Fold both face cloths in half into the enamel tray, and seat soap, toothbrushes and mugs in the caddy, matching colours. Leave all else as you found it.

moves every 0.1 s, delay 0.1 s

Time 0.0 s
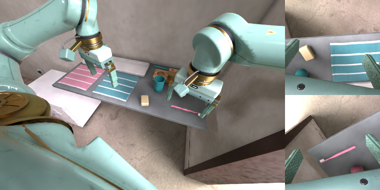C549 R538577303500600501419500559110e591516255 L463569328500600500419500558110e396539321 E536549

hold
B500502501
B501506502
R499500500 L499500500 B503512504
B505518506
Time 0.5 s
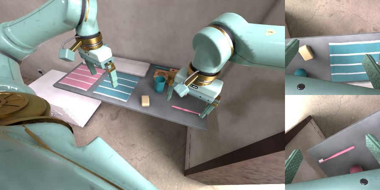C549 R538577303500600501419500559110e591516255 L463569328500600500419500558110e397539321 E536549

B506525508
B507531509
B508537511
B509541513
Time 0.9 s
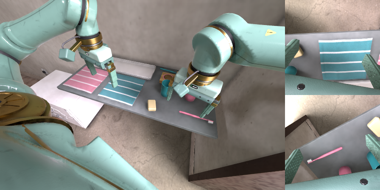C549 R538577303500600501419500559110e592516254 L463569328500600500419500558110e398539320 E536549

B510546515
B511551517
B511555518
R499499500 B512559519
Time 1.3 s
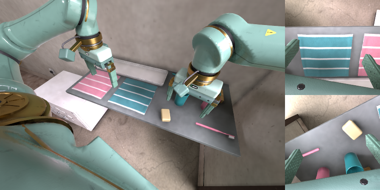C549 R538577303500600501419500559110e593516252 L463569328500600500419500558110e399539320 E536549

B513561519
B514564520
B514565521
B514566521
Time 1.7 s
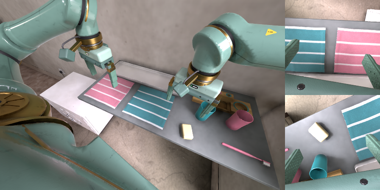C549 R538577303500600501419500559110e593516252 L463569328500600500419500558110e399539319 E536549

B514566521
B514567521
B514566521
B513564520
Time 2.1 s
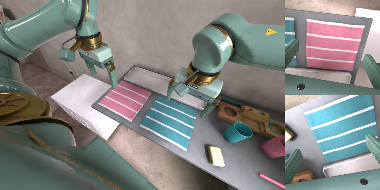C549 R538577303500600501419500559110e594515251 L463569328500600500419500558110e400539319 E536549

B513562520
B513559519
B512556518
B511552517
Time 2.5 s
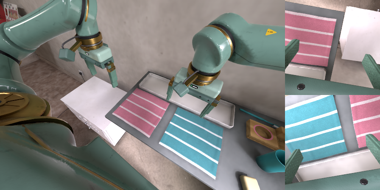C549 R538577303500600501419500559110e593516252 L463569328500600500419500558110e399539319 E536549

B511548515
B510543513
B508538512
B507533511
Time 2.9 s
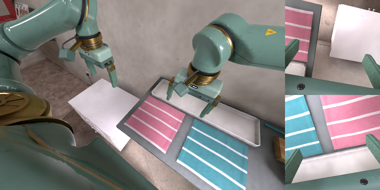C549 R538577303500600501419500559110e593515253 L463569328500600500419500558110e398539320 E536549

B506526509
B505520506
B503514504
B501508502
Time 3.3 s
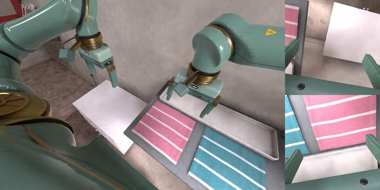C549 R538577303500600501419500559110e592516254 L463569328500600500419500558110e397539320 E536549

hold
hold
hold
hold
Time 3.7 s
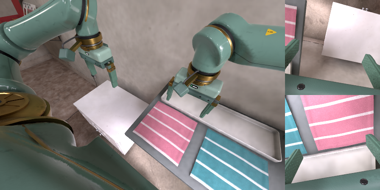C549 R538577303500600501419500559110e591516255 L463569328500600500419500558110e396539321 E536549

hold
hold
hold
hold
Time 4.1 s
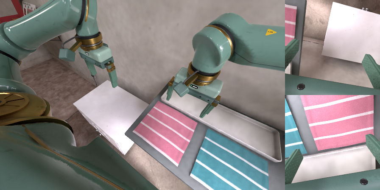C549 R538577303500600501419500559110e591516255 L463569328500600500419500558110e396539321 E536549

hold
E498500
E481499
E452498
E418497
E393497
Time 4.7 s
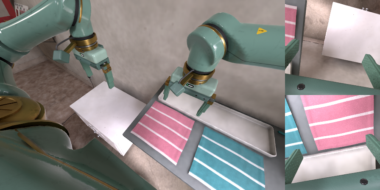C549 R530577307500600501413500550110e588516264 L453569323500600500413500550110e388539310 E530549

E386497
E401497
E432498
hold
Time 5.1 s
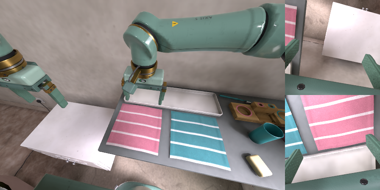C548 R495577312500600501400500508110e565516298 L418569294500600500400500507110e365539253 E505548

hold
hold
hold
hold
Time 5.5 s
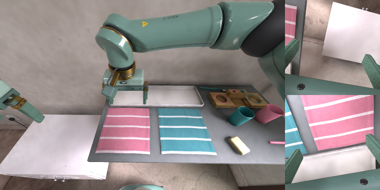C548 R488577311500600501400500500110e559516303 L413569287500600500400500499110e363539242 E500548

hold
R502500499500503500500 L505501502500503500500
R504500499500507500493 L510502505500507500493
R507502499500512500500 L515505509500512500500e505507521
R509503499500515500493 L518507511500515500495e506507524
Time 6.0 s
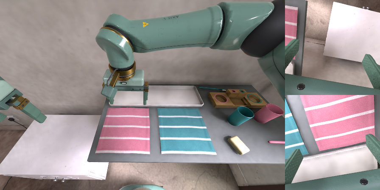C548 R489577311500600501400500504105e560516304 L415570288500600500400500504103e364541245 E500548

R510504498500517500500 L519508511500517500500e507507525
R510506498500517500496 L519509511500517500496e508507524
R509507499500517500500 L518510511501517500500e508506521
R508508498500516500495 L518512510501516500495e508506520
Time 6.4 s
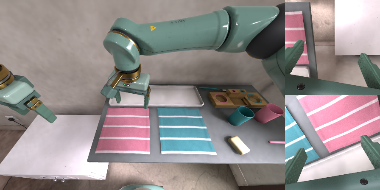C548 R492579310500600501404500527094e564518304 L422573292500600499404500527094e367543255 E500548

R507510498500516500500 L518513509500516500500e509507519
R507510499500516500496 L517514510500517500496e509508517
R507512499500517500500 L517516509501517499500
R507515498500517500495 L517519508500516499495
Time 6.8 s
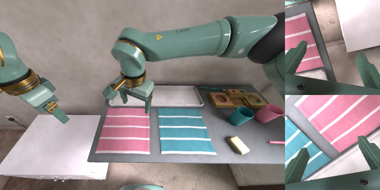C548 R495584310500600501413500549085e567521304 L429579297500600500413500549085e371547263 E500548

R506515499500516500500 L517519508500516500500
R506516498500516500495 L517519508501517500495e511513515
R506516498500516500500 L517519507501517500500e510513512
R506517498500517500496 L517520507500517500496e513518512
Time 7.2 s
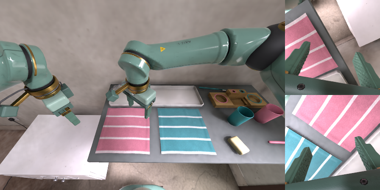C548 R498590309500600501427500568075e569526305 L436587301500600500427500568075e375553270 E500548

R505518500500517500500 L516521507500516500500e514522510
R505520499500516500495 L516523507501516500495
R504520499500516500500 L515523507501516500500
R504519499500516500495 L515523506500517500495
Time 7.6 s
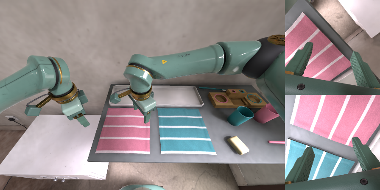C548 R500599309500600500448500586066e572534306 L443598305500600500448500586066e383564275 E500548

R504520499500517500500 L515524505500517499500
R503521500501517500500 L515525505501516499500
R502522499501517500500 L515526505501516500500e518531499
R502523499500516500496 L514527505501517500496e519530498
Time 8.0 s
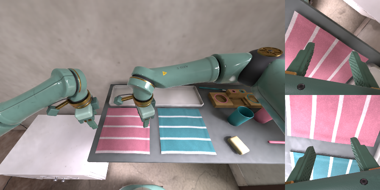C548 R501607309501600500468500595061e572539306 L448607307500600500468501595061e388572276 E500548

R502529499500516500500 L515532503500517500500e517527496
R502532500500516500500 L514533503500516500500e516524493
R501529499500513500500 L511529502501513500500
R501521499500509500500 L507521501501510500500
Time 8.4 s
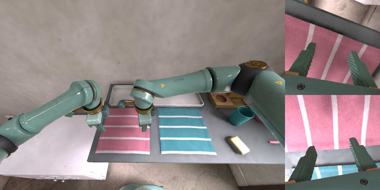C548 R502618308501600500491500600057e572547305 L454619309500600499491501600057e395583274 E500548

R501511499501505500500 L503511501
R500504500501502500503 L501503500500502500503
R500500500
R500499499500500500496 L500499499500500500496
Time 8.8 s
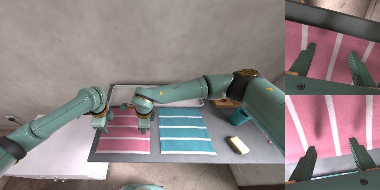C548 R502624308501600500500500600060e572552305 L456625310500600500500500600060e398588272 E500548

hold
hold
hold
R500501500 L500501500
R500504501 L499503501
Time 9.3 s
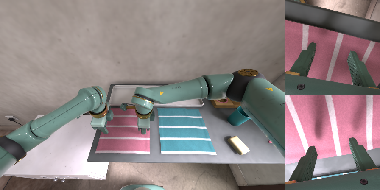C548 R502624308501600500500500600056e572552305 L456625310500600500500500600056e398588272 E500548

R501506501 L499504501
R501505500500500501500 L500505501501499500500
R501505499 L500504501
R500504499 L500503501
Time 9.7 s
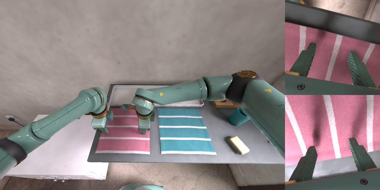C548 R503626309500600500500500600056e572553305 L456627310500600500500500600056e399589271 E500548

R500504500 L500503500
R500503500 L500503500
R501503500 L501503500
L501502500
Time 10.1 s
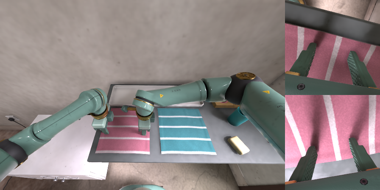C548 R503628309500600500500500600056e572554304 L456629311500600500500500600056e399590271 E500548

R500502500 L500502499
R500503499 L500502499
R501503499 L500502500
R500499500 L500499500
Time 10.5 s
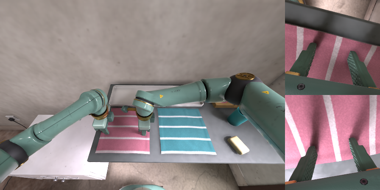C548 R503629309500600501500499600056e572555304 L456629311500600501499499600056e399591270 E500548

hold
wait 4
R501501499
L500501500
R500502500 L500502500
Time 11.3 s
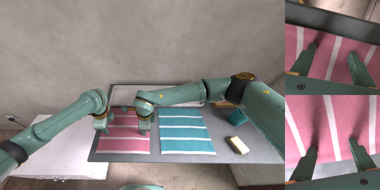C548 R503629309500600500500500600056e572555304 L456629311500600500500500600056e399590270 E500548

L500502499
L500502500
R501502500
L500502500
hold
R500503500500500500493 L500502500500500500494
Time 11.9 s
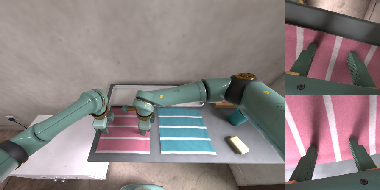C548 R503629309500600500500500600056e572555305 L456630311500600500500500600056e399591270 E500548

hold
R501502500
hold
R501502500500500499495 L500503500500500500495
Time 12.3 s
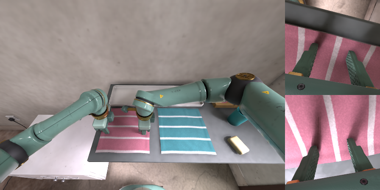C548 R503629309500600500500500600050e572555305 L456630311500600500500500600051e399591270 E500548

hold
R500503500 L500502500
hold
R500502500500500500494 L500502500500500500494
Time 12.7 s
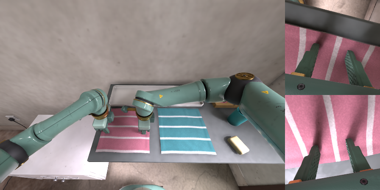C548 R503629309501600500500500600046e572555305 L456630311500600500500500600046e399591271 E500548

hold
hold
hold
R501503500500500500495 L500502500500500500494
hold
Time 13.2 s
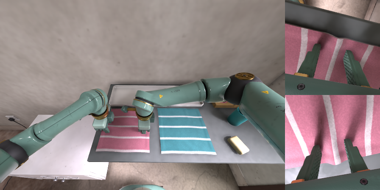C548 R503629309501600501500499600041e572555305 L456630311500600500500500600041e399591271 E500548

R501502499
R500500500 L500500500
hold
hold
R500501500500500500504 L500500500500500500505
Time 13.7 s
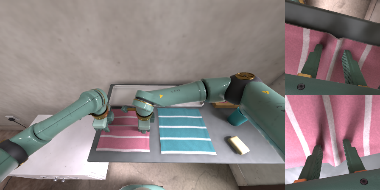C548 R503629309500600500500500600036e572554304 L456629311500600500500500600035e399590270 E500548

hold
R500500500500500500497 L500501500500500500496
R500501500
R500502500 L500501500
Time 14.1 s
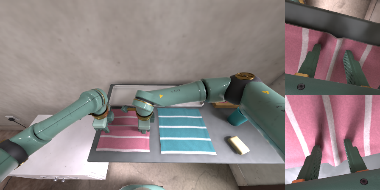C548 R503629309500600500500500600037e572554304 L456629311500600500500500600040e399590271 E500548

L500502500
R500502500
hold
R500502500500500500491 L500502500500500500491
hold
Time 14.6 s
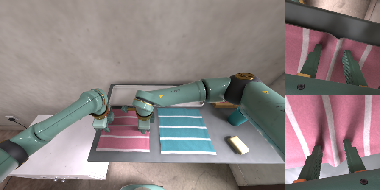C548 R502629309500600501500499600037e572555305 L456630311500600500500500600037e399591271 E500548

R500503500
L500503500
R500502500500500500490 L500502500500500500490
hold
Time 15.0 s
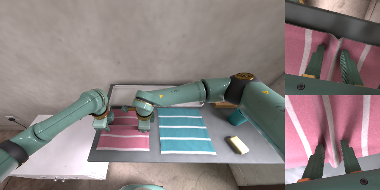C548 R502629309500600501500499600029e572555305 L456630311500600500500500600029e399591271 E500548

R500502500500500500490 L500503500500500500490
hold
R500503500500500500495 L500502500500500500490
R500503500500500500495
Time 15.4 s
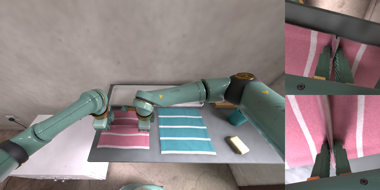C548 R502629309500600501500499600010e572555305 L456630311500600500500500600010e399591271 E500548

hold
R500502500
hold
R500502500500500500490
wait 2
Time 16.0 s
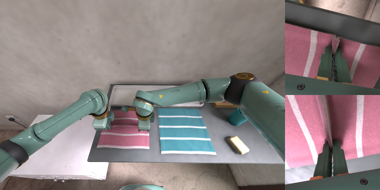C548 R502629309500600501500499600004e572555305 L456630311500600500500500600005e399591271 E500548

hold
R500503499
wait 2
R501498499 L500498499
R501493499 L499493498
R500487499 L499486498
R500482499 L500481498
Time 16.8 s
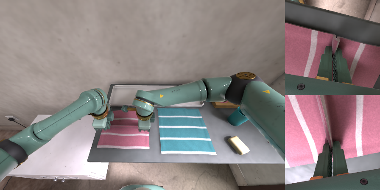C548 R503628309500600501500499600004e573554304 L456628310500600500500500600005e399590271 E500548

R500479500 L500479499
R500478501499500499500 L500479499499500500500
R500479501 L500478499
R500478501 L499477500
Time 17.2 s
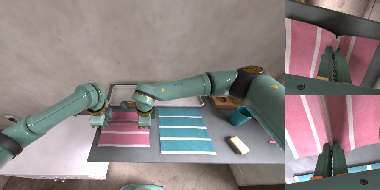C548 R503620309501600500500500600004e573549305 L456620310500600500500500600005e396583275 E500548

R500477503501500500500 L500476502501500500500e497484511
R500475505502500500500 L501475505e499484511
R502473509502500500500 L501473509502500500500e500482513
R502473512502500500500 L501473512
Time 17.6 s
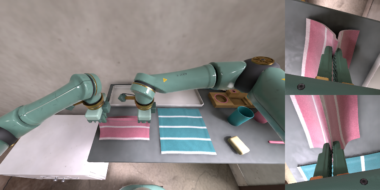C548 R503610310501600501500499600004e574542306 L456610311500600501500499600005e395576280 E500548

R503475515502500500500 L503475514502500500500
R503478516502500500500 L503478516502501500500
R502483517503500500500 L503484518503500500500
R502488519503500499500 L503489520504500500500e505489508
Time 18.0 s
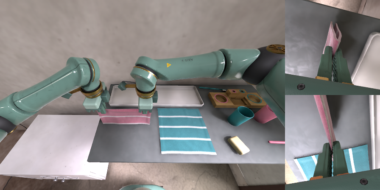C548 R504599317500600504500496600004e575534305 L457599318500600503500497600005e397567287 E500548

R503493523504500499500 L503493523505500500500
R505495526505500500500 L503495525505500500500
R505496529506500500500 L503496528505500500500
R505496532506500500500 L504496531506500500500
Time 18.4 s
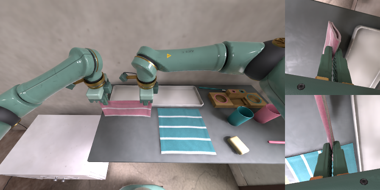C548 R505596326501600509500491600004e575532305 L458597326500600508500492600005e399565289 E500548

R505496533505500500500 L505496532506500500500
R506496533505500500500 L505496533506500500500e520509508
R506496532506500500500 L505496533506500500500
R505498530506500500500 L505498531506500500500
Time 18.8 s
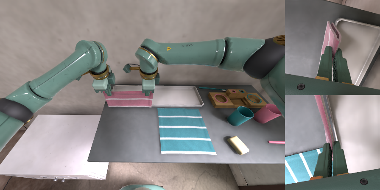C548 R507595341501599516500484599004e573531305 L460595341501599515500485599005e408568294 E500548

R504498528506500500500 L505499530506500500500
R504500527507500500500 L505501528507500500500
R504501526507500500500 L505501527507500500500
R503502525506500500500 L504501526507500500500e519510502
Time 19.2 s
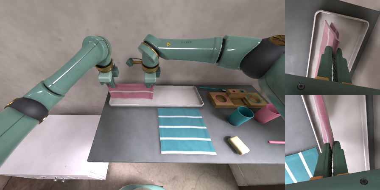C548 R509594351501597523500477597004e572532306 L462595352501598521500479598005e414570295 E500548

R502502524506500500500 L503501525507500500500
R503502524507500500500 L503503524507500500500
R503502523507500500500 L503502523507500500500
R503503522506500500500 L504502521507500500500
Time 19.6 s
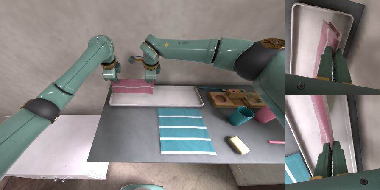C548 R510595362501595530500470595004e570533306 L464596363501596529500471596004e421572297 E500548

R502503518505500500500 L503502517506500500500
R502502513504500500500 L501501512505500500500
R501500506 L500500506
hold
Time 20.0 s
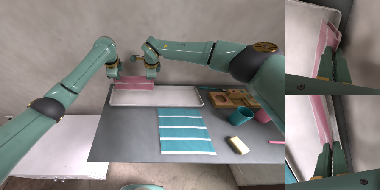C548 R511597369501593536500464593004e568535306 L465597370501593536501464593004e425572297 E500548

hold
R500499499501500500500
hold
hold
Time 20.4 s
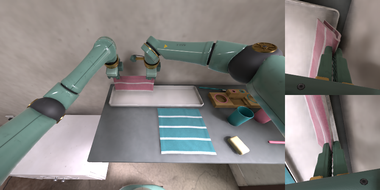C548 R511597370501593537500463593004e568535306 L465597371501593537500463593004e425572297 E500548

hold
hold
hold
L500499499
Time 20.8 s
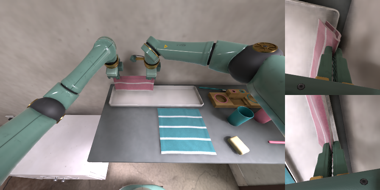C548 R511597370501593537500463593004e568535306 L465597371501593537500463593004e425572297 E500548

hold
hold
hold
hold
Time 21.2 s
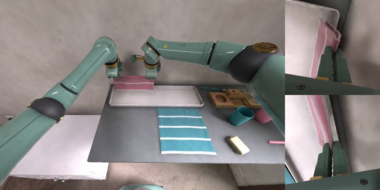C548 R511597370501593537500463593004e568535306 L465597371501593537500463593004e425572297 E500548

hold
hold
hold
hold
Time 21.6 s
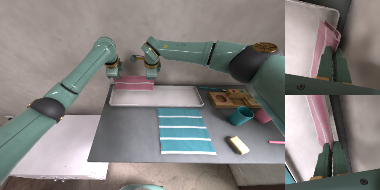C548 R511597370501593537500463593004e568535306 L465597371501593537500463593004e425572297 E500548

hold
hold
R501501504501500500500 L500500503501500500500
R502503508502500500500 L500502507502499500500
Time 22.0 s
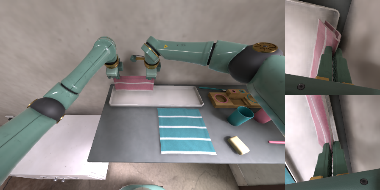C548 R511597370501593537500463593004e568535306 L465597371501593537500463593004e425572297 E500548

R502505511503500500500 L501505511504499500500
R502506512505500500500 L501507512505500500500
R501506510505500501500 L501508510505500500500
R501506507505500501500 L500508506505500500500
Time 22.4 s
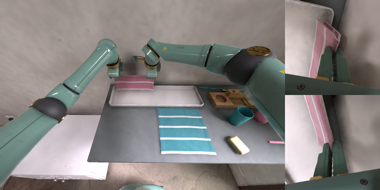C548 R512599375501591541500459591004e566537306 L465600376500591541500459591004e426573297 E500548

R501506503504500500500 L500508501504500500500
R500507498503500500500 L500507497503500500500
R500506494503500500500 L500506494503500500500
R500506492503500500500 L500506492
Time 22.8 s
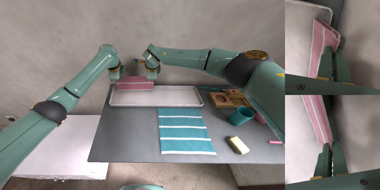C548 R512603375501589546500454589004e568540306 L465603376501589546500454589004e424576295 E500548

R500506491 L500506491502500500500
R499506491502500500500 L500505491503500500500
R500504491503500500500 L500505491503500500500
R500504490503500500500 L499504490503500500500
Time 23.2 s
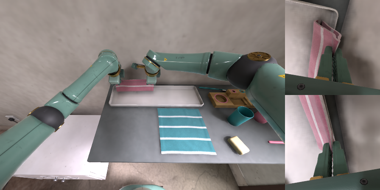C548 R512605372501588548500452588004e570541306 L465606373501588548500452588004e422579293 E500548

R500504489503500500500e508505499 L500504489502500500500
R500505489503500500500 L500503489503500500500
R500505489503500500500 L500505490503500500500
R500505490 L500506490503500500500
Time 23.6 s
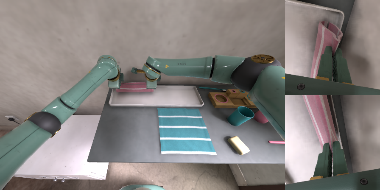C548 R512607368500585552500448585004e573542306 L465607368501586551500449586004e419582290 E500548

R499506489502500500500 L500507489
R500508489503500500500 L500508489503500500500
R500509489503500500500 L499509489503500500500
R500509489503500500500 L500509489503500500500
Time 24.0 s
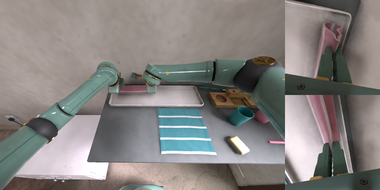C548 R512610363500584555500445584004e575543305 L465611364501584554500446584004e417585287 E500548

R500508491503500500500 L500508490503500500500
R500508491504500500500e500500500 L500509491503500500500
R500508491504500500500e498497500 L500510492504500500500
R500509491504500499500e498498500 L500510492504500500500
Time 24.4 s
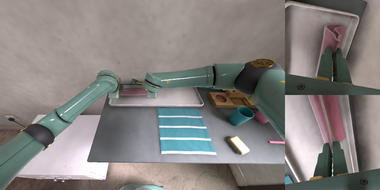C548 R512615359500581559500441581004e576544305 L465615360501581558500442581004e413589282 E500548

R500510491503500499500e498502500 L500510491504500500500
R500509492503500500500e499504500 L500509492503500500500
R500508494503500500500e499502500 L499509492503500500500
R500509494503500500500e498501501 L499508493503500500500
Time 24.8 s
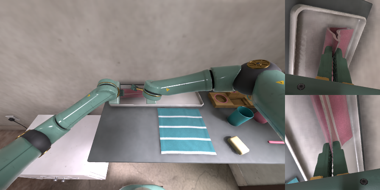C548 R512618356501579562500438579004e575545305 L465619357501579561500439579004e412591279 E500548

R500509494503500500500e496500501 L499509494
R500508495e496499501 L500508495502500500500
R500506495 L500506496
R500505495501500500500 L500505496502500500500
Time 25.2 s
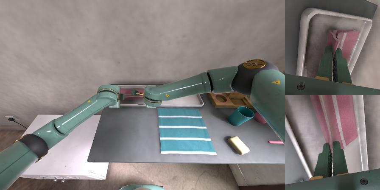C548 R512622354501577564500436577004e574545306 L465623354501577564500436577004e410594275 E500548

hold
hold
hold
R500500500501500500514 L500500500500500500514
R500501499501501500516 L500500500500500500516
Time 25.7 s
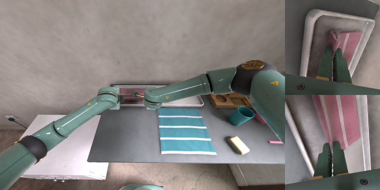C548 R512623353501577564500436577004e573546305 L465623354501577564499436577004e410594275 E500548

L501500500
R500501499 L501500500500500501500
R500500499500500499500 L500499499
R501500498 L500498498
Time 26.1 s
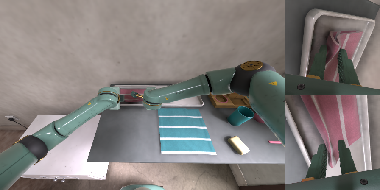C548 R512623353501576565501435576020e573546305 L465624354501577564500436577020e410594275 E500548

R501497496 L500497496
R501495494 L500496494
R500493492 L500494491
R499492490500500500504 L499493489500500500504
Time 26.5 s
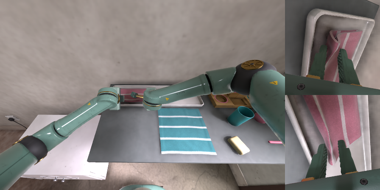C548 R512622352502576565500435576020e573545306 L465623353500577564500436577020e410594274 E500548

R499491488 L500491488
R500490487499500500509 L500489488498500500507
R500490484494500500500 L500488485494499500500
R500488481489500500510 L500486481489499500510
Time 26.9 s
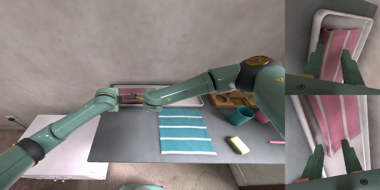C548 R512619347502576565500435576031e574542306 L465619348501577563500437577031e409595273 E500548

R499484477487500500500 L500484477487500500500
R499481473486500500510 L500481474486501500510
R499478470486500500500 L500479470486500500500
R500477468486500500505 L500478470486500501505e495481516
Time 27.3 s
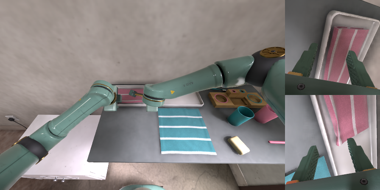C548 R511613338501586551500449586051e577536305 L465613339501587550500450587051e410594275 E500548

R501479473489500500500 L499480475489500501500e486470521
R500483479491500500500 L498483480491500501500e482466520
R499492488 L499492488e489479512
R500496496 L500497495497499500500e496490505
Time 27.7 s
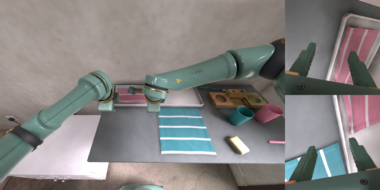C548 R511605327501593537500463593056e580531304 L465605329500593536500464593056e406585282 E500548

L501500498
hold
R500500499
hold
B500497500
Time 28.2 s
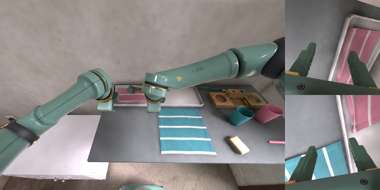C548 R511604326501594535500465594056e580530304 L465605328500594534499466594056e405582283 E500548

B500490500
B500479500
B500467500
B500457500
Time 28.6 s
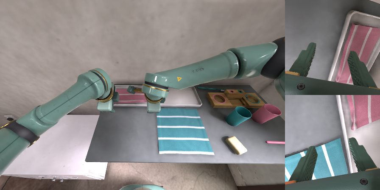C548 R512604326502594535500465594056e581530304 L465605328500594534499466594056e406582283 E500548

B500449500
B500444499
B500440499
B500439500
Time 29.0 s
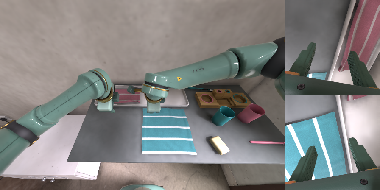C548 R511604326501594535500465594056e583530304 L465605328500594534499466594056e408582283 E500548

B500439500
B500443499
B500450499
B500457500
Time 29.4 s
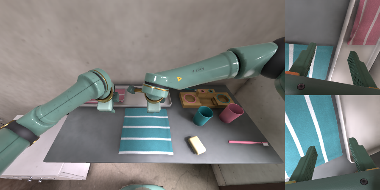C548 R511604326501594535500465594056e579530304 L464604328500594534499466594056e405582283 E500548

B500467500
B500479500
hold
hold
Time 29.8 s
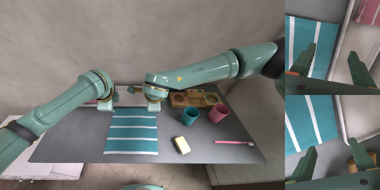C548 R511604326501594535500465594056e579530304 L464604328500594534500466594056e404582283 E500548

hold
R500505492497500500500 L499505493497500500500
R501511484494500500500 L500511485494500500500
R499518477490500500500 L498519477491500500500
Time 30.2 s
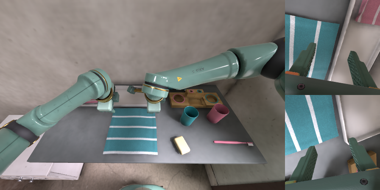C548 R511605325501594534500466594056e580531304 L464605327500595532499468595056e405582283 E500548

R497522473488500500500 L498523473488500500500
R498523474486500500500 L499525473486500500500
R499522478486500500500 L499523478486500500500e499508492
R499521484488500500500 L499522483488500499500
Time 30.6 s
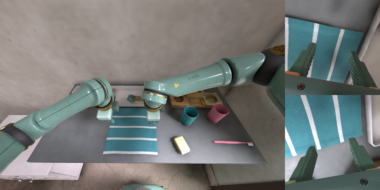C548 R511613315501598518500482598056e579537305 L464614317500599517499483599056e403584280 E500548

R499521489490500500500 L499521488491500499500
R500520493493500500500 L499519492493500500500
R500518495496500500500 L500517495495501500500
R500514496497500500500 L501514497
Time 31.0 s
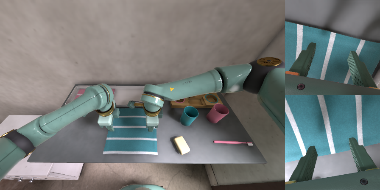C548 R511622310502600504500496600056e578544305 L463623312500600503499497600056e403588277 E500548

R500510498 L500509499499500500500
R500506499 L500504499
L500501500
L500500500500500500500
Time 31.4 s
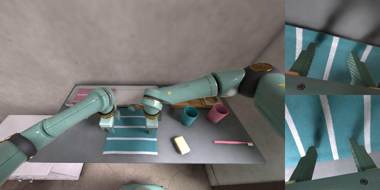C548 R510627309502600501500499600056e578547305 L463628311500600500500500600056e404590275 E500548

hold
hold
hold
R501499499 L501499500
hold
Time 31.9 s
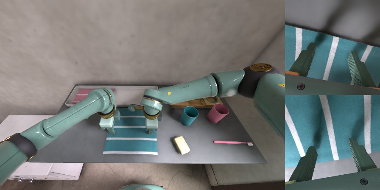C548 R510627309501600501500499600056e578547305 L463628311500600500500500600056e404590275 E500548

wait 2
R500500500
R500501500 L500500499
R501502499499500501500 L501502499
R501503499 L501502499
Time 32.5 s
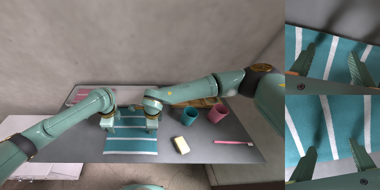C548 R511627309502600501500499600056e578547305 L464628311500600500500500600056e404590275 E500548

R501503499 L501502499
R500503499 L501502499
R500502499 L500503499
R501502500 L500502499
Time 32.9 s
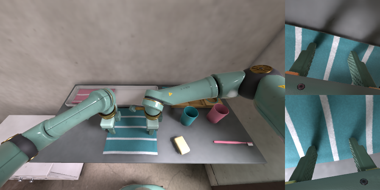C548 R511629309501600500500500600056e578549304 L464629311500600500500500600056e405591275 E500548

R501502500 L501502499
R501503499 L501502499
R501499500 L500499499
hold
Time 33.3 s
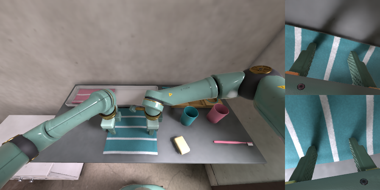C548 R511629309500600500500500600056e579549304 L464630311500600500500500600056e405591274 E500548

R500500500
hold
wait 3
R501501499 L500501500
R501502499 L500502500
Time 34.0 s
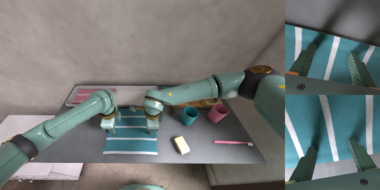C548 R511629309501600500500500600056e579549304 L464629311500600500500500600056e405591274 E500548

L500502499
L500502499
R500502499
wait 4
R500502499500500500490 L500502500500500500490
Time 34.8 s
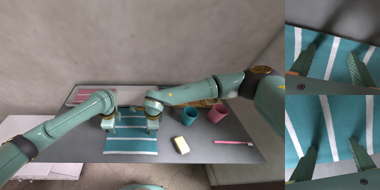C548 R511629309501600500500500600056e579549304 L464630311500600500500500600056e405591274 E500548

hold
hold
hold
R501503500499500500490 L500502500500500500490
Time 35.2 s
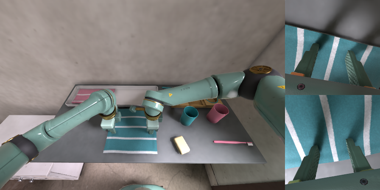C548 R511629309500600501500499600047e579549304 L464630311501600500500500600047e405591274 E500548

hold
R501502500
hold
R501502500500500500490 L500502500500500501490
hold
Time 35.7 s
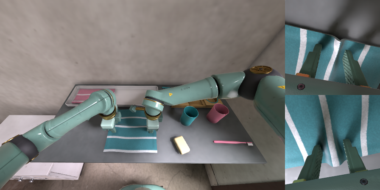C548 R511629310500600500500500600037e579549304 L464630311501600500500500600038e405591274 E500548

hold
R500503499
R500503499500500499490 L500502500500500500490
R501502499
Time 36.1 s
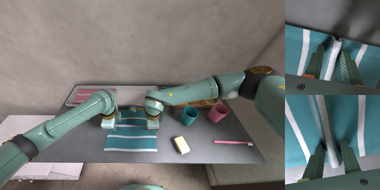C548 R511629310500600500500500600028e579549304 L464630311500600500500500600029e405591275 E500548

R501502499499500500500
hold
R501503499500500500491 L500503499500500500490
hold
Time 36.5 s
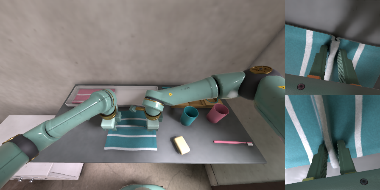C548 R511629310500600500500500600019e579549304 L464630311500600500500500600020e405591275 E500548

L500502499
R501502499
R501502499499500500495 L500502500499500500495
R501502499499500500495 L500502500499500500495
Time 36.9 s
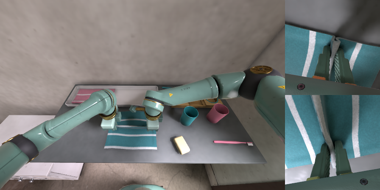C548 R511629309500600501500499600006e579549304 L464630311500600500500500600006e405591275 E500548

hold
R500503499
hold
R501502499500500499490 L500503499500500500490
hold
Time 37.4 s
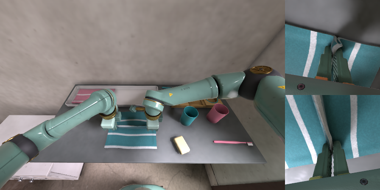C548 R511629310500600500500500600005e579549304 L464630311500600500500500600005e405591275 E500548

L500502499
hold
hold
R500503499
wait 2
R501499499 L500498499
R501494499 L500493499
R500488500 L500487499
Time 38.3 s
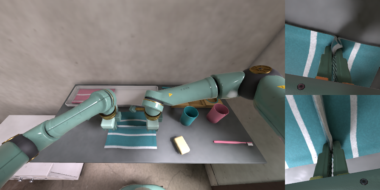C548 R511628309501600500500500600005e579548304 L464629310500600500500500600005e405590275 E500548

R499482500 L500482499
R500479501 L501480499
R501479500 L501480500
R501479500 L501479500
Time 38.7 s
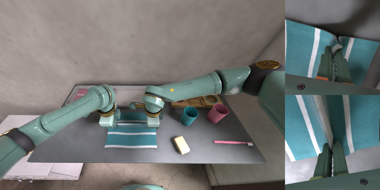C548 R511622309501600500500500600005e579545304 L464623310500600500500500600005e403586279 E500548

R500479501 L500478499
R500477503 L500476500501500500500e497484511
R500476504501500500500 L499474503502500500500e498483511
R500474507502500500500 L500473506
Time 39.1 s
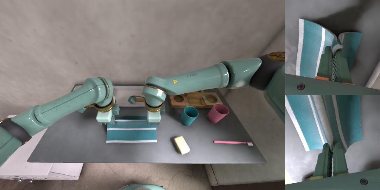C548 R511613310501600500500500600005e581539304 L465614310500600500500500600005e402579283 E500548

R500473510502500500500 L500473509502500500500
R500474512502501500500 L500475512
R500477513 L501477514502500500500
R500481514502500500500 L501481514502500500500
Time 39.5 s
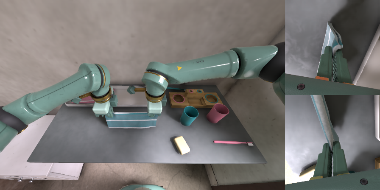C548 R511603314500600503500497600005e581532304 L464603314500600503500497600005e401570288 E500548

R501486515503500500500 L501486515503500500500e502485507
R500490517504500500500 L501491518504500500500
R500492520505500500500 L501493522505500500500
R500494525505500500500 L501495525505500500500
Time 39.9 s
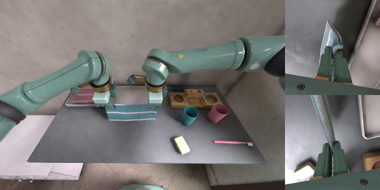C548 R511596321500600506501494600005e581528303 L465597321500600506500494600005e402564292 E500548

R501495530505500500500 L501495528505500500500
R501495533505500500500 L500495531505500500500
R502496533505500500500 L500496533506500500500e514508504
R502497532505500500500 L500497533506500500500e516511504
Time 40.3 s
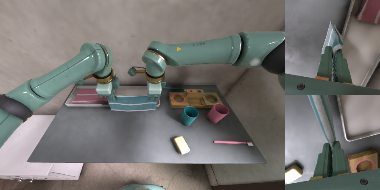C548 R512594332500599513500487599005e579527304 L465595333500599512500488599005e406564294 E500548

R501499531506500500500 L500498532506500500500
R501499529506500500500 L501498530506500500500
R502499527506500499500 L501498528506500500500
R502499526506500500500 L502500526506500500500
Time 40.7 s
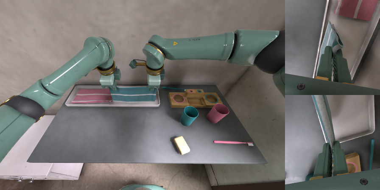C548 R512594345500598519501481598005e576527304 L465594346500598519500481598005e413567296 E500548

R500500526506500500500 L501501525506500500500
R500501525506500500500 L501502524507500500500e515511500
R500501524507500500500 L500502524507500500500e515510500
R501502523507500500500 L500503524507500500500
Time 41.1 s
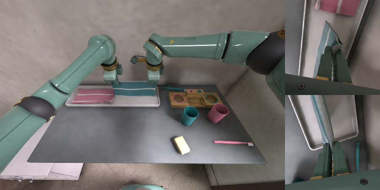C548 R513594356501597526500474597005e573528305 L466594357500596526500474596005e419570297 E500548

R501503523506500500500 L501503523506500500500
R500505523506500500500 L501504522506500500500
R500505522506500500500 L500505521507500500500
R500505517505500500500 L501505517506500500500
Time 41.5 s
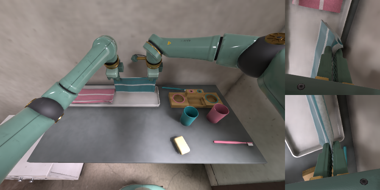C548 R513596366501594534500466594005e570531306 L466596367500594533500467594005e424572297 E500548

R500504512504500500500 L500503512504500500500
L500501506
R501500501
L500500499501500500500
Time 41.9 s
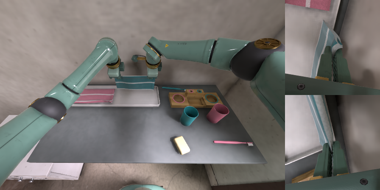C548 R513598372501592538500462592005e568533306 L466598372500592538500462592005e425572297 E500548

hold
hold
hold
hold
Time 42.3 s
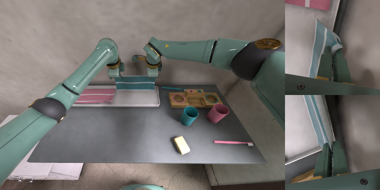C548 R513598372501592539500461592005e568533306 L466598372500592539500461592005e425573297 E500548

hold
R499499500 L500499499
hold
hold
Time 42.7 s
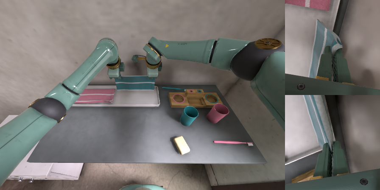C548 R513597372501592539500461592005e568533306 L466598372500592539500461592005e425573297 E500548

hold
hold
R500499499
hold
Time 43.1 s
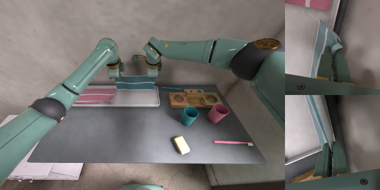C548 R513597372501592539500461592005e568533306 L466598372500592539500461592005e425573297 E500548

hold
hold
hold
hold
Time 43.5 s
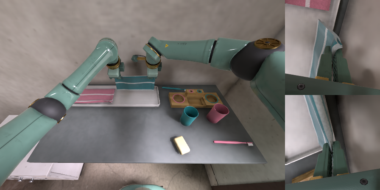C548 R513597372501592539500461592005e568533306 L466598372500592539500461592005e425573297 E500548

R501501502502500500500 L500501503501500500500
R501504506 L500503507502500500500
R502506508503500500500 L501506510503500500500
R502507509504500500500 L501507510504501500500
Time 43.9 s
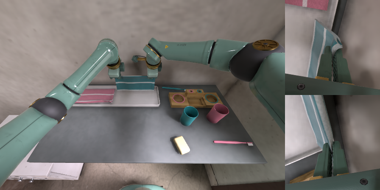C548 R513599373501592540500460592005e567534306 L466599374500592540500460592005e426573298 E500548

R501507506505500500500 L500507507504501500500
R500507503505499500500 L500507504504500500500
R500507498504500500500 L500508500503500500500
R500506496504500500500 L500508495503500500500
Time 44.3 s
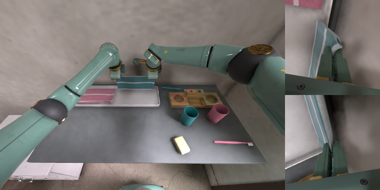C548 R513602376501589545500455589005e568536306 L466602377500590545500455590005e426574297 E500548

R500506493503500500500 L500506492504500500500
R500505491503500500500 L499506491
R500505491504500500500 L499505492503500500500
R500505492504500500500 L500505492504500500500
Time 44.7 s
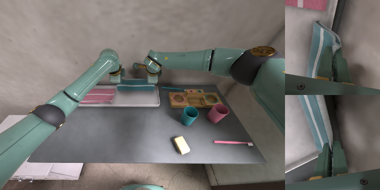C548 R513605373501587549500451587005e570537306 L466605374500588548500452588005e423577294 E500548

R500505491504500500500 L500504491505500500500
R500504489504500500500 L500504490504500500500
R501504489504500500500 L500504490504500500500
R501504489504500500500 L501504490504500500500
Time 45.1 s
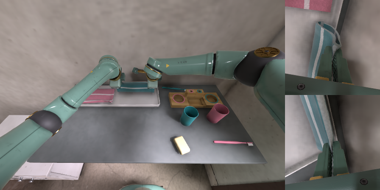C548 R513607369501584554500446584005e573538306 L466607370501585553500447585005e420581291 E500548

R501505490504500500500 L501504491504500500500
R500506490505500500500 L500506490504500500500
R500507491504500500500 L499507490504500500500
R500508490504500500500 L499508490504500500500
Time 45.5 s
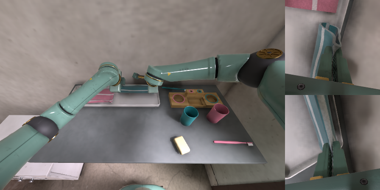C548 R513610365500581559500441581005e575538306 L466610367500581558500442581005e417585287 E500548

R500508490504500499500 L500508490504500500500
R500509491504500499500 L500509490504500500500
R499509491504501500500 L499509491505500500500
R499509491505501500500 L499509491505500500500
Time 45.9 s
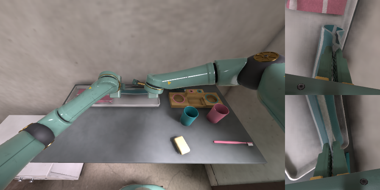C548 R513613361501578563500437578005e575540305 L466614363501578562500438578005e414588283 E500548

R500509491505500500500 L500509491505500500500
R500509491505500500500 L500509491505500500500
R499509491505500500500e491494502 L500510491505500500500
R500509492505500500500e482482503 L500509493505500500500
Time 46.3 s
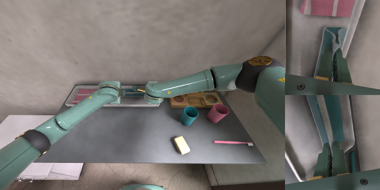C548 R513618357501573568500432573005e575543305 L466618359501574568500432574005e411591279 E500548

R500508493505500500500e477477503 L500509494505500500500
R500508493504500500500e474478502 L501508494505500500500
R500508493504500499500e470480500 L501509493504500500500
R501507495504500499500e468480499 L500508495504500500500
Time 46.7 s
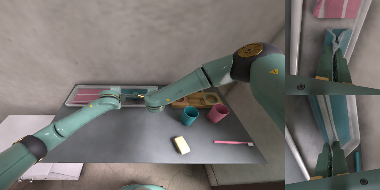C548 R513621354501569573500427569005e567535306 L466621356501569572500428569005e410594275 E500548

R501507496504500500500e469485498 L500507495504500500500
R501507496503501500500e472490497 L500508495504500500500
R500503498e482494497 L500504497504500500500
L499504497503500500500
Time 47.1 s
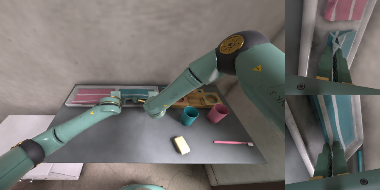C548 R513625353501565576500424565005e554529306 L466625355501565576500424565005e409596272 E500548

hold
hold
hold
hold
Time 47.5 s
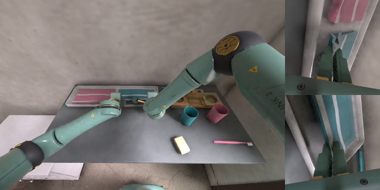C548 R513625353502565576500424565005e552529306 L466626355501564577500423564005e408596271 E500548

R500499500500500500514 L500498499500500500514
R500498500500500500512 L500498499500500500512
R500498499499499500500 L500497499
L500497498
R501499498499500500500 L501497497
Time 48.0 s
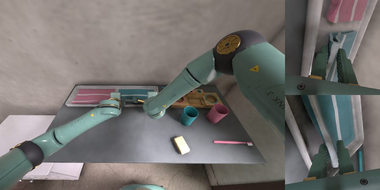C548 R513625353501566575500425566017e553528306 L466626354501564577500423564017e408596271 E500548

R500498498498500500500 L502497496499499500500
R500496495497500500500 L503496493
R500495492496500500500 L503495491499500500500
R500493489496500500500 L500493489498500500500
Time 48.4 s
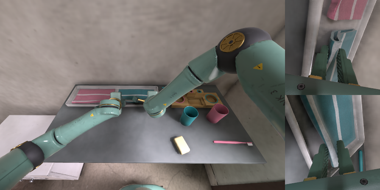C548 R513624352501568573500427568017e554527306 L467624353500565576499424565017e409597270 E500548

R499492488495500500505 L498492489
R500491486495500500500 L498491489498500500500
R501490486494500499506 L497491488497500500495
R501489483490500499500e512487498 L495490486494500500500
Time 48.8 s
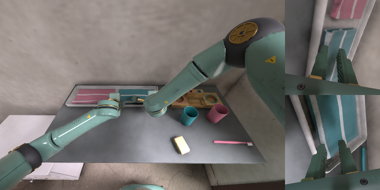C548 R513621347501573569500431573022e556522305 L467621348501567574499426567017e407597269 E500548

R502488479486499500509e521488498 L492489485490500500497
R505487474484499500500e523484496 L490488484488500500500
R508484471484499500509e525483495 L488485484488500500500
R509481467484499499500e528486494 L485484482488500500500e497493502
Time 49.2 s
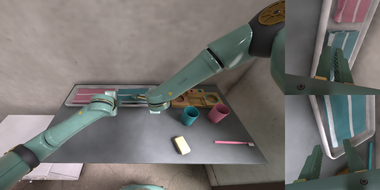C548 R514615338501584555499445584037e562515303 L463616342501575566499434575008e406596268 E500548

R511482465484499499504e531491494 L484484482488500501492e495496504
R510484471486499499500e526491493 L486485486490500501500
R507487478490499500500 L489487490493500500500
R503493487 L494493494495499500500
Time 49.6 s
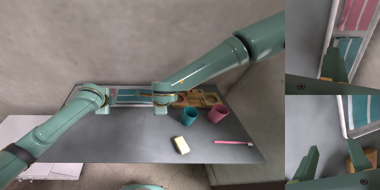C548 R518608326501593536497464593050e574511301 L457610335501585553500447585000e403594270 E500548

R501497495498500500500
R501500499
hold
hold
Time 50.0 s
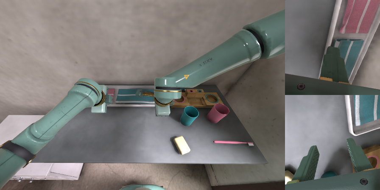C548 R519606322501595532496468595050e576509300 L456608334500587550499450587000e403592271 E500548

hold
R508500490498499499505
R516500480496497499514
R523500469495495499500
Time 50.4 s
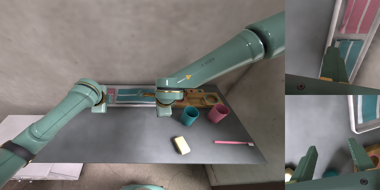C548 R521606320501595530495470595063e577509299 L456608334500587550499450587000e403592271 E500548

R526502461493494499509
R527503460491493499500e531504491
R527504462491493499509e536513491
R525505466491493498500e536521492
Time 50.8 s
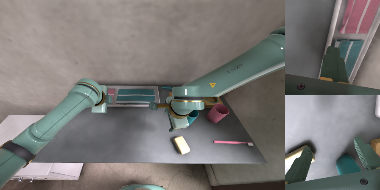C548 R532608305500598520486480597081e588509296 L456609334500587550499450587000e403593271 E500548

R522506469491493498508e529518492 Le500503500
R518506476492493498500e523514492
R514507481492494499500e519515493
R512509484494495499500e516518495
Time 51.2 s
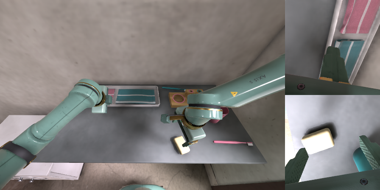C548 R541610294500600509476491597090e601516292 L456609334500587550499450587000e403593271 E500548

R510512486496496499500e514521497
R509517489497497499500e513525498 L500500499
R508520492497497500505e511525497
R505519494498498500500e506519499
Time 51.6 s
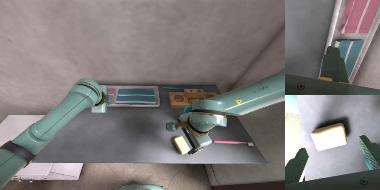C548 R545615289501600503470498595092e607524290 L456608334500587550499450587000e403593271 E500548

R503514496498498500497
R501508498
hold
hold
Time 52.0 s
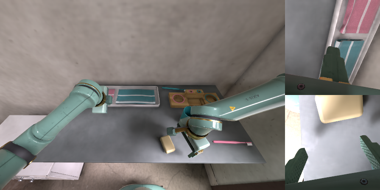C548 R546622288501600500468500595092e608531291 L456610334500587549499451587000e403593271 E500548

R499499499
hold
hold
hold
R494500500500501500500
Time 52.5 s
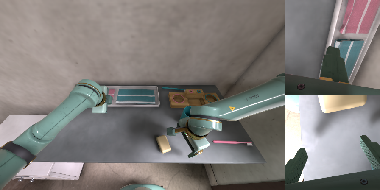C548 R546622288501600500468500595092e608531291 L456609334500587550499450587000e403593271 E500548

R486501501
R477501501500501500500
R472501501501502500500
R470501501
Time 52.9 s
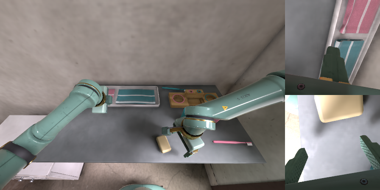C548 R540622288501600500469500595092e603532295 L456609334500587550499450587000e403593271 E500548

R469500501500502500500
R474500501
R481500501
R490500500
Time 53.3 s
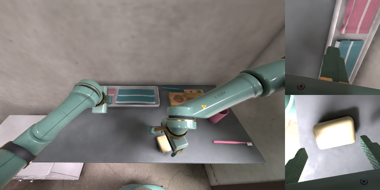C548 R528622289501600500472500596092e591535301 L456609334500587550499450587000e403593271 E500548

hold
R500500499
hold
hold
hold
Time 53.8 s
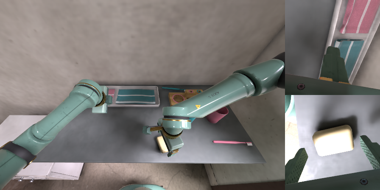C548 R526623289501600501472500596092e589536302 L456609334500587550499450587000e403593271 E500548

R500501500
R500503500500500500503
R500506500
R500507501500500500494
R499507501
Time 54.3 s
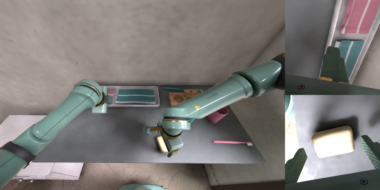C548 R526624289501600500472500596095e589537302 L456609334500587550499450587000e403593271 E500548

R499507501
R500507500
R500505500
hold
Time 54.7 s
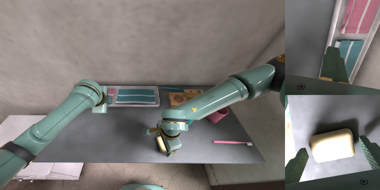C548 R525628289501600500472500596089e588539302 L456609334500587550499450587000e403593271 E500548

hold
R500499500501500501494
hold
R501500499500500500494
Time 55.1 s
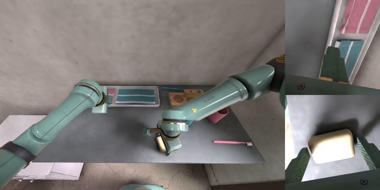C548 R525628290500600501472499596083e588539302 L456609334500587550499450587000e403593271 E500548

hold
R500500500500500500494
hold
R500499500500500500494
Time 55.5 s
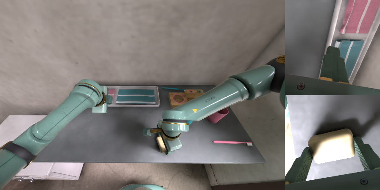C548 R525628290500600501472499596071e588539302 L456609334500587550499450587000e403593271 E500548

hold
hold
hold
R500492500500503500500
R501483501500506500500
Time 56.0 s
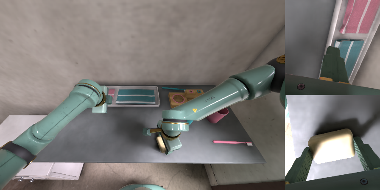C548 R525628290500600501472500596070e588539302 L456609334500587550499450587000e403593271 E500548

R504472502500509500500
R505467504500511500500
R507468505500512500500
R508471506500513500500
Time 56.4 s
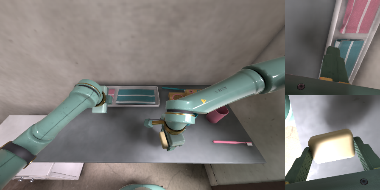C548 R527616291500600501485499599070e592534300 L456609334500587550499450587000e403593271 E500548

R510475507499515500500
R513477510499517500500
R517479514500518499500
R520480516500518499500
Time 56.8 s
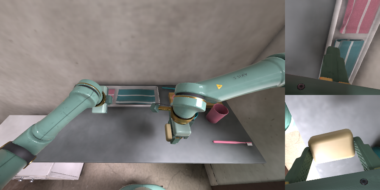C548 R532606295500600500508500600070e599528296 L456609334500587550499450587000e403593271 E500548

R523482518500518500500
R524484519500518500500
R523488520500517499500
R523491522501517499500
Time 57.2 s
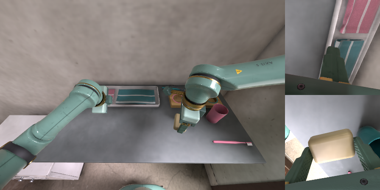C548 R541599302500600500533500594070e609525289 L456609334500587550499450587000e403593271 E500548

R522495521500518500500
R522498521500518500500
R522500523500518500500
R522501523501518499500
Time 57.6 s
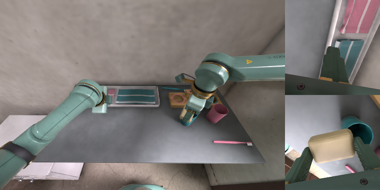C548 R550597312500600499556500583070e614525284 L456609334500587550499450587000e403593271 E500548

R521501523501517499500
R522501524501517500500e504500496
R522500525500518500500
R522499525500518500500
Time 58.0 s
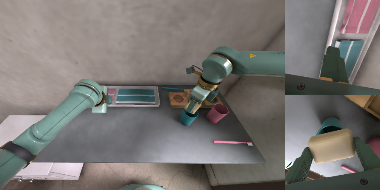C548 R559597322500600500576500566070e617525282 L456609334500587550499450587000e403592271 E500548

R521498524500518499500
R521499523500517499500
R521500524501517500500
R521501525501518500500
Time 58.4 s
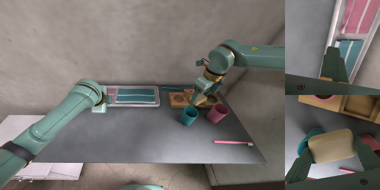C548 R568597332501600499590500544070e617526281 L456608334500587550499450587000e403593271 E500548

R520504524501518500500
R520509524500517499500
R519516524500517499500
R517522523501517500500
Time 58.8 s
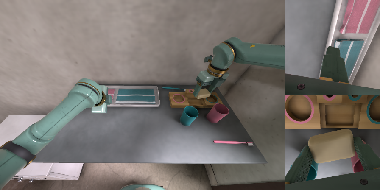C548 R577600342501600499598500520070e616528283 L456608334500587550499450587000e403593271 E500548

R511524516501514500500
R506524508501509500500
R503522503501505499500
R501521501501503500500
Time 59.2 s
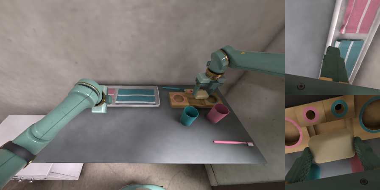C548 R581610348500600499600500502070e614534286 L456608334500587550499450587000e403593271 E500548

R500518500500502500500
R499514499
R499507500
hold
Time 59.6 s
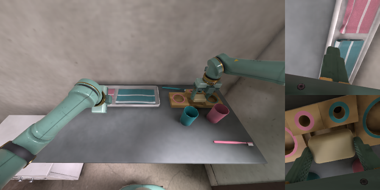C548 R581617348500600499600500500070e613538288 L456608334500587550499450587000e403593271 E500548

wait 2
R500500499
R500503500
R500505500
R500505501
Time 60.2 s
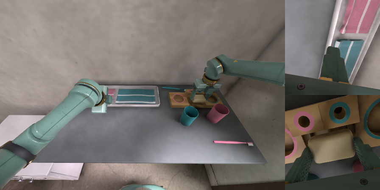C548 R581618349500600499600500500070e612539288 L456608334500587550499450587000e403593271 E500548

R499504500
R499504500
R500504500
R500504500
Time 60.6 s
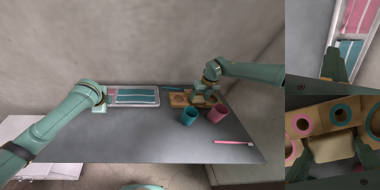C548 R581620349500600499600500500070e612540288 L456608334500587550499450587000e403593271 E500548

R500504500
R500504500
R500504500
R499503499
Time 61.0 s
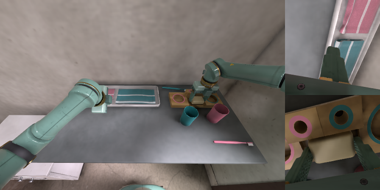C548 R581622349500600499600500500070e611541289 L456608334500587550499450587000e403593271 E500548

R500499499
hold
hold
hold
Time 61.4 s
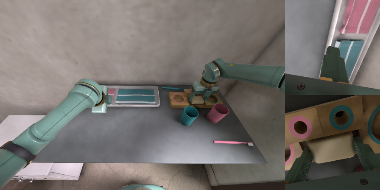C548 R581622349501600499600499500070e611541289 L456609334500587549499451587000e403593271 E500548

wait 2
R499499499
R498499499
R498499498
hold
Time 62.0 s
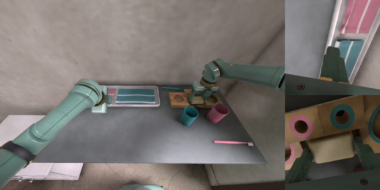C548 R581622349500600499600500500070e611541289 L456608334500587550499450587000e403593271 E500548

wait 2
R500500500
R500501499
R500502499
R500502500
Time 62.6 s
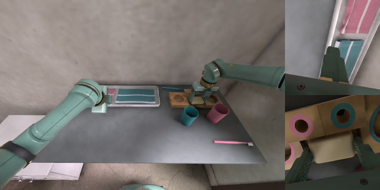C548 R581623349500600499600500500070e611541289 L456608334500587550499450587000e403593271 E500548

R500502500
R500503500
R500504499
R499504499
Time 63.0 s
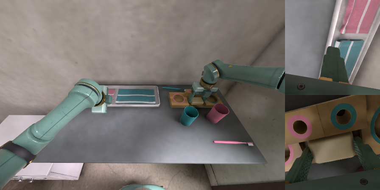C548 R581624349500600499600500500070e611542289 L456608334500587550499450587000e403593271 E500548

R499503499
R500499499
hold
hold
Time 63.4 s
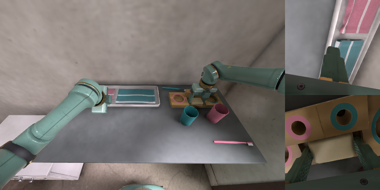C548 R581625349501600499600499500070e611543289 L456608334500587550499450587000e403593271 E500548

hold
hold
hold
R500500500500501500514
R500500500500501500505
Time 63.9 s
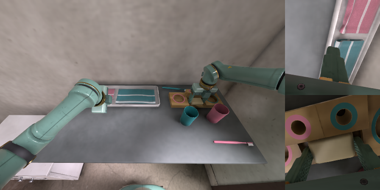C548 R580625349500600499600500500082e611543289 L456608334500587550499450587000e403593271 E500548

hold
R500499500500500500497
hold
R500494499
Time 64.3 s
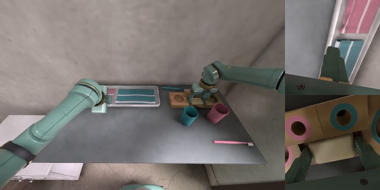C548 R581625349500600499600500499074e611543289 L456608334500587550499450587000e403593271 E500548

R500488499
R500482500
R499478500500501500500
R498477500500504501504
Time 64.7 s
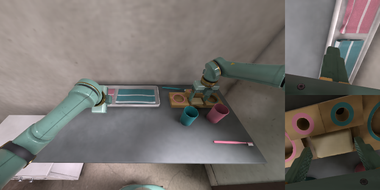C548 R581619349500600499600500499074e612540288 L456608334500587550499450587000e403593271 E500548

R497479500499508503496
R495480502498513504494
R493481504497516505495
R491482507497517505500
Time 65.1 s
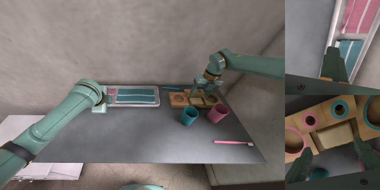C548 R579611349496600498599504485072e613537288 L456608334500587550499450587000e403593271 E500548

R490486507497517505494
R489491508497517505500
R489495508497517505500
R490498508497517505500
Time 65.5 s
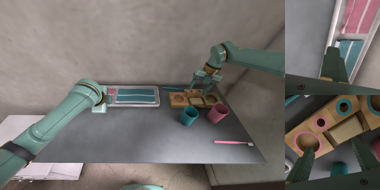C548 R575606353488599495592510461065e610536289 L456608334500587550499450587000e403593271 E500548

R489499508497517505495
R488500508497517505500
R488500509497517505500
R488501509497517505500
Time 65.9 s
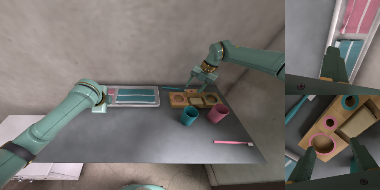C548 R570605357479598495578513439060e607538292 L456608334500587550499450587000e403593271 E500548

R489502509498517504495
R489502510498517504500
R489502511498517505500
R489502511498517505500
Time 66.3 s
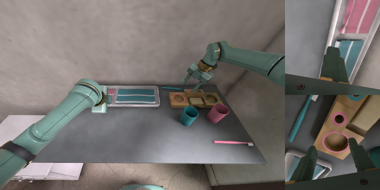C548 R566606361472596497560515421055e604541294 L456608334500587550499450587000e403593271 E500548

R488502511497517505496
R488503511497517505500
R489504512498517505500
R489506512498517505500
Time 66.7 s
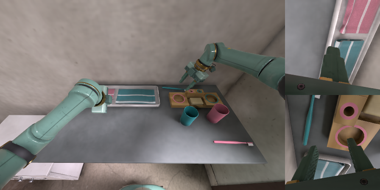C548 R561608366465594501538515409051e601544296 L456608334500587550499450587000e403593271 E500548

R490508512498517505494
R490510513497517505500
R491514514497517505500
R492517515498517505500
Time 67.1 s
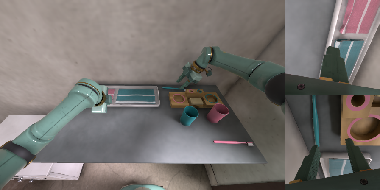C548 R557612371459591506513513402045e597548298 L456608334500587550499450587000e403593271 E500548

R493518515498516504500
R494515513498514504500
R496511509499510503500
R498506505
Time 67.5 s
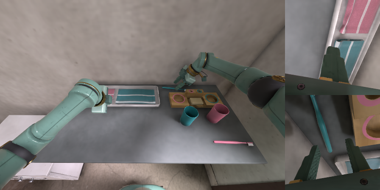C548 R554619377456589512491509401045e590554300 L456608334500587550499450587000e403593271 E500548

R500502502501502500500
hold
R500500499500500500500
hold
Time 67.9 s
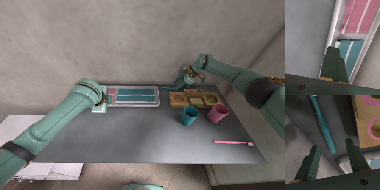C548 R554620378456588514488509401045e588555300 L456608334500587550499450587000e403593271 E500548

hold
hold
R500501500
R500504500
R500506500
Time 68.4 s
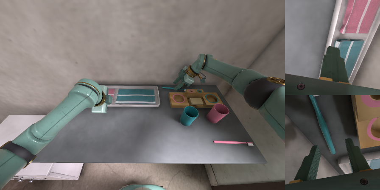C548 R554620378455588514488509401045e588555300 L456608334500587550499450587000e403593271 E500548

R500506501
R500505501
R500505501
R500505500
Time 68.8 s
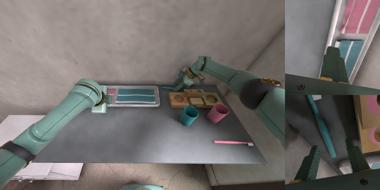C548 R554623378455588514488509401045e586557301 L456608334500587550499450587000e403593271 E500548

R500504500
R501504500
R500504500
R500503500
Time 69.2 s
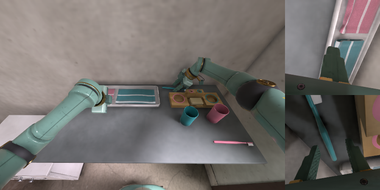C548 R554625379455588514488509401045e584558301 L456608334500587550499450587000e403593271 E500548

R500502500
R500502499
R499503499
R500502499
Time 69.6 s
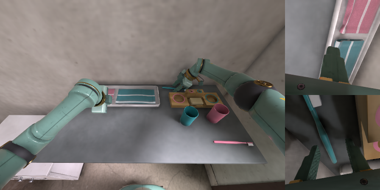C548 R554627379455588514488509401045e583559301 L456608334500587550499450587000e403593271 E500548

R500502500
hold
R500501500
hold
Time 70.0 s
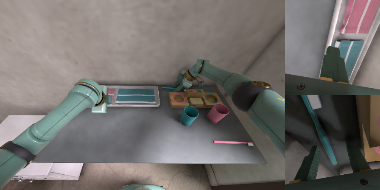C548 R554627379455588514488509401045e582559301 L456608334500587550499450587000e403593271 E500548

R500501499
hold
hold
R500499499
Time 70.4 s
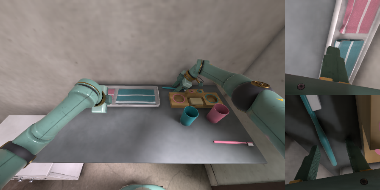C548 R554628379455588514488509401045e582560301 L456608334500587550499450587000e403593271 E500548

hold
hold
hold
R500500500
R500501500
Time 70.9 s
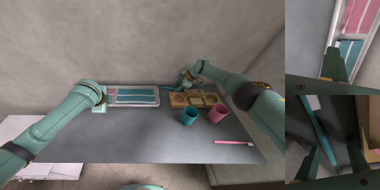C548 R554628379455588514488509401045e582560301 L456608334500587550499450587000e403593271 E500548

hold
R500499499
hold
hold
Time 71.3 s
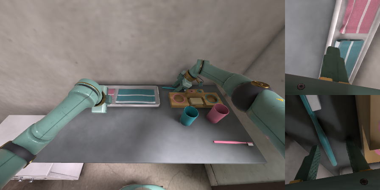C548 R554628379455588513488509401045e582560301 L456608334500587550499450587000e403593271 E500548

hold
hold
R500500500
R500500500500500500493
hold
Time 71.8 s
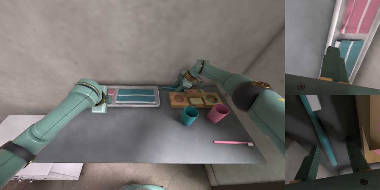C548 R554628379455588514488509401045e582560301 L456608334500587550499450587000e403593271 E500548

R499499499500500500496
hold
R500499499501500500493
hold
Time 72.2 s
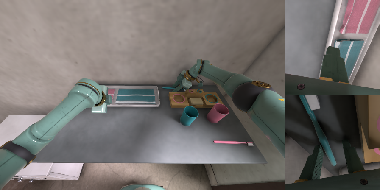C548 R554628378455588514488509401027e582560301 L456608334500587550499450587000e403593271 E500548

R500500500500500500497
hold
R499499500500500500493
hold
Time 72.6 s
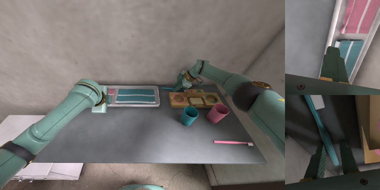C548 R554628379455588514488509401017e582560301 L456608334500587550499450587000e403593271 E500548

R501499499500500500493
hold
R500500500500500500496
hold
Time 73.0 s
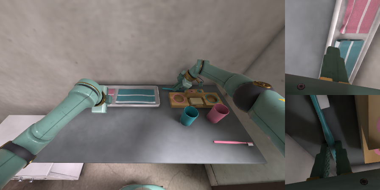C548 R554628378455588514488509401011e583560301 L456608334500587550499450587000e403593271 E500548

R500499499500500500496
R500499499500500500504
hold
hold
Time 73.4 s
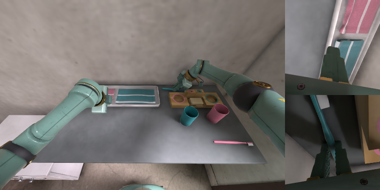C548 R554628379455588514488509401011e582560301 L456608334500587550499450587000e403593271 E500548

hold
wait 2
R500496500
R500492500
R501486499
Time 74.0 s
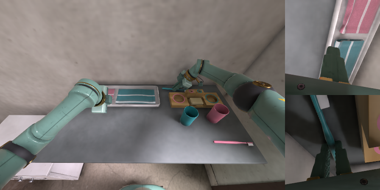C548 R554627379455588514488509401011e582559301 L456608334500587550499450587000e403593271 E500548

R501482498
R501481497
R499483496500499500500
R500482496503496499500
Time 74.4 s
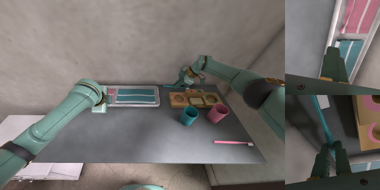C548 R554620378456589514488510401011e587556300 L456608334500587550499450587000e403593271 E500548

R501483495506494497500
R504482494508492496500
R505481493509490496500
R507481492510489496500
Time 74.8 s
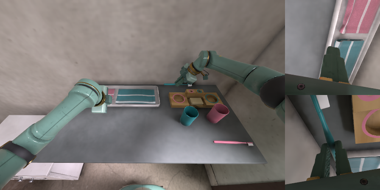C548 R555613376458589518498519402011e595552298 L456608334500587550499450587000e403593271 E500548

R507481490510489495500
R509483489510489495500
R510484490509490495500
R510486491509490496500
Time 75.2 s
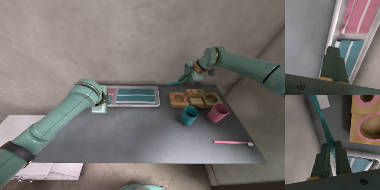C548 R558606372461589525515533407011e605547293 L456608334500587550499450587000e403593271 E500548

R509488492509490495500
R508489494510489495500
R508491495510489495500
R507491497510490496500
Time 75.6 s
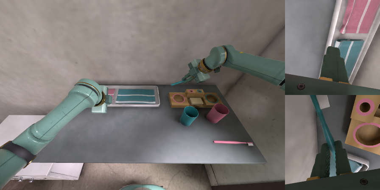C548 R562601369464587532533545417011e614544286 L456608334500587550499450587000e403593271 E500548

R507492497510490496500
R507492497510490495500
R508492497510490495500
R508491497510489495500
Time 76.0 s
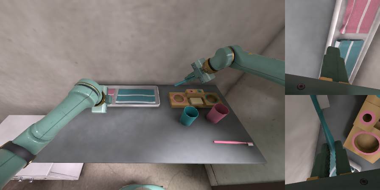C548 R565598368464585539546552428011e617543283 L456608334500587550499450587000e403593271 E500548

R507492497509489495500
R507492497509490495500
R506492498510490495500
R507492498510490496500
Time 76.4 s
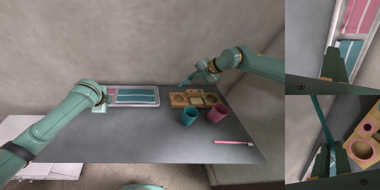C548 R568595367464582544560557444011e621543279 L456608334500587550499450587000e403593271 E500548

R506493497510489496500
R506494497510490495500
R506494497510490495500
R507494497510490495500
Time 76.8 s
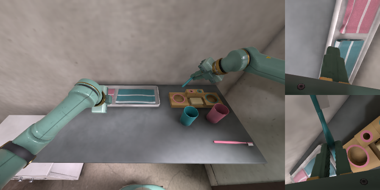C548 R570592366463578551571559462011e624543275 L456608334500587550499450587000e403593271 E500548

R507494497510490496500
R506494498510489496500
R506494498510489495500
R506495498510490495500
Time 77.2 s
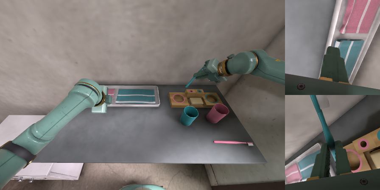C548 R573590365459572555579558482011e627543270 L456608334500587550499450587000e403593271 E500548

R507496497510490495500
R507496497510490495500
R507496497510490495500
R506497497510490496500
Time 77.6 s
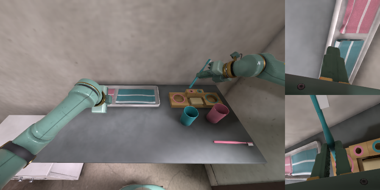C548 R576588364456567560585553503011e630544266 L456608334500587550499450587000e403593271 E500548

R505498497510489496500
R506498498510489495500
R506498498510490495500
R506499498509490495500
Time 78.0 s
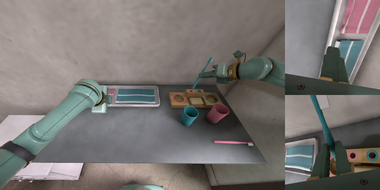C548 R578588363451562562586545523011e631545263 L456608334500587550499450587000e403593271 E500548

R507499498510490495500
R506500498510489495500
R506501498510489495500
R507502498510490496500
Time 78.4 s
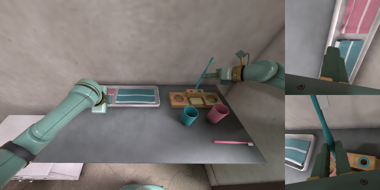C548 R581588362446557562584534542011e632547260 L456608334500587550499450587000e403593271 E500548

R507502498510490496500
R506503498510490495500
R505504498510489495500
R506505499510489495500
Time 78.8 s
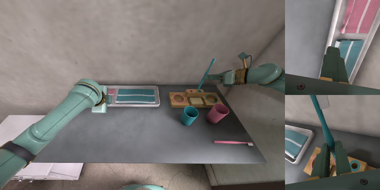C548 R584589361441552562579522558011e633549258 L456608334500587550499450587000e403593271 E500548

R506505499510490495500
R506505498510490495500
R506505498510490495500
R505505499508491496500
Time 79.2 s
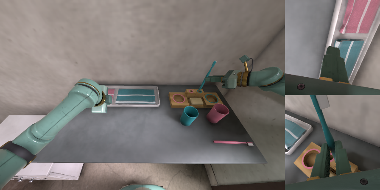C548 R587591361435548559570507571011e632553258 L456608334500587550499450587000e403593271 E500548

R503504500506494497500
R502501500503497498500
R501500499
hold
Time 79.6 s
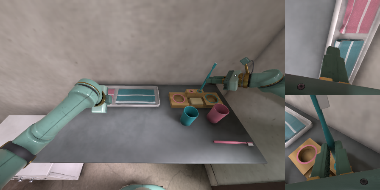C548 R588593361433546558565499576011e632555259 L456608334500587550499450587000e403593271 E500548

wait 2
R499501500
R498502500
R498503500
R499502500
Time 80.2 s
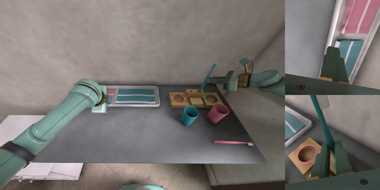C548 R588594361433546558565499576011e631555259 L456608334500587550499450587000e403593271 E500548

R500503500
R500503500
R500504500
R500504500
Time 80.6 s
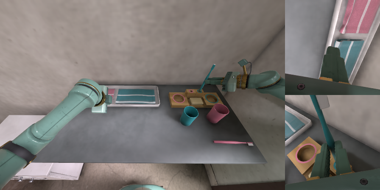C548 R587595361433546558565499576011e631556259 L456608334500587550499450587000e403593271 E500548

R500504499
R500504499
R500504499
R500504499
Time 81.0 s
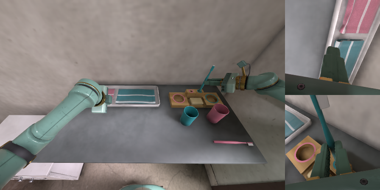C548 R587597361433546558565499576011e631557260 L456608334500587550499450587000e403593271 E500548

R500504499
R500505499
R500505500
R500505500
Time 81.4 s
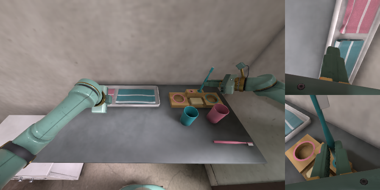C548 R587599361433546558565499576011e631557260 L456608334500587550499450587000e403593271 E500548

R500505499
R500505499
R500505500
R500505500e499499502
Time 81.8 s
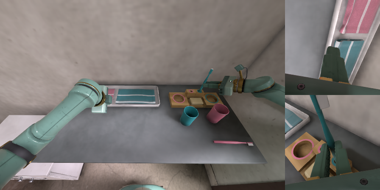C548 R588601361433546558565499576011e630559260 L456608334500587550499450587000e403593271 E500548

R500505499
R500504499
R500505499
R500505500
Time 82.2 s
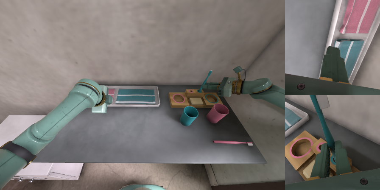C548 R588604361433546558565499576011e630559261 L456609334500587550499450587000e403593271 E500548

R500505500
R500505500
R500505500
R500505499
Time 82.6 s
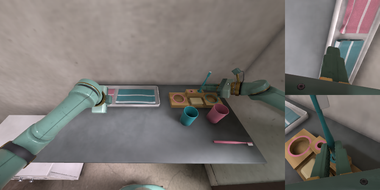C548 R588606361433546558565499576011e629560261 L456609334500587550499450587000e403593271 E500548

R499505499
R499505499
R500505500
R500505500
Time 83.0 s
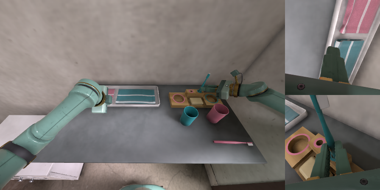C548 R587609361433546558565499576011e629561261 L456609334500587550499450587000e403593271 E500548

R500499500
hold
hold
hold
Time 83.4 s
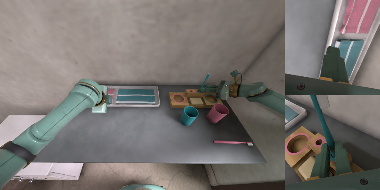C548 R587609361433546558565499576011e628562261 L456609334500587550499450587000e403593271 E500548

hold
hold
R500500499500500500519
hold
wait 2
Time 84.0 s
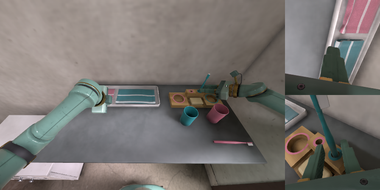C548 R587609361433546558565499576030e629562261 L456609334500587550499450587000e403593271 E500548

hold
R502498499
R505497497
R508495495
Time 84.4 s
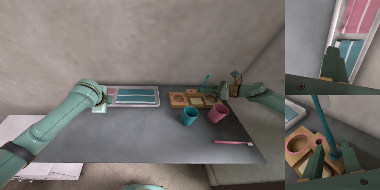C548 R588609361433546558565499576030e629562261 L456609334500587550499450587000e403593271 E500548

R510493492
R511490491
R511490490
R510489490498501501500
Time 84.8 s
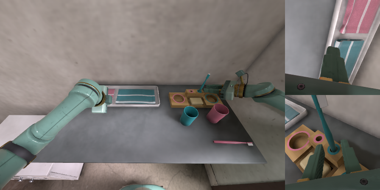C548 R592606358433546558565499576030e631559258 L456609334500587550499450587000e403593271 E500548

R508489490496504502500
R507487490492507503500
R506487489489509504500
R506484489488510505500
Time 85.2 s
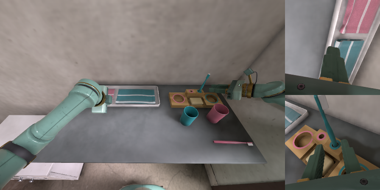C548 R595602354435548559569506572030e634555253 L456609334500587550499450587000e403593271 E500548

R505483488488510505500
R505482488488511505500
R504483487487511505500
R503485486487511505500
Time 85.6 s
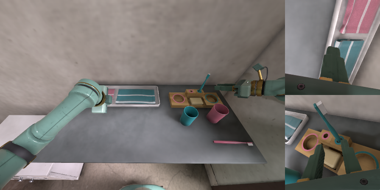C548 R598595350440554559578522559030e637548247 L456609334500587550499450587000e403593271 E500548

R503486486487511505504
R503490486487511505500
R503494486487510505500
R503498486488510505500
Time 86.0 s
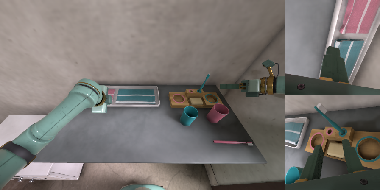C548 R599590344446561558584537540034e638543242 L456609334500587550499450587000e403593271 E500548

R504500485487511505500
R503501484487511505500
R503501484487511505500
R503502484488511505500
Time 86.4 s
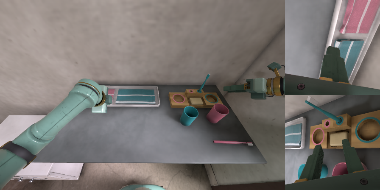C548 R601589338450567554585549518034e639541238 L456609334500587550499450587000e403593271 E500548

R503502483488510505500
R502503482487510505500
R502503482487511505500
R501503482487511505500
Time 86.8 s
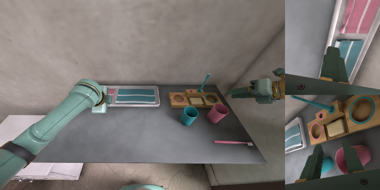C548 R602590330453574548582557493034e639538233 L456609334500587550499450587000e403593271 E500548

R502502483487510504500
R501502483487510505500
R501503482487511505500
R501503481488511505500
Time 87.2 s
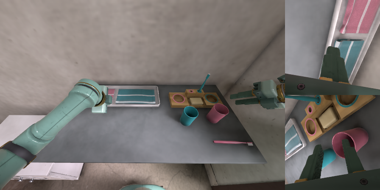C548 R602592324455578542576559472034e639537230 L456609334500587550499450587000e403593271 E500548

R501503482488510504500
R502503482487510505500
R502504482487511505500
R501504482487511505500
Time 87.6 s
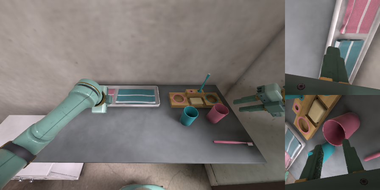C548 R603593317455582535566557451034e639535227 L456609334500587550499450587000e403593271 E500548

R501504483487511505500
R501504484487510505500
R501505484487510505500
R501506484487511505500
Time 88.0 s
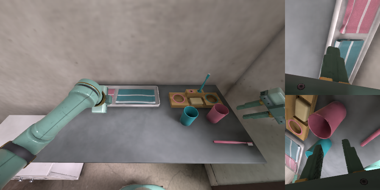C548 R604595310454585527552550431034e639534225 L456609334500587550499450587000e403593271 E500548

R501507484488511504500e500501496
R500510483488510504500
R500512483488510505500
R501515483487511505500
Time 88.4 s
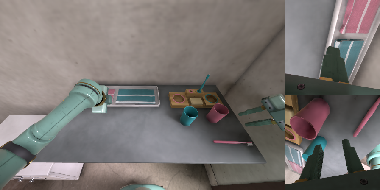C548 R604598304452586519537540416034e639534223 L456609334500587550499450587000e403593271 E500548

R502516484487511505500
R502518484487511505500
R502519485487511505500
R501520488487510505500
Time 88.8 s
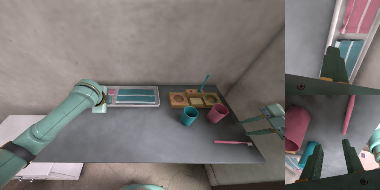C548 R605606296447584510518523404034e639534223 L456609334500587550499450587000e403593271 E500548

R500520491488510504500
R500521493489509504500
R499520495492507503500
R499520496494505502500
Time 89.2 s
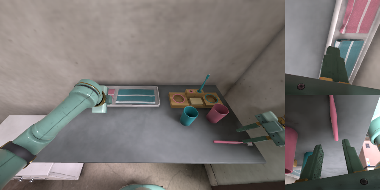C548 R605614293443582504505509401034e639536226 L456609334500587550499450587000e403593271 E500548

R499521498496504501500
R500519499497503501500
R500516499498502501500
R500509499499501500500
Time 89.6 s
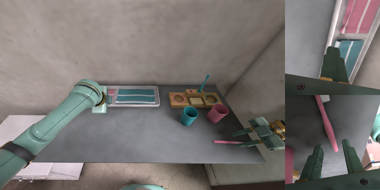C548 R605624292441581502498501400034e639539230 L456609334500587550499450587000e403593271 E500548

R500504499
hold
hold
hold
R499501500
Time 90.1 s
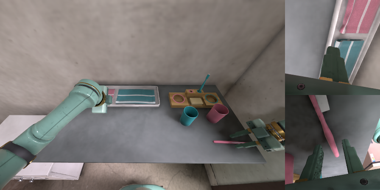C548 R605625292441581502498501400034e639540231 L456609334500587550499450587000e403593271 E500548

R499503501
R498504501
R498503500499500501500
R499502500
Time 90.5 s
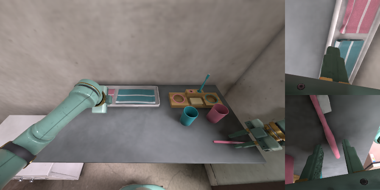C548 R604627292441581502498501400034e639541232 L456609334500587550499450587000e403593271 E500548

R500502500
R500503500
hold
R500502500
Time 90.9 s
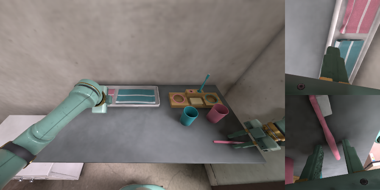C548 R604628292440580501498500400034e639541233 L456609334500587550499450587000e403593271 E500548

R500502500
R500502499
R500502499
hold
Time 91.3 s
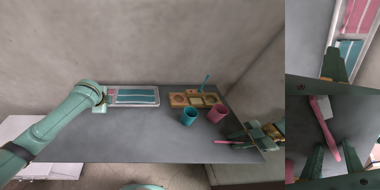C548 R604629292440580501498500400034e639542233 L456609334500587550499450587000e403593271 E500548

R500500500
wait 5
R500500500500500500493
hold
R500499499500500500495
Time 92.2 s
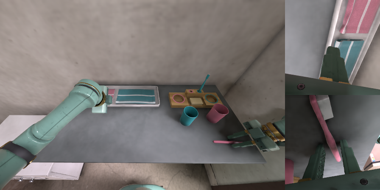C548 R604629293440580501498500400026e639542233 L456609334500587550499450587000e403593271 E500548

hold
R500499499500500500493
hold
R500500500500500500494
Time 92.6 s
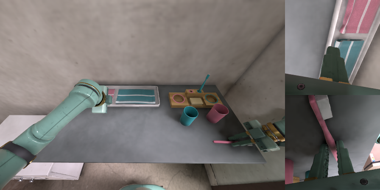C548 R604629292440580501498500400015e639542233 L456609334500587550499450587000e403593271 E500548

hold
R499500500500500500496
hold
R499500500500500500496
R500500500500500499504
hold
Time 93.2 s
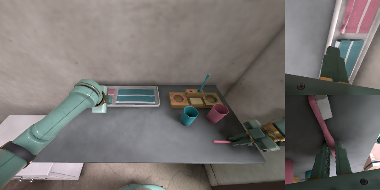C548 R604629292440580501498500400011e639542233 L456609334500587550499450587000e403593271 E500548

hold
R500500499500500500500
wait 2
R500493500501499500500
R500486500501499499500
R499478500502498498500
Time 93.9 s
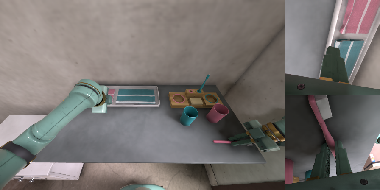C548 R604628292441580501498500400011e639541232 L456609334500587550499450587000e403593271 E500548

R498473500502497499500
R497473500503497499500
R497474501504496498500
R496475503506494496500
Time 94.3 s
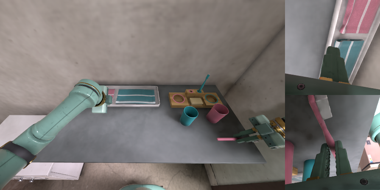C548 R604618292443582502502503400011e640537228 L456609334500587550499450587000e403593271 E500548

R496476504509491494500
R496477505510490494500
R496476507510489494500
R496477508510489493500
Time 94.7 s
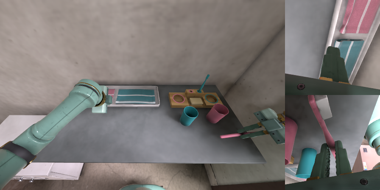C548 R602608294449586505514514402011e639534224 L456609334500587550499450587000e403593271 E500548

R495477509510489493500
R494479510510490494500
R494481510510490494500
R494483511511490494500
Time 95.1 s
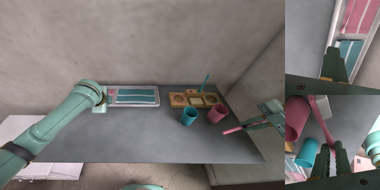C548 R600599298456589510530526408011e639532223 L456609334500587550499450587000e403593271 E500548

R493484512511490493500
R493486512511489493500
R493488511510489493500
R493491511510490494500
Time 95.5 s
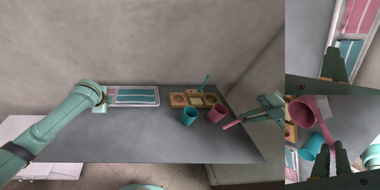C548 R597592303463591518547535419011e639532224 L456609334500587550499450587000e403593271 E500548

R494493511511490494500
R494494512511490494500
R493494513510490493500
R492494514510490493500
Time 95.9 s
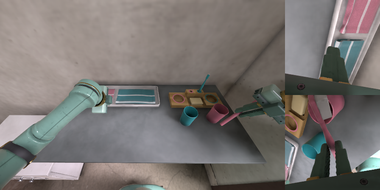C548 R595589307468591527561542433011e639533225 L456609334500587550499450587000e403593271 E500548

R492493515511489493500
R493493515511489493500
R494494515510490493500
R493494516510490493500
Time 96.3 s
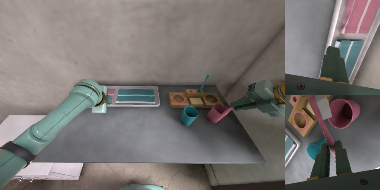C548 R591586313472589536575543450011e639535229 L456609334500587550499450587000e403593271 E500548

R492495517511490494500
R492495517511490494500
R492496517511489493500
R492495518510490493500
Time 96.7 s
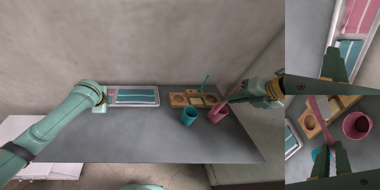C548 R588584320475586545585542468011e639537233 L456609334500587550499450587000e403593271 E500548

R492495518510490493500
R492495518511490493500
R492496519511489493500
R492496520511489494500
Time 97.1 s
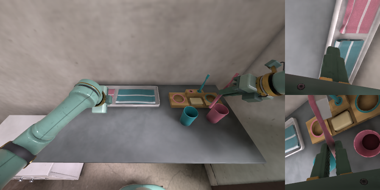C548 R585583328476581553593536488011e639540238 L456609334500587550499450587000e403593271 E500548

R493496521511490494500
R493497521511490493500
R492498521510490493500
R492499522510490493500e497505514
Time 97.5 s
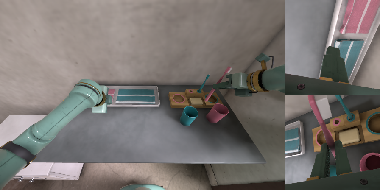C548 R582582336475575561596527507011e638543244 L456609334500587550499450587000e403593271 E500548

R491500523511490493500
R491503526511490494500
R491507527510489494500
R491511528511489493500
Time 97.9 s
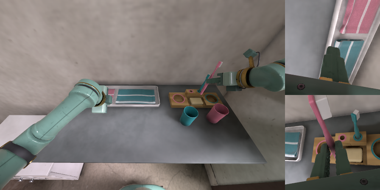C548 R578582347472568568596515525011e636546250 L456609334500587550499450587000e403593271 E500548

R492512526511490493500
R495512521509492495500
R498511515506495497500
R499512511503498498500
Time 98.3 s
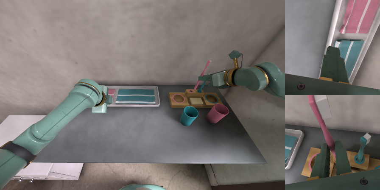C548 R575587357467561573592502540011e633551257 L456609334500587550499450587000e403593271 E500548

R500511507501499499500
R500509504
R501506501
R500503500
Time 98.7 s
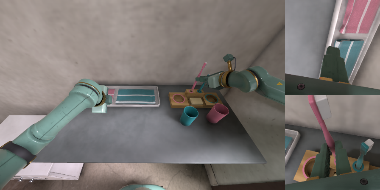C548 R575592361467559573591499542011e631554259 L456609334500587550499450587000e403593271 E500548

hold
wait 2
R500500500
R500501500
R500502499
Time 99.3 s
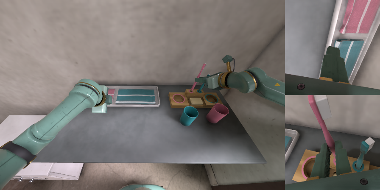C548 R575593361467559573591499542011e631555260 L456609334500587550499450587000e403593271 E500548

R500503499
R500503499
R500504500
R500504500
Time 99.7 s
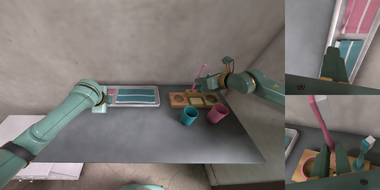C548 R575594361467559573591499542011e631555260 L456609334500587550499450587000e403593271 E500548

R500504499
R500503499
R500503500
R499503500
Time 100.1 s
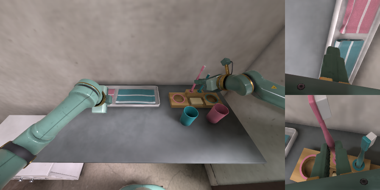C548 R575596361467559573591499542011e631556260 L456609334500587550499450587000e403593271 E500548

R499504500
R500505499
R501505499
R501505499
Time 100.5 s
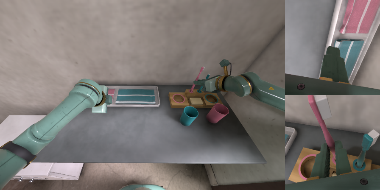C548 R575598361467559573591499542011e631557260 L456609334500587550499450587000e403593271 E500548

R500505499
R500505500
R500504500
R500504499
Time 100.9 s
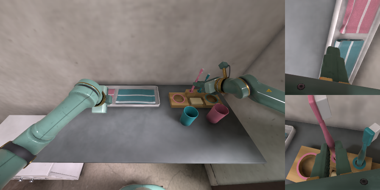C548 R575600361467559573591499542011e631557260 L456609334500587550499450587000e403593271 E500548

R500504499
R500504500
R500505500
R500505500
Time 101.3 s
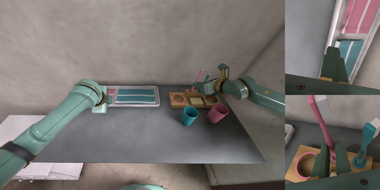C548 R575602361467559573591499542011e630559260 L456609334500587550499450587000e403593271 E500548

R500504500
R499505500
R499506499
R500506499
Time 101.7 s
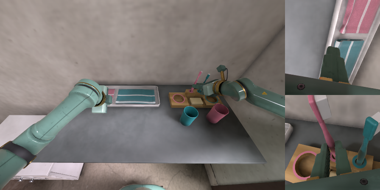C548 R575604361467559573591499542011e630559260 L456609334500587550499450587000e403593271 E500548

R501505499
R500505500
R500505500
R500505500
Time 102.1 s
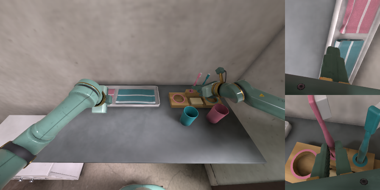C548 R575607361467559573591499542011e629560260 L456609334500587550499450587000e403593271 E500548

R500505499
R500504499
R500499500
R500499500
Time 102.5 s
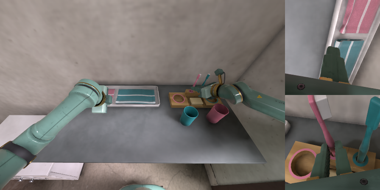C548 R575608361467559574591499542011e629561260 L456609334500587550499450587000e403593271 E500548

hold
hold
hold
hold
R500500499500500500514
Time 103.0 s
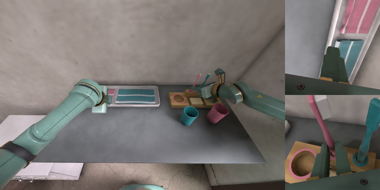C548 R575608361467559573591499542011e629561260 L456609334500587550499450587000e403593271 E500548

R500500499500500500513
hold
hold
hold
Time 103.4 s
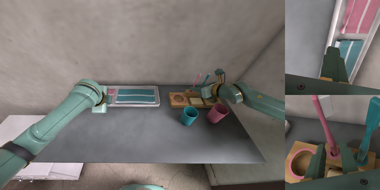C548 R575608361467559573591499542024e629561260 L456609334500587550499450587000e403593271 E500548

R500498499
R501495497
R502492494
R503490491
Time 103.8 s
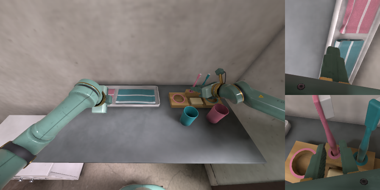C548 R575607360467559573591499542024e630561260 L456609334500587550499450587000e403593271 E500548

R504489488
R505488487500500500505
R507488486498501499500
R509488484496503499511
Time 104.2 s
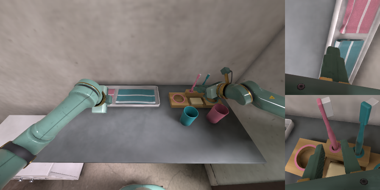C548 R577603356467560573591499542029e632558256 L456609334500587550499450587000e403593271 E500548

R511488481492506499500
R514489477489509498512
R516490474487510497500
R519492472486510497511
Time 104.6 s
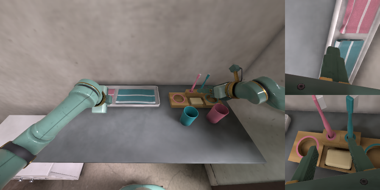C548 R582598347476569568595501532052e635552251 L456609334500587550499450587000e403593271 E500548

R519495472486510497500
R517498474487510497509
R514501476488509497500
R512503477489508498509
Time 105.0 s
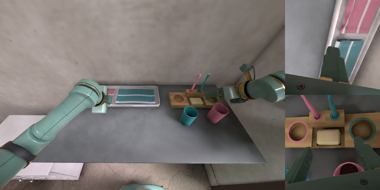C548 R590596335489582556599502517072e637546245 L456609334500587550499450587000e403593271 E500548

R512506478490507498500
R512508478491507498510
R510512479491507498500
R508513480490507498504
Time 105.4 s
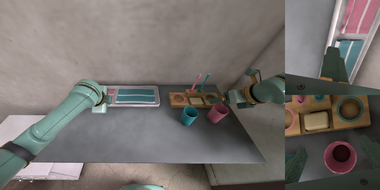C548 R594599327495588547600501508091e638544243 L456609334500587550499450587000e403593271 E500548

R506513483491506498500
R505511487494504499500
R503507493497502499500
R501502497
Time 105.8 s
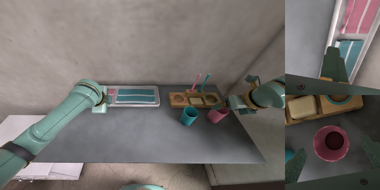C548 R597604321500593537600500500095e638544242 L456609334500587550499450587000e403593271 E500548

hold
hold
R499503501
R499507503
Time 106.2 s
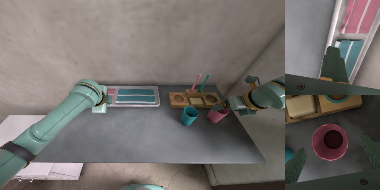C548 R597605321501593537600499500095e638545242 L456609334500587550499450587000e403593271 E500548

R499512506
R500514508500500500495
R500516508
R500516507
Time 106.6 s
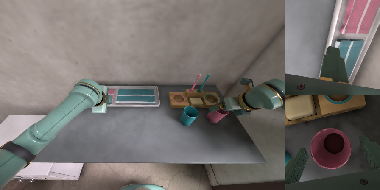C548 R597610324501593537600499500090e637547244 L456609334500587550499450587000e403593271 E500548

R500513506
R500509504
R500504502
hold
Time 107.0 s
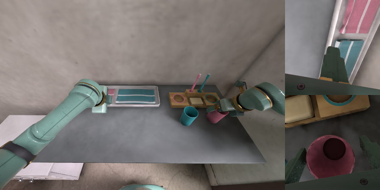C548 R597615326501593537600499500090e636550247 L456609334500587550499450587000e403593271 E500548

hold
R500499500500500500496
hold
R500500500500500500496
hold
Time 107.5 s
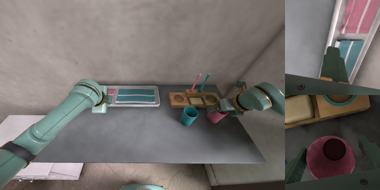C548 R597615326501593537600499500086e636550247 L456609334500587550499450587000e403593271 E500548

R500500499500500500496
hold
R500499499500500500496
hold
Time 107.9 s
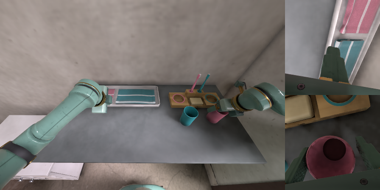C548 R597615326501593537600499500078e636550247 L456609334500587550499450587000e403593271 E500548

R500499500500500500496
hold
R499500500500500500496
hold
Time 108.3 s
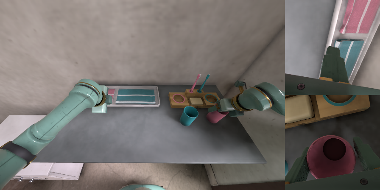C548 R597615326501593536600499500070e636550247 L456609334500587550499450587000e403593271 E500548

R500499499500500500496
hold
R500499500500500500496
hold
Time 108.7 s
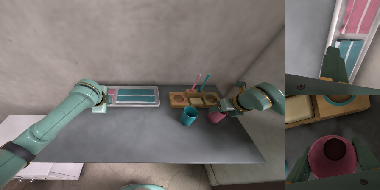C548 R597615326501593536600499500065e636550247 L456609334500587550499450587000e403593271 E500548

hold
hold
R500495499
R499490500
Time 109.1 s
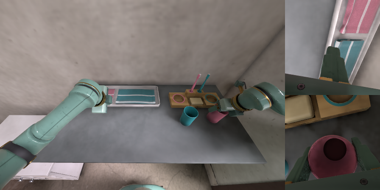C548 R596615326501593536600499500065e636550247 L456609334500587550499450587000e403593271 E500548

R498484501
R497481503
R496481505501501501500
R492483507
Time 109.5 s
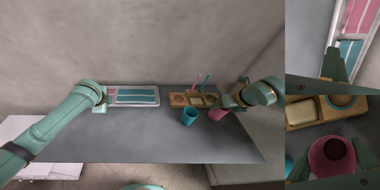C548 R595607328500593537600500500065e636549248 L456609334500587550499450587000e403593271 E500548

R486485511500500500500
R480485515e492504524
R475488519e489505529
R472491520
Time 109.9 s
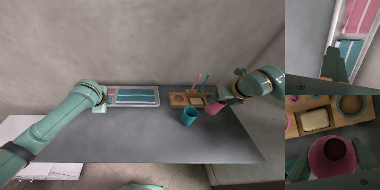C548 R588601334500593537600500500065e633550257 L456609334500587550499450587000e403593271 E500548

R472494519
R471496518
R470498517
R469500516
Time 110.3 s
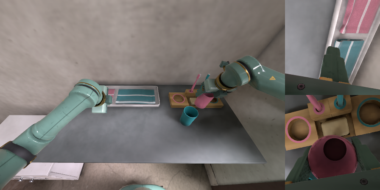C548 R577600341500593537600500500065e628553266 L456609334500587550499450587000e403593271 E500548

R469500515
R471500514
R474500514
R477501513
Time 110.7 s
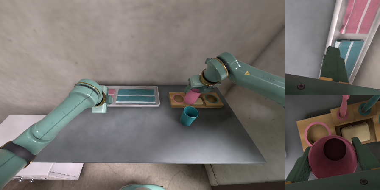C548 R565600347500593537600500499065e620555277 L456609334500587550499450587000e403593271 E500548

R482502513
R486504513
R489506513
R490508512
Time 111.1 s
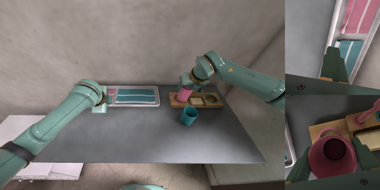C548 R558602353500593537600500500065e613557284 L456609334500587550499450587000e403593271 E500548

R494508510
R497506507
hold
hold
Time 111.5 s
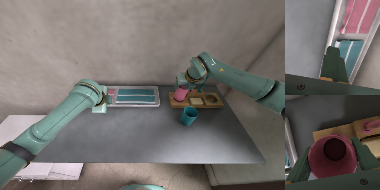C548 R555605357500593537600500500065e609559287 L456609334500587550499450587000e403593271 E500548

hold
R501500500
R501501500
R501502500
R501502500
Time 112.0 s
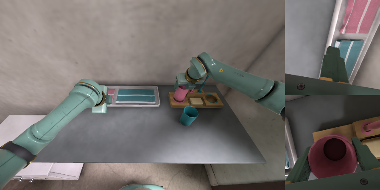C548 R556605357500593537600500500065e609559287 L456609334500587550499450587000e403593271 E500548

R501502500
R500503499
R500503499
R500503499
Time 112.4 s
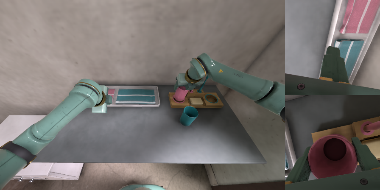C548 R556607357500593537600500500065e609559287 L456609334500587550499450587000e403593271 E500548

R500503500
R500503500
R500503500
R500504500
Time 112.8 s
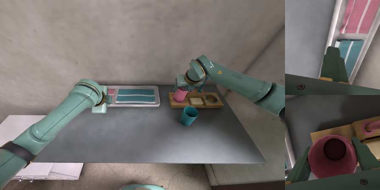C548 R556608357500593537600500500065e609560287 L456609334500587550499450587000e403593271 E500548

R500504500
R500504499
R500504499
R500504499
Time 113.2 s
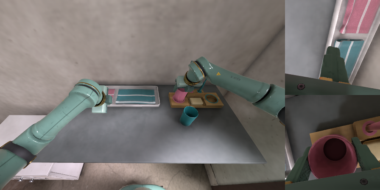C548 R556610357500593537600500500065e609561287 L456609334500587550499450587000e403593271 E500548

R500504499
R500505499
R500505499
R500505499
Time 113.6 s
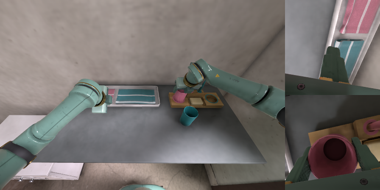C548 R556613357500593537600500500065e608563286 L456609334500587550499450587000e403593271 E500548

R500503499
R500499500
hold
hold
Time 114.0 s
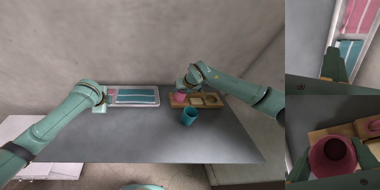C548 R556613357501593537600500500065e608563286 L456609334500587550499450587000e403593271 E500548

R500499499
hold
hold
R500500500500500500516
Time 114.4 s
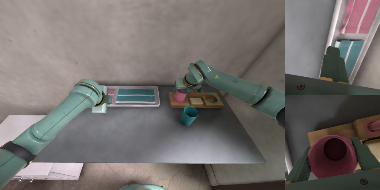C548 R556613357500593537600500500065e608563286 L456609334500587550499450587000e403593271 E500548

hold
R500499499
hold
R500497499
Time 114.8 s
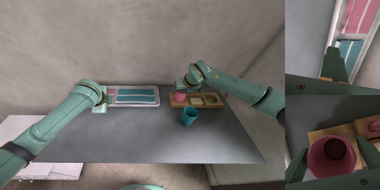C548 R556613357500593537600500500081e608563286 L456609334500587550499450587000e403593271 E500548

R500492499
R500486497
R500481494
R500480490
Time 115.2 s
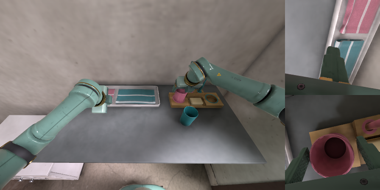C548 R556609356500593537600500500081e609561286 L456609334500587550499450587000e403593271 E500548

R500481488500499500500
R501484482499497500508
R502485472499495500500
R503487464499493500512
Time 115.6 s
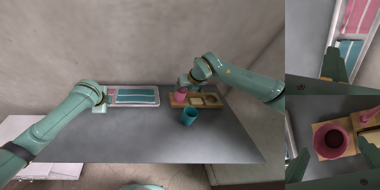C548 R556602350499593537600500502089e612557285 L456609334500587550499450587000e403593271 E500548

R503491460499493500500
R504495462498494500500
R503499466498495500500
R503502470499495500500
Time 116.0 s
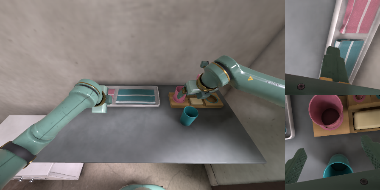C548 R558598335496593535599500512095e620555277 L456609334500587550499450587000e403593271 E500548

R503505473499496500500
R503508475499497500500
R501511477499497500500
R501512480499497499500
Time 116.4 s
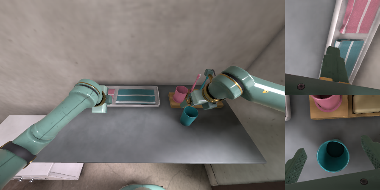C548 R559601324494594535599500517095e625555270 L456609334500587550499450587000e403593271 E500548

R501511485499497499500
R501508491499498500500
hold
hold
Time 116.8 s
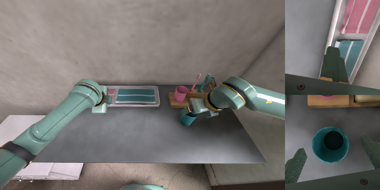C548 R559605318494594533598499520095e627556267 L456609334500587550499450587000e403593271 E500548

hold
R499503501
R499507502
R498511503
R498514504500500500495
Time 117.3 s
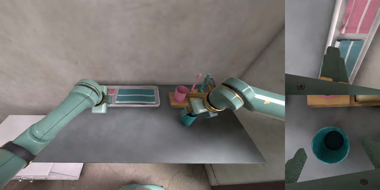C548 R559606319494594533598500520095e627557267 L456609334500587550499450587000e403593271 E500548

R498515505
R497515506
R497512504
R499510502
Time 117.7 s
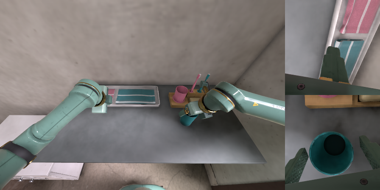C548 R558612321494594533598500520090e625560268 L456609334500587550499450587000e403593271 E500548

R500505501
hold
hold
R499499499500500500496
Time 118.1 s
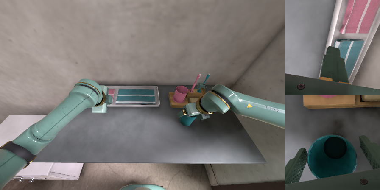C548 R558615322494594533598500520090e625561268 L456609334500587550499450587000e403593271 E500548

hold
R500499500500500500496
hold
R500500500500500500496
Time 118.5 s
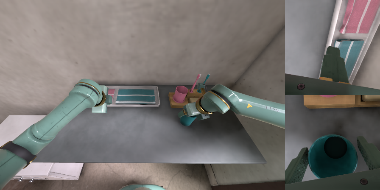C548 R558615322494594533598500520082e625561268 L456609334500587550499450587000e403593271 E500548

hold
R500500499500500500496
hold
R500499499500500500496
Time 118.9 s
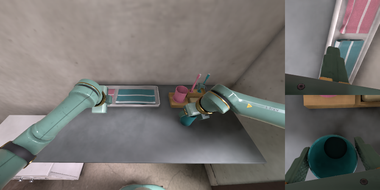C548 R558615322494594533598500520074e625561268 L456609334500587550499450587000e403593271 E500548

hold
R500499500500500500496
hold
R500500500500500500496
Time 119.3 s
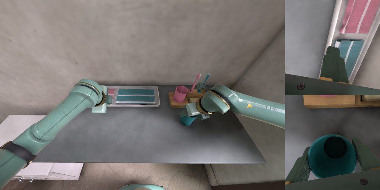C548 R558615322494594533598500520065e625561268 L456609334500587550499450587000e403593271 E500548

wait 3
R500495500500500500496
R501490500
R503485501
R506483502
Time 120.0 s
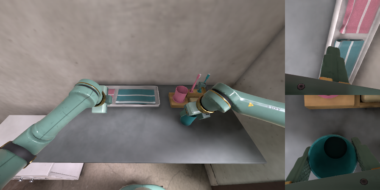C548 R558613322494594533598500520065e625560268 L456609334500587550499450587000e403593271 E500548

R510483504
R514485507
R519486509
R524486512
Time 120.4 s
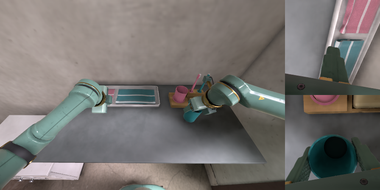C548 R562607324494594533598500520065e627557267 L456609334500587550499450587000e403593271 E500548

R529487514
R533490515
R534492517
R533494517
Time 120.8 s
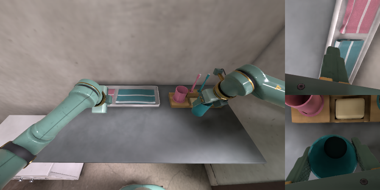C548 R573602329493594532598500520065e631552262 L456609334500587550499450587000e403593271 E500548

R531497517
R531499517
R532500517501500499500
R531500517
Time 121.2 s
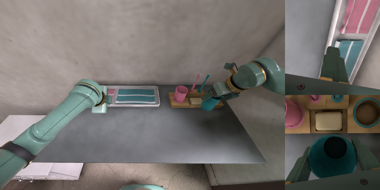C548 R587601337493594532598500520065e632551259 L456609334500587550499450587000e403593271 E500548

R529500517
R526500518
R520500518
R515500518
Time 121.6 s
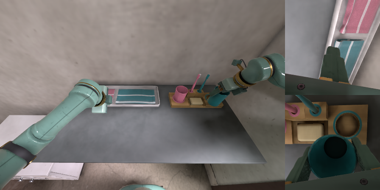C548 R599601344494594533598499521065e632550260 L456609334500587550499450587000e403593271 E500548

R510501517
R507503516
R506506515
R505507513
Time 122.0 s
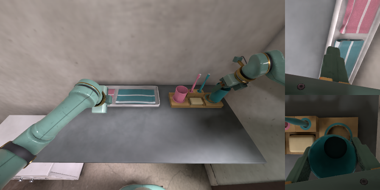C548 R604602351494594533598499521065e630552264 L456609334500587550499450587000e403593271 E500548

R504507511
R503505507
R501503503
hold
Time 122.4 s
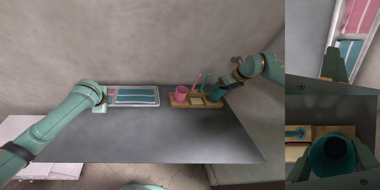C548 R606605356494594533598499521065e627553268 L456609334500587550499450587000e403593271 E500548

hold
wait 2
R500500500
R499502500
R499503499
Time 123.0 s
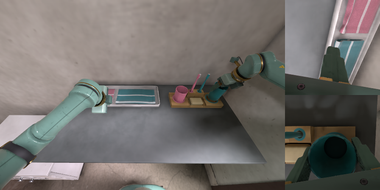C548 R606605356494594533598499520065e627553268 L456609334500587550499450587000e403593271 E500548

R499503499
R499503499
R499503499
R500503499
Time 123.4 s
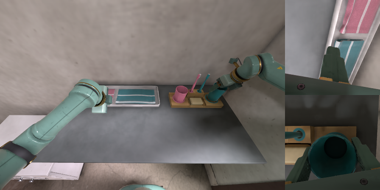C548 R605607356494594533598499521065e627554268 L456609334500587550499450587000e403593271 E500548

R500503499
R500504499
R500504500
R500503500
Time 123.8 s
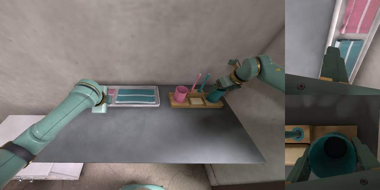C548 R605609356494594533598499520065e627555268 L456609334500587550499450587000e403593271 E500548

R500503499
R500504499
R501504499
R500504500
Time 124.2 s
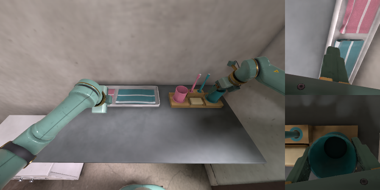C548 R605611356494594533598499521065e627555268 L456609334500587550499450587000e403593271 E500548

R500504499
R500504499
R500504500
R499504500
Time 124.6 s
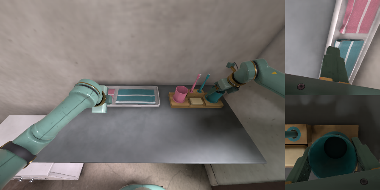C548 R605613356494594533598499521065e627556268 L456609334500587550499450587000e403593271 E500548

R499505500
R500499499
hold
hold
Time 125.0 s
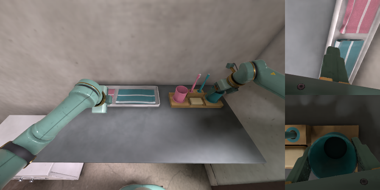C548 R605613356494594533598499520065e627557268 L456609334500587550499450587000e403593271 E500548

hold
hold
hold
R500500500500500500517 L500500500500500500530
hold
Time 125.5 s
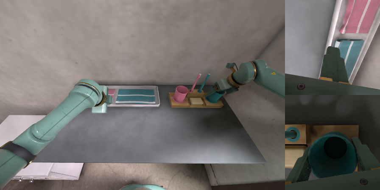C548 R605613356494594533598499521065e627556268 L456609334500587550499450587000e403593271 E500548

hold
L500499499
hold
hold
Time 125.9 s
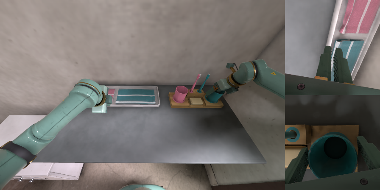C548 R605613356494594533598499520082e627557268 L456609334500587549499451587022e403593271 E500548

R500497499 L499499499500500500508
R501493498 L497499496499500500500
R503488496 L495498492498500500515
R503482494 L492497488497500500500
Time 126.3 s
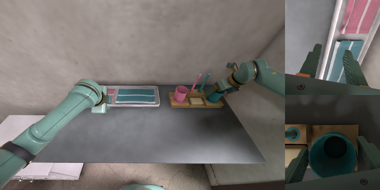C548 R605612356494594533598499521082e627555267 L455609333500587549499451587051e402592270 E500548

R502478493 L490496485496500500515
R501478492 L488496483496500500500
R499480490500500501506 L486497482495500500510
R497483487 L485497481495500500500
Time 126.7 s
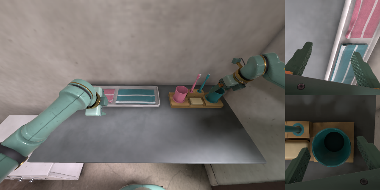C548 R606604353494594533598499520082e629553265 L452607328500589545499455589068e397590269 E500548

R495483483500500500507 L484497479494500500509
R492483477 L483497477494500500500
R489484471499500500506 L481497475494500500509e479487486
R487485465 L480497473494500500500
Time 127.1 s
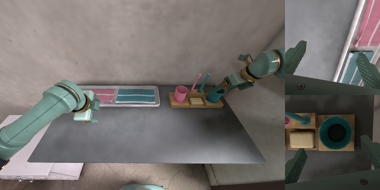C548 R604597346494594534598499520094e632549259 L445606319500592538499462592087e389585265 E500548

R485485461500500500510 L478497472494500500509
R483486457 L477497471494500500500
R483489458 L478497473494500500505
R485493465 L481498478495500500500
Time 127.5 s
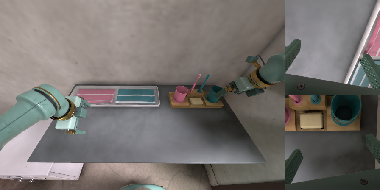C548 R598591331494594534598498520110e637544249 L436605308501595531499469595105e379578256 E500548

R489496475 L486499486496500500500e489489485
R495498487
hold
R500500500
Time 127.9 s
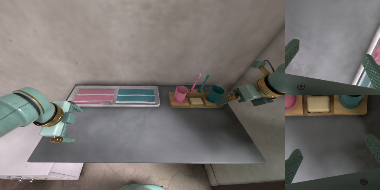C548 R594589320494594534598499520110e638541242 L431604301501597526499474597110e374573250 E500548

hold
hold
hold
hold
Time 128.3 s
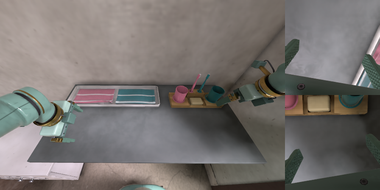C548 R594589320494594533598499520110e638541242 L430604302501597525499475597110e374573250 E500548

hold
hold
hold
hold
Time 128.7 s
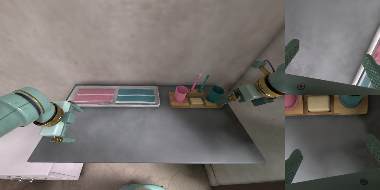C548 R594589320494594533598499520110e638541242 L430604302501597525499475597110e374573250 E500548

hold
hold
hold
hold
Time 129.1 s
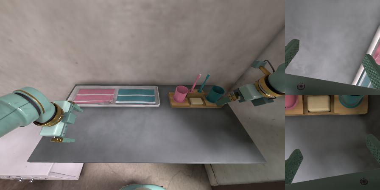C548 R594589320494594533598499520110e638541242 L430604302501597525499475597110e374573250 E500548

done
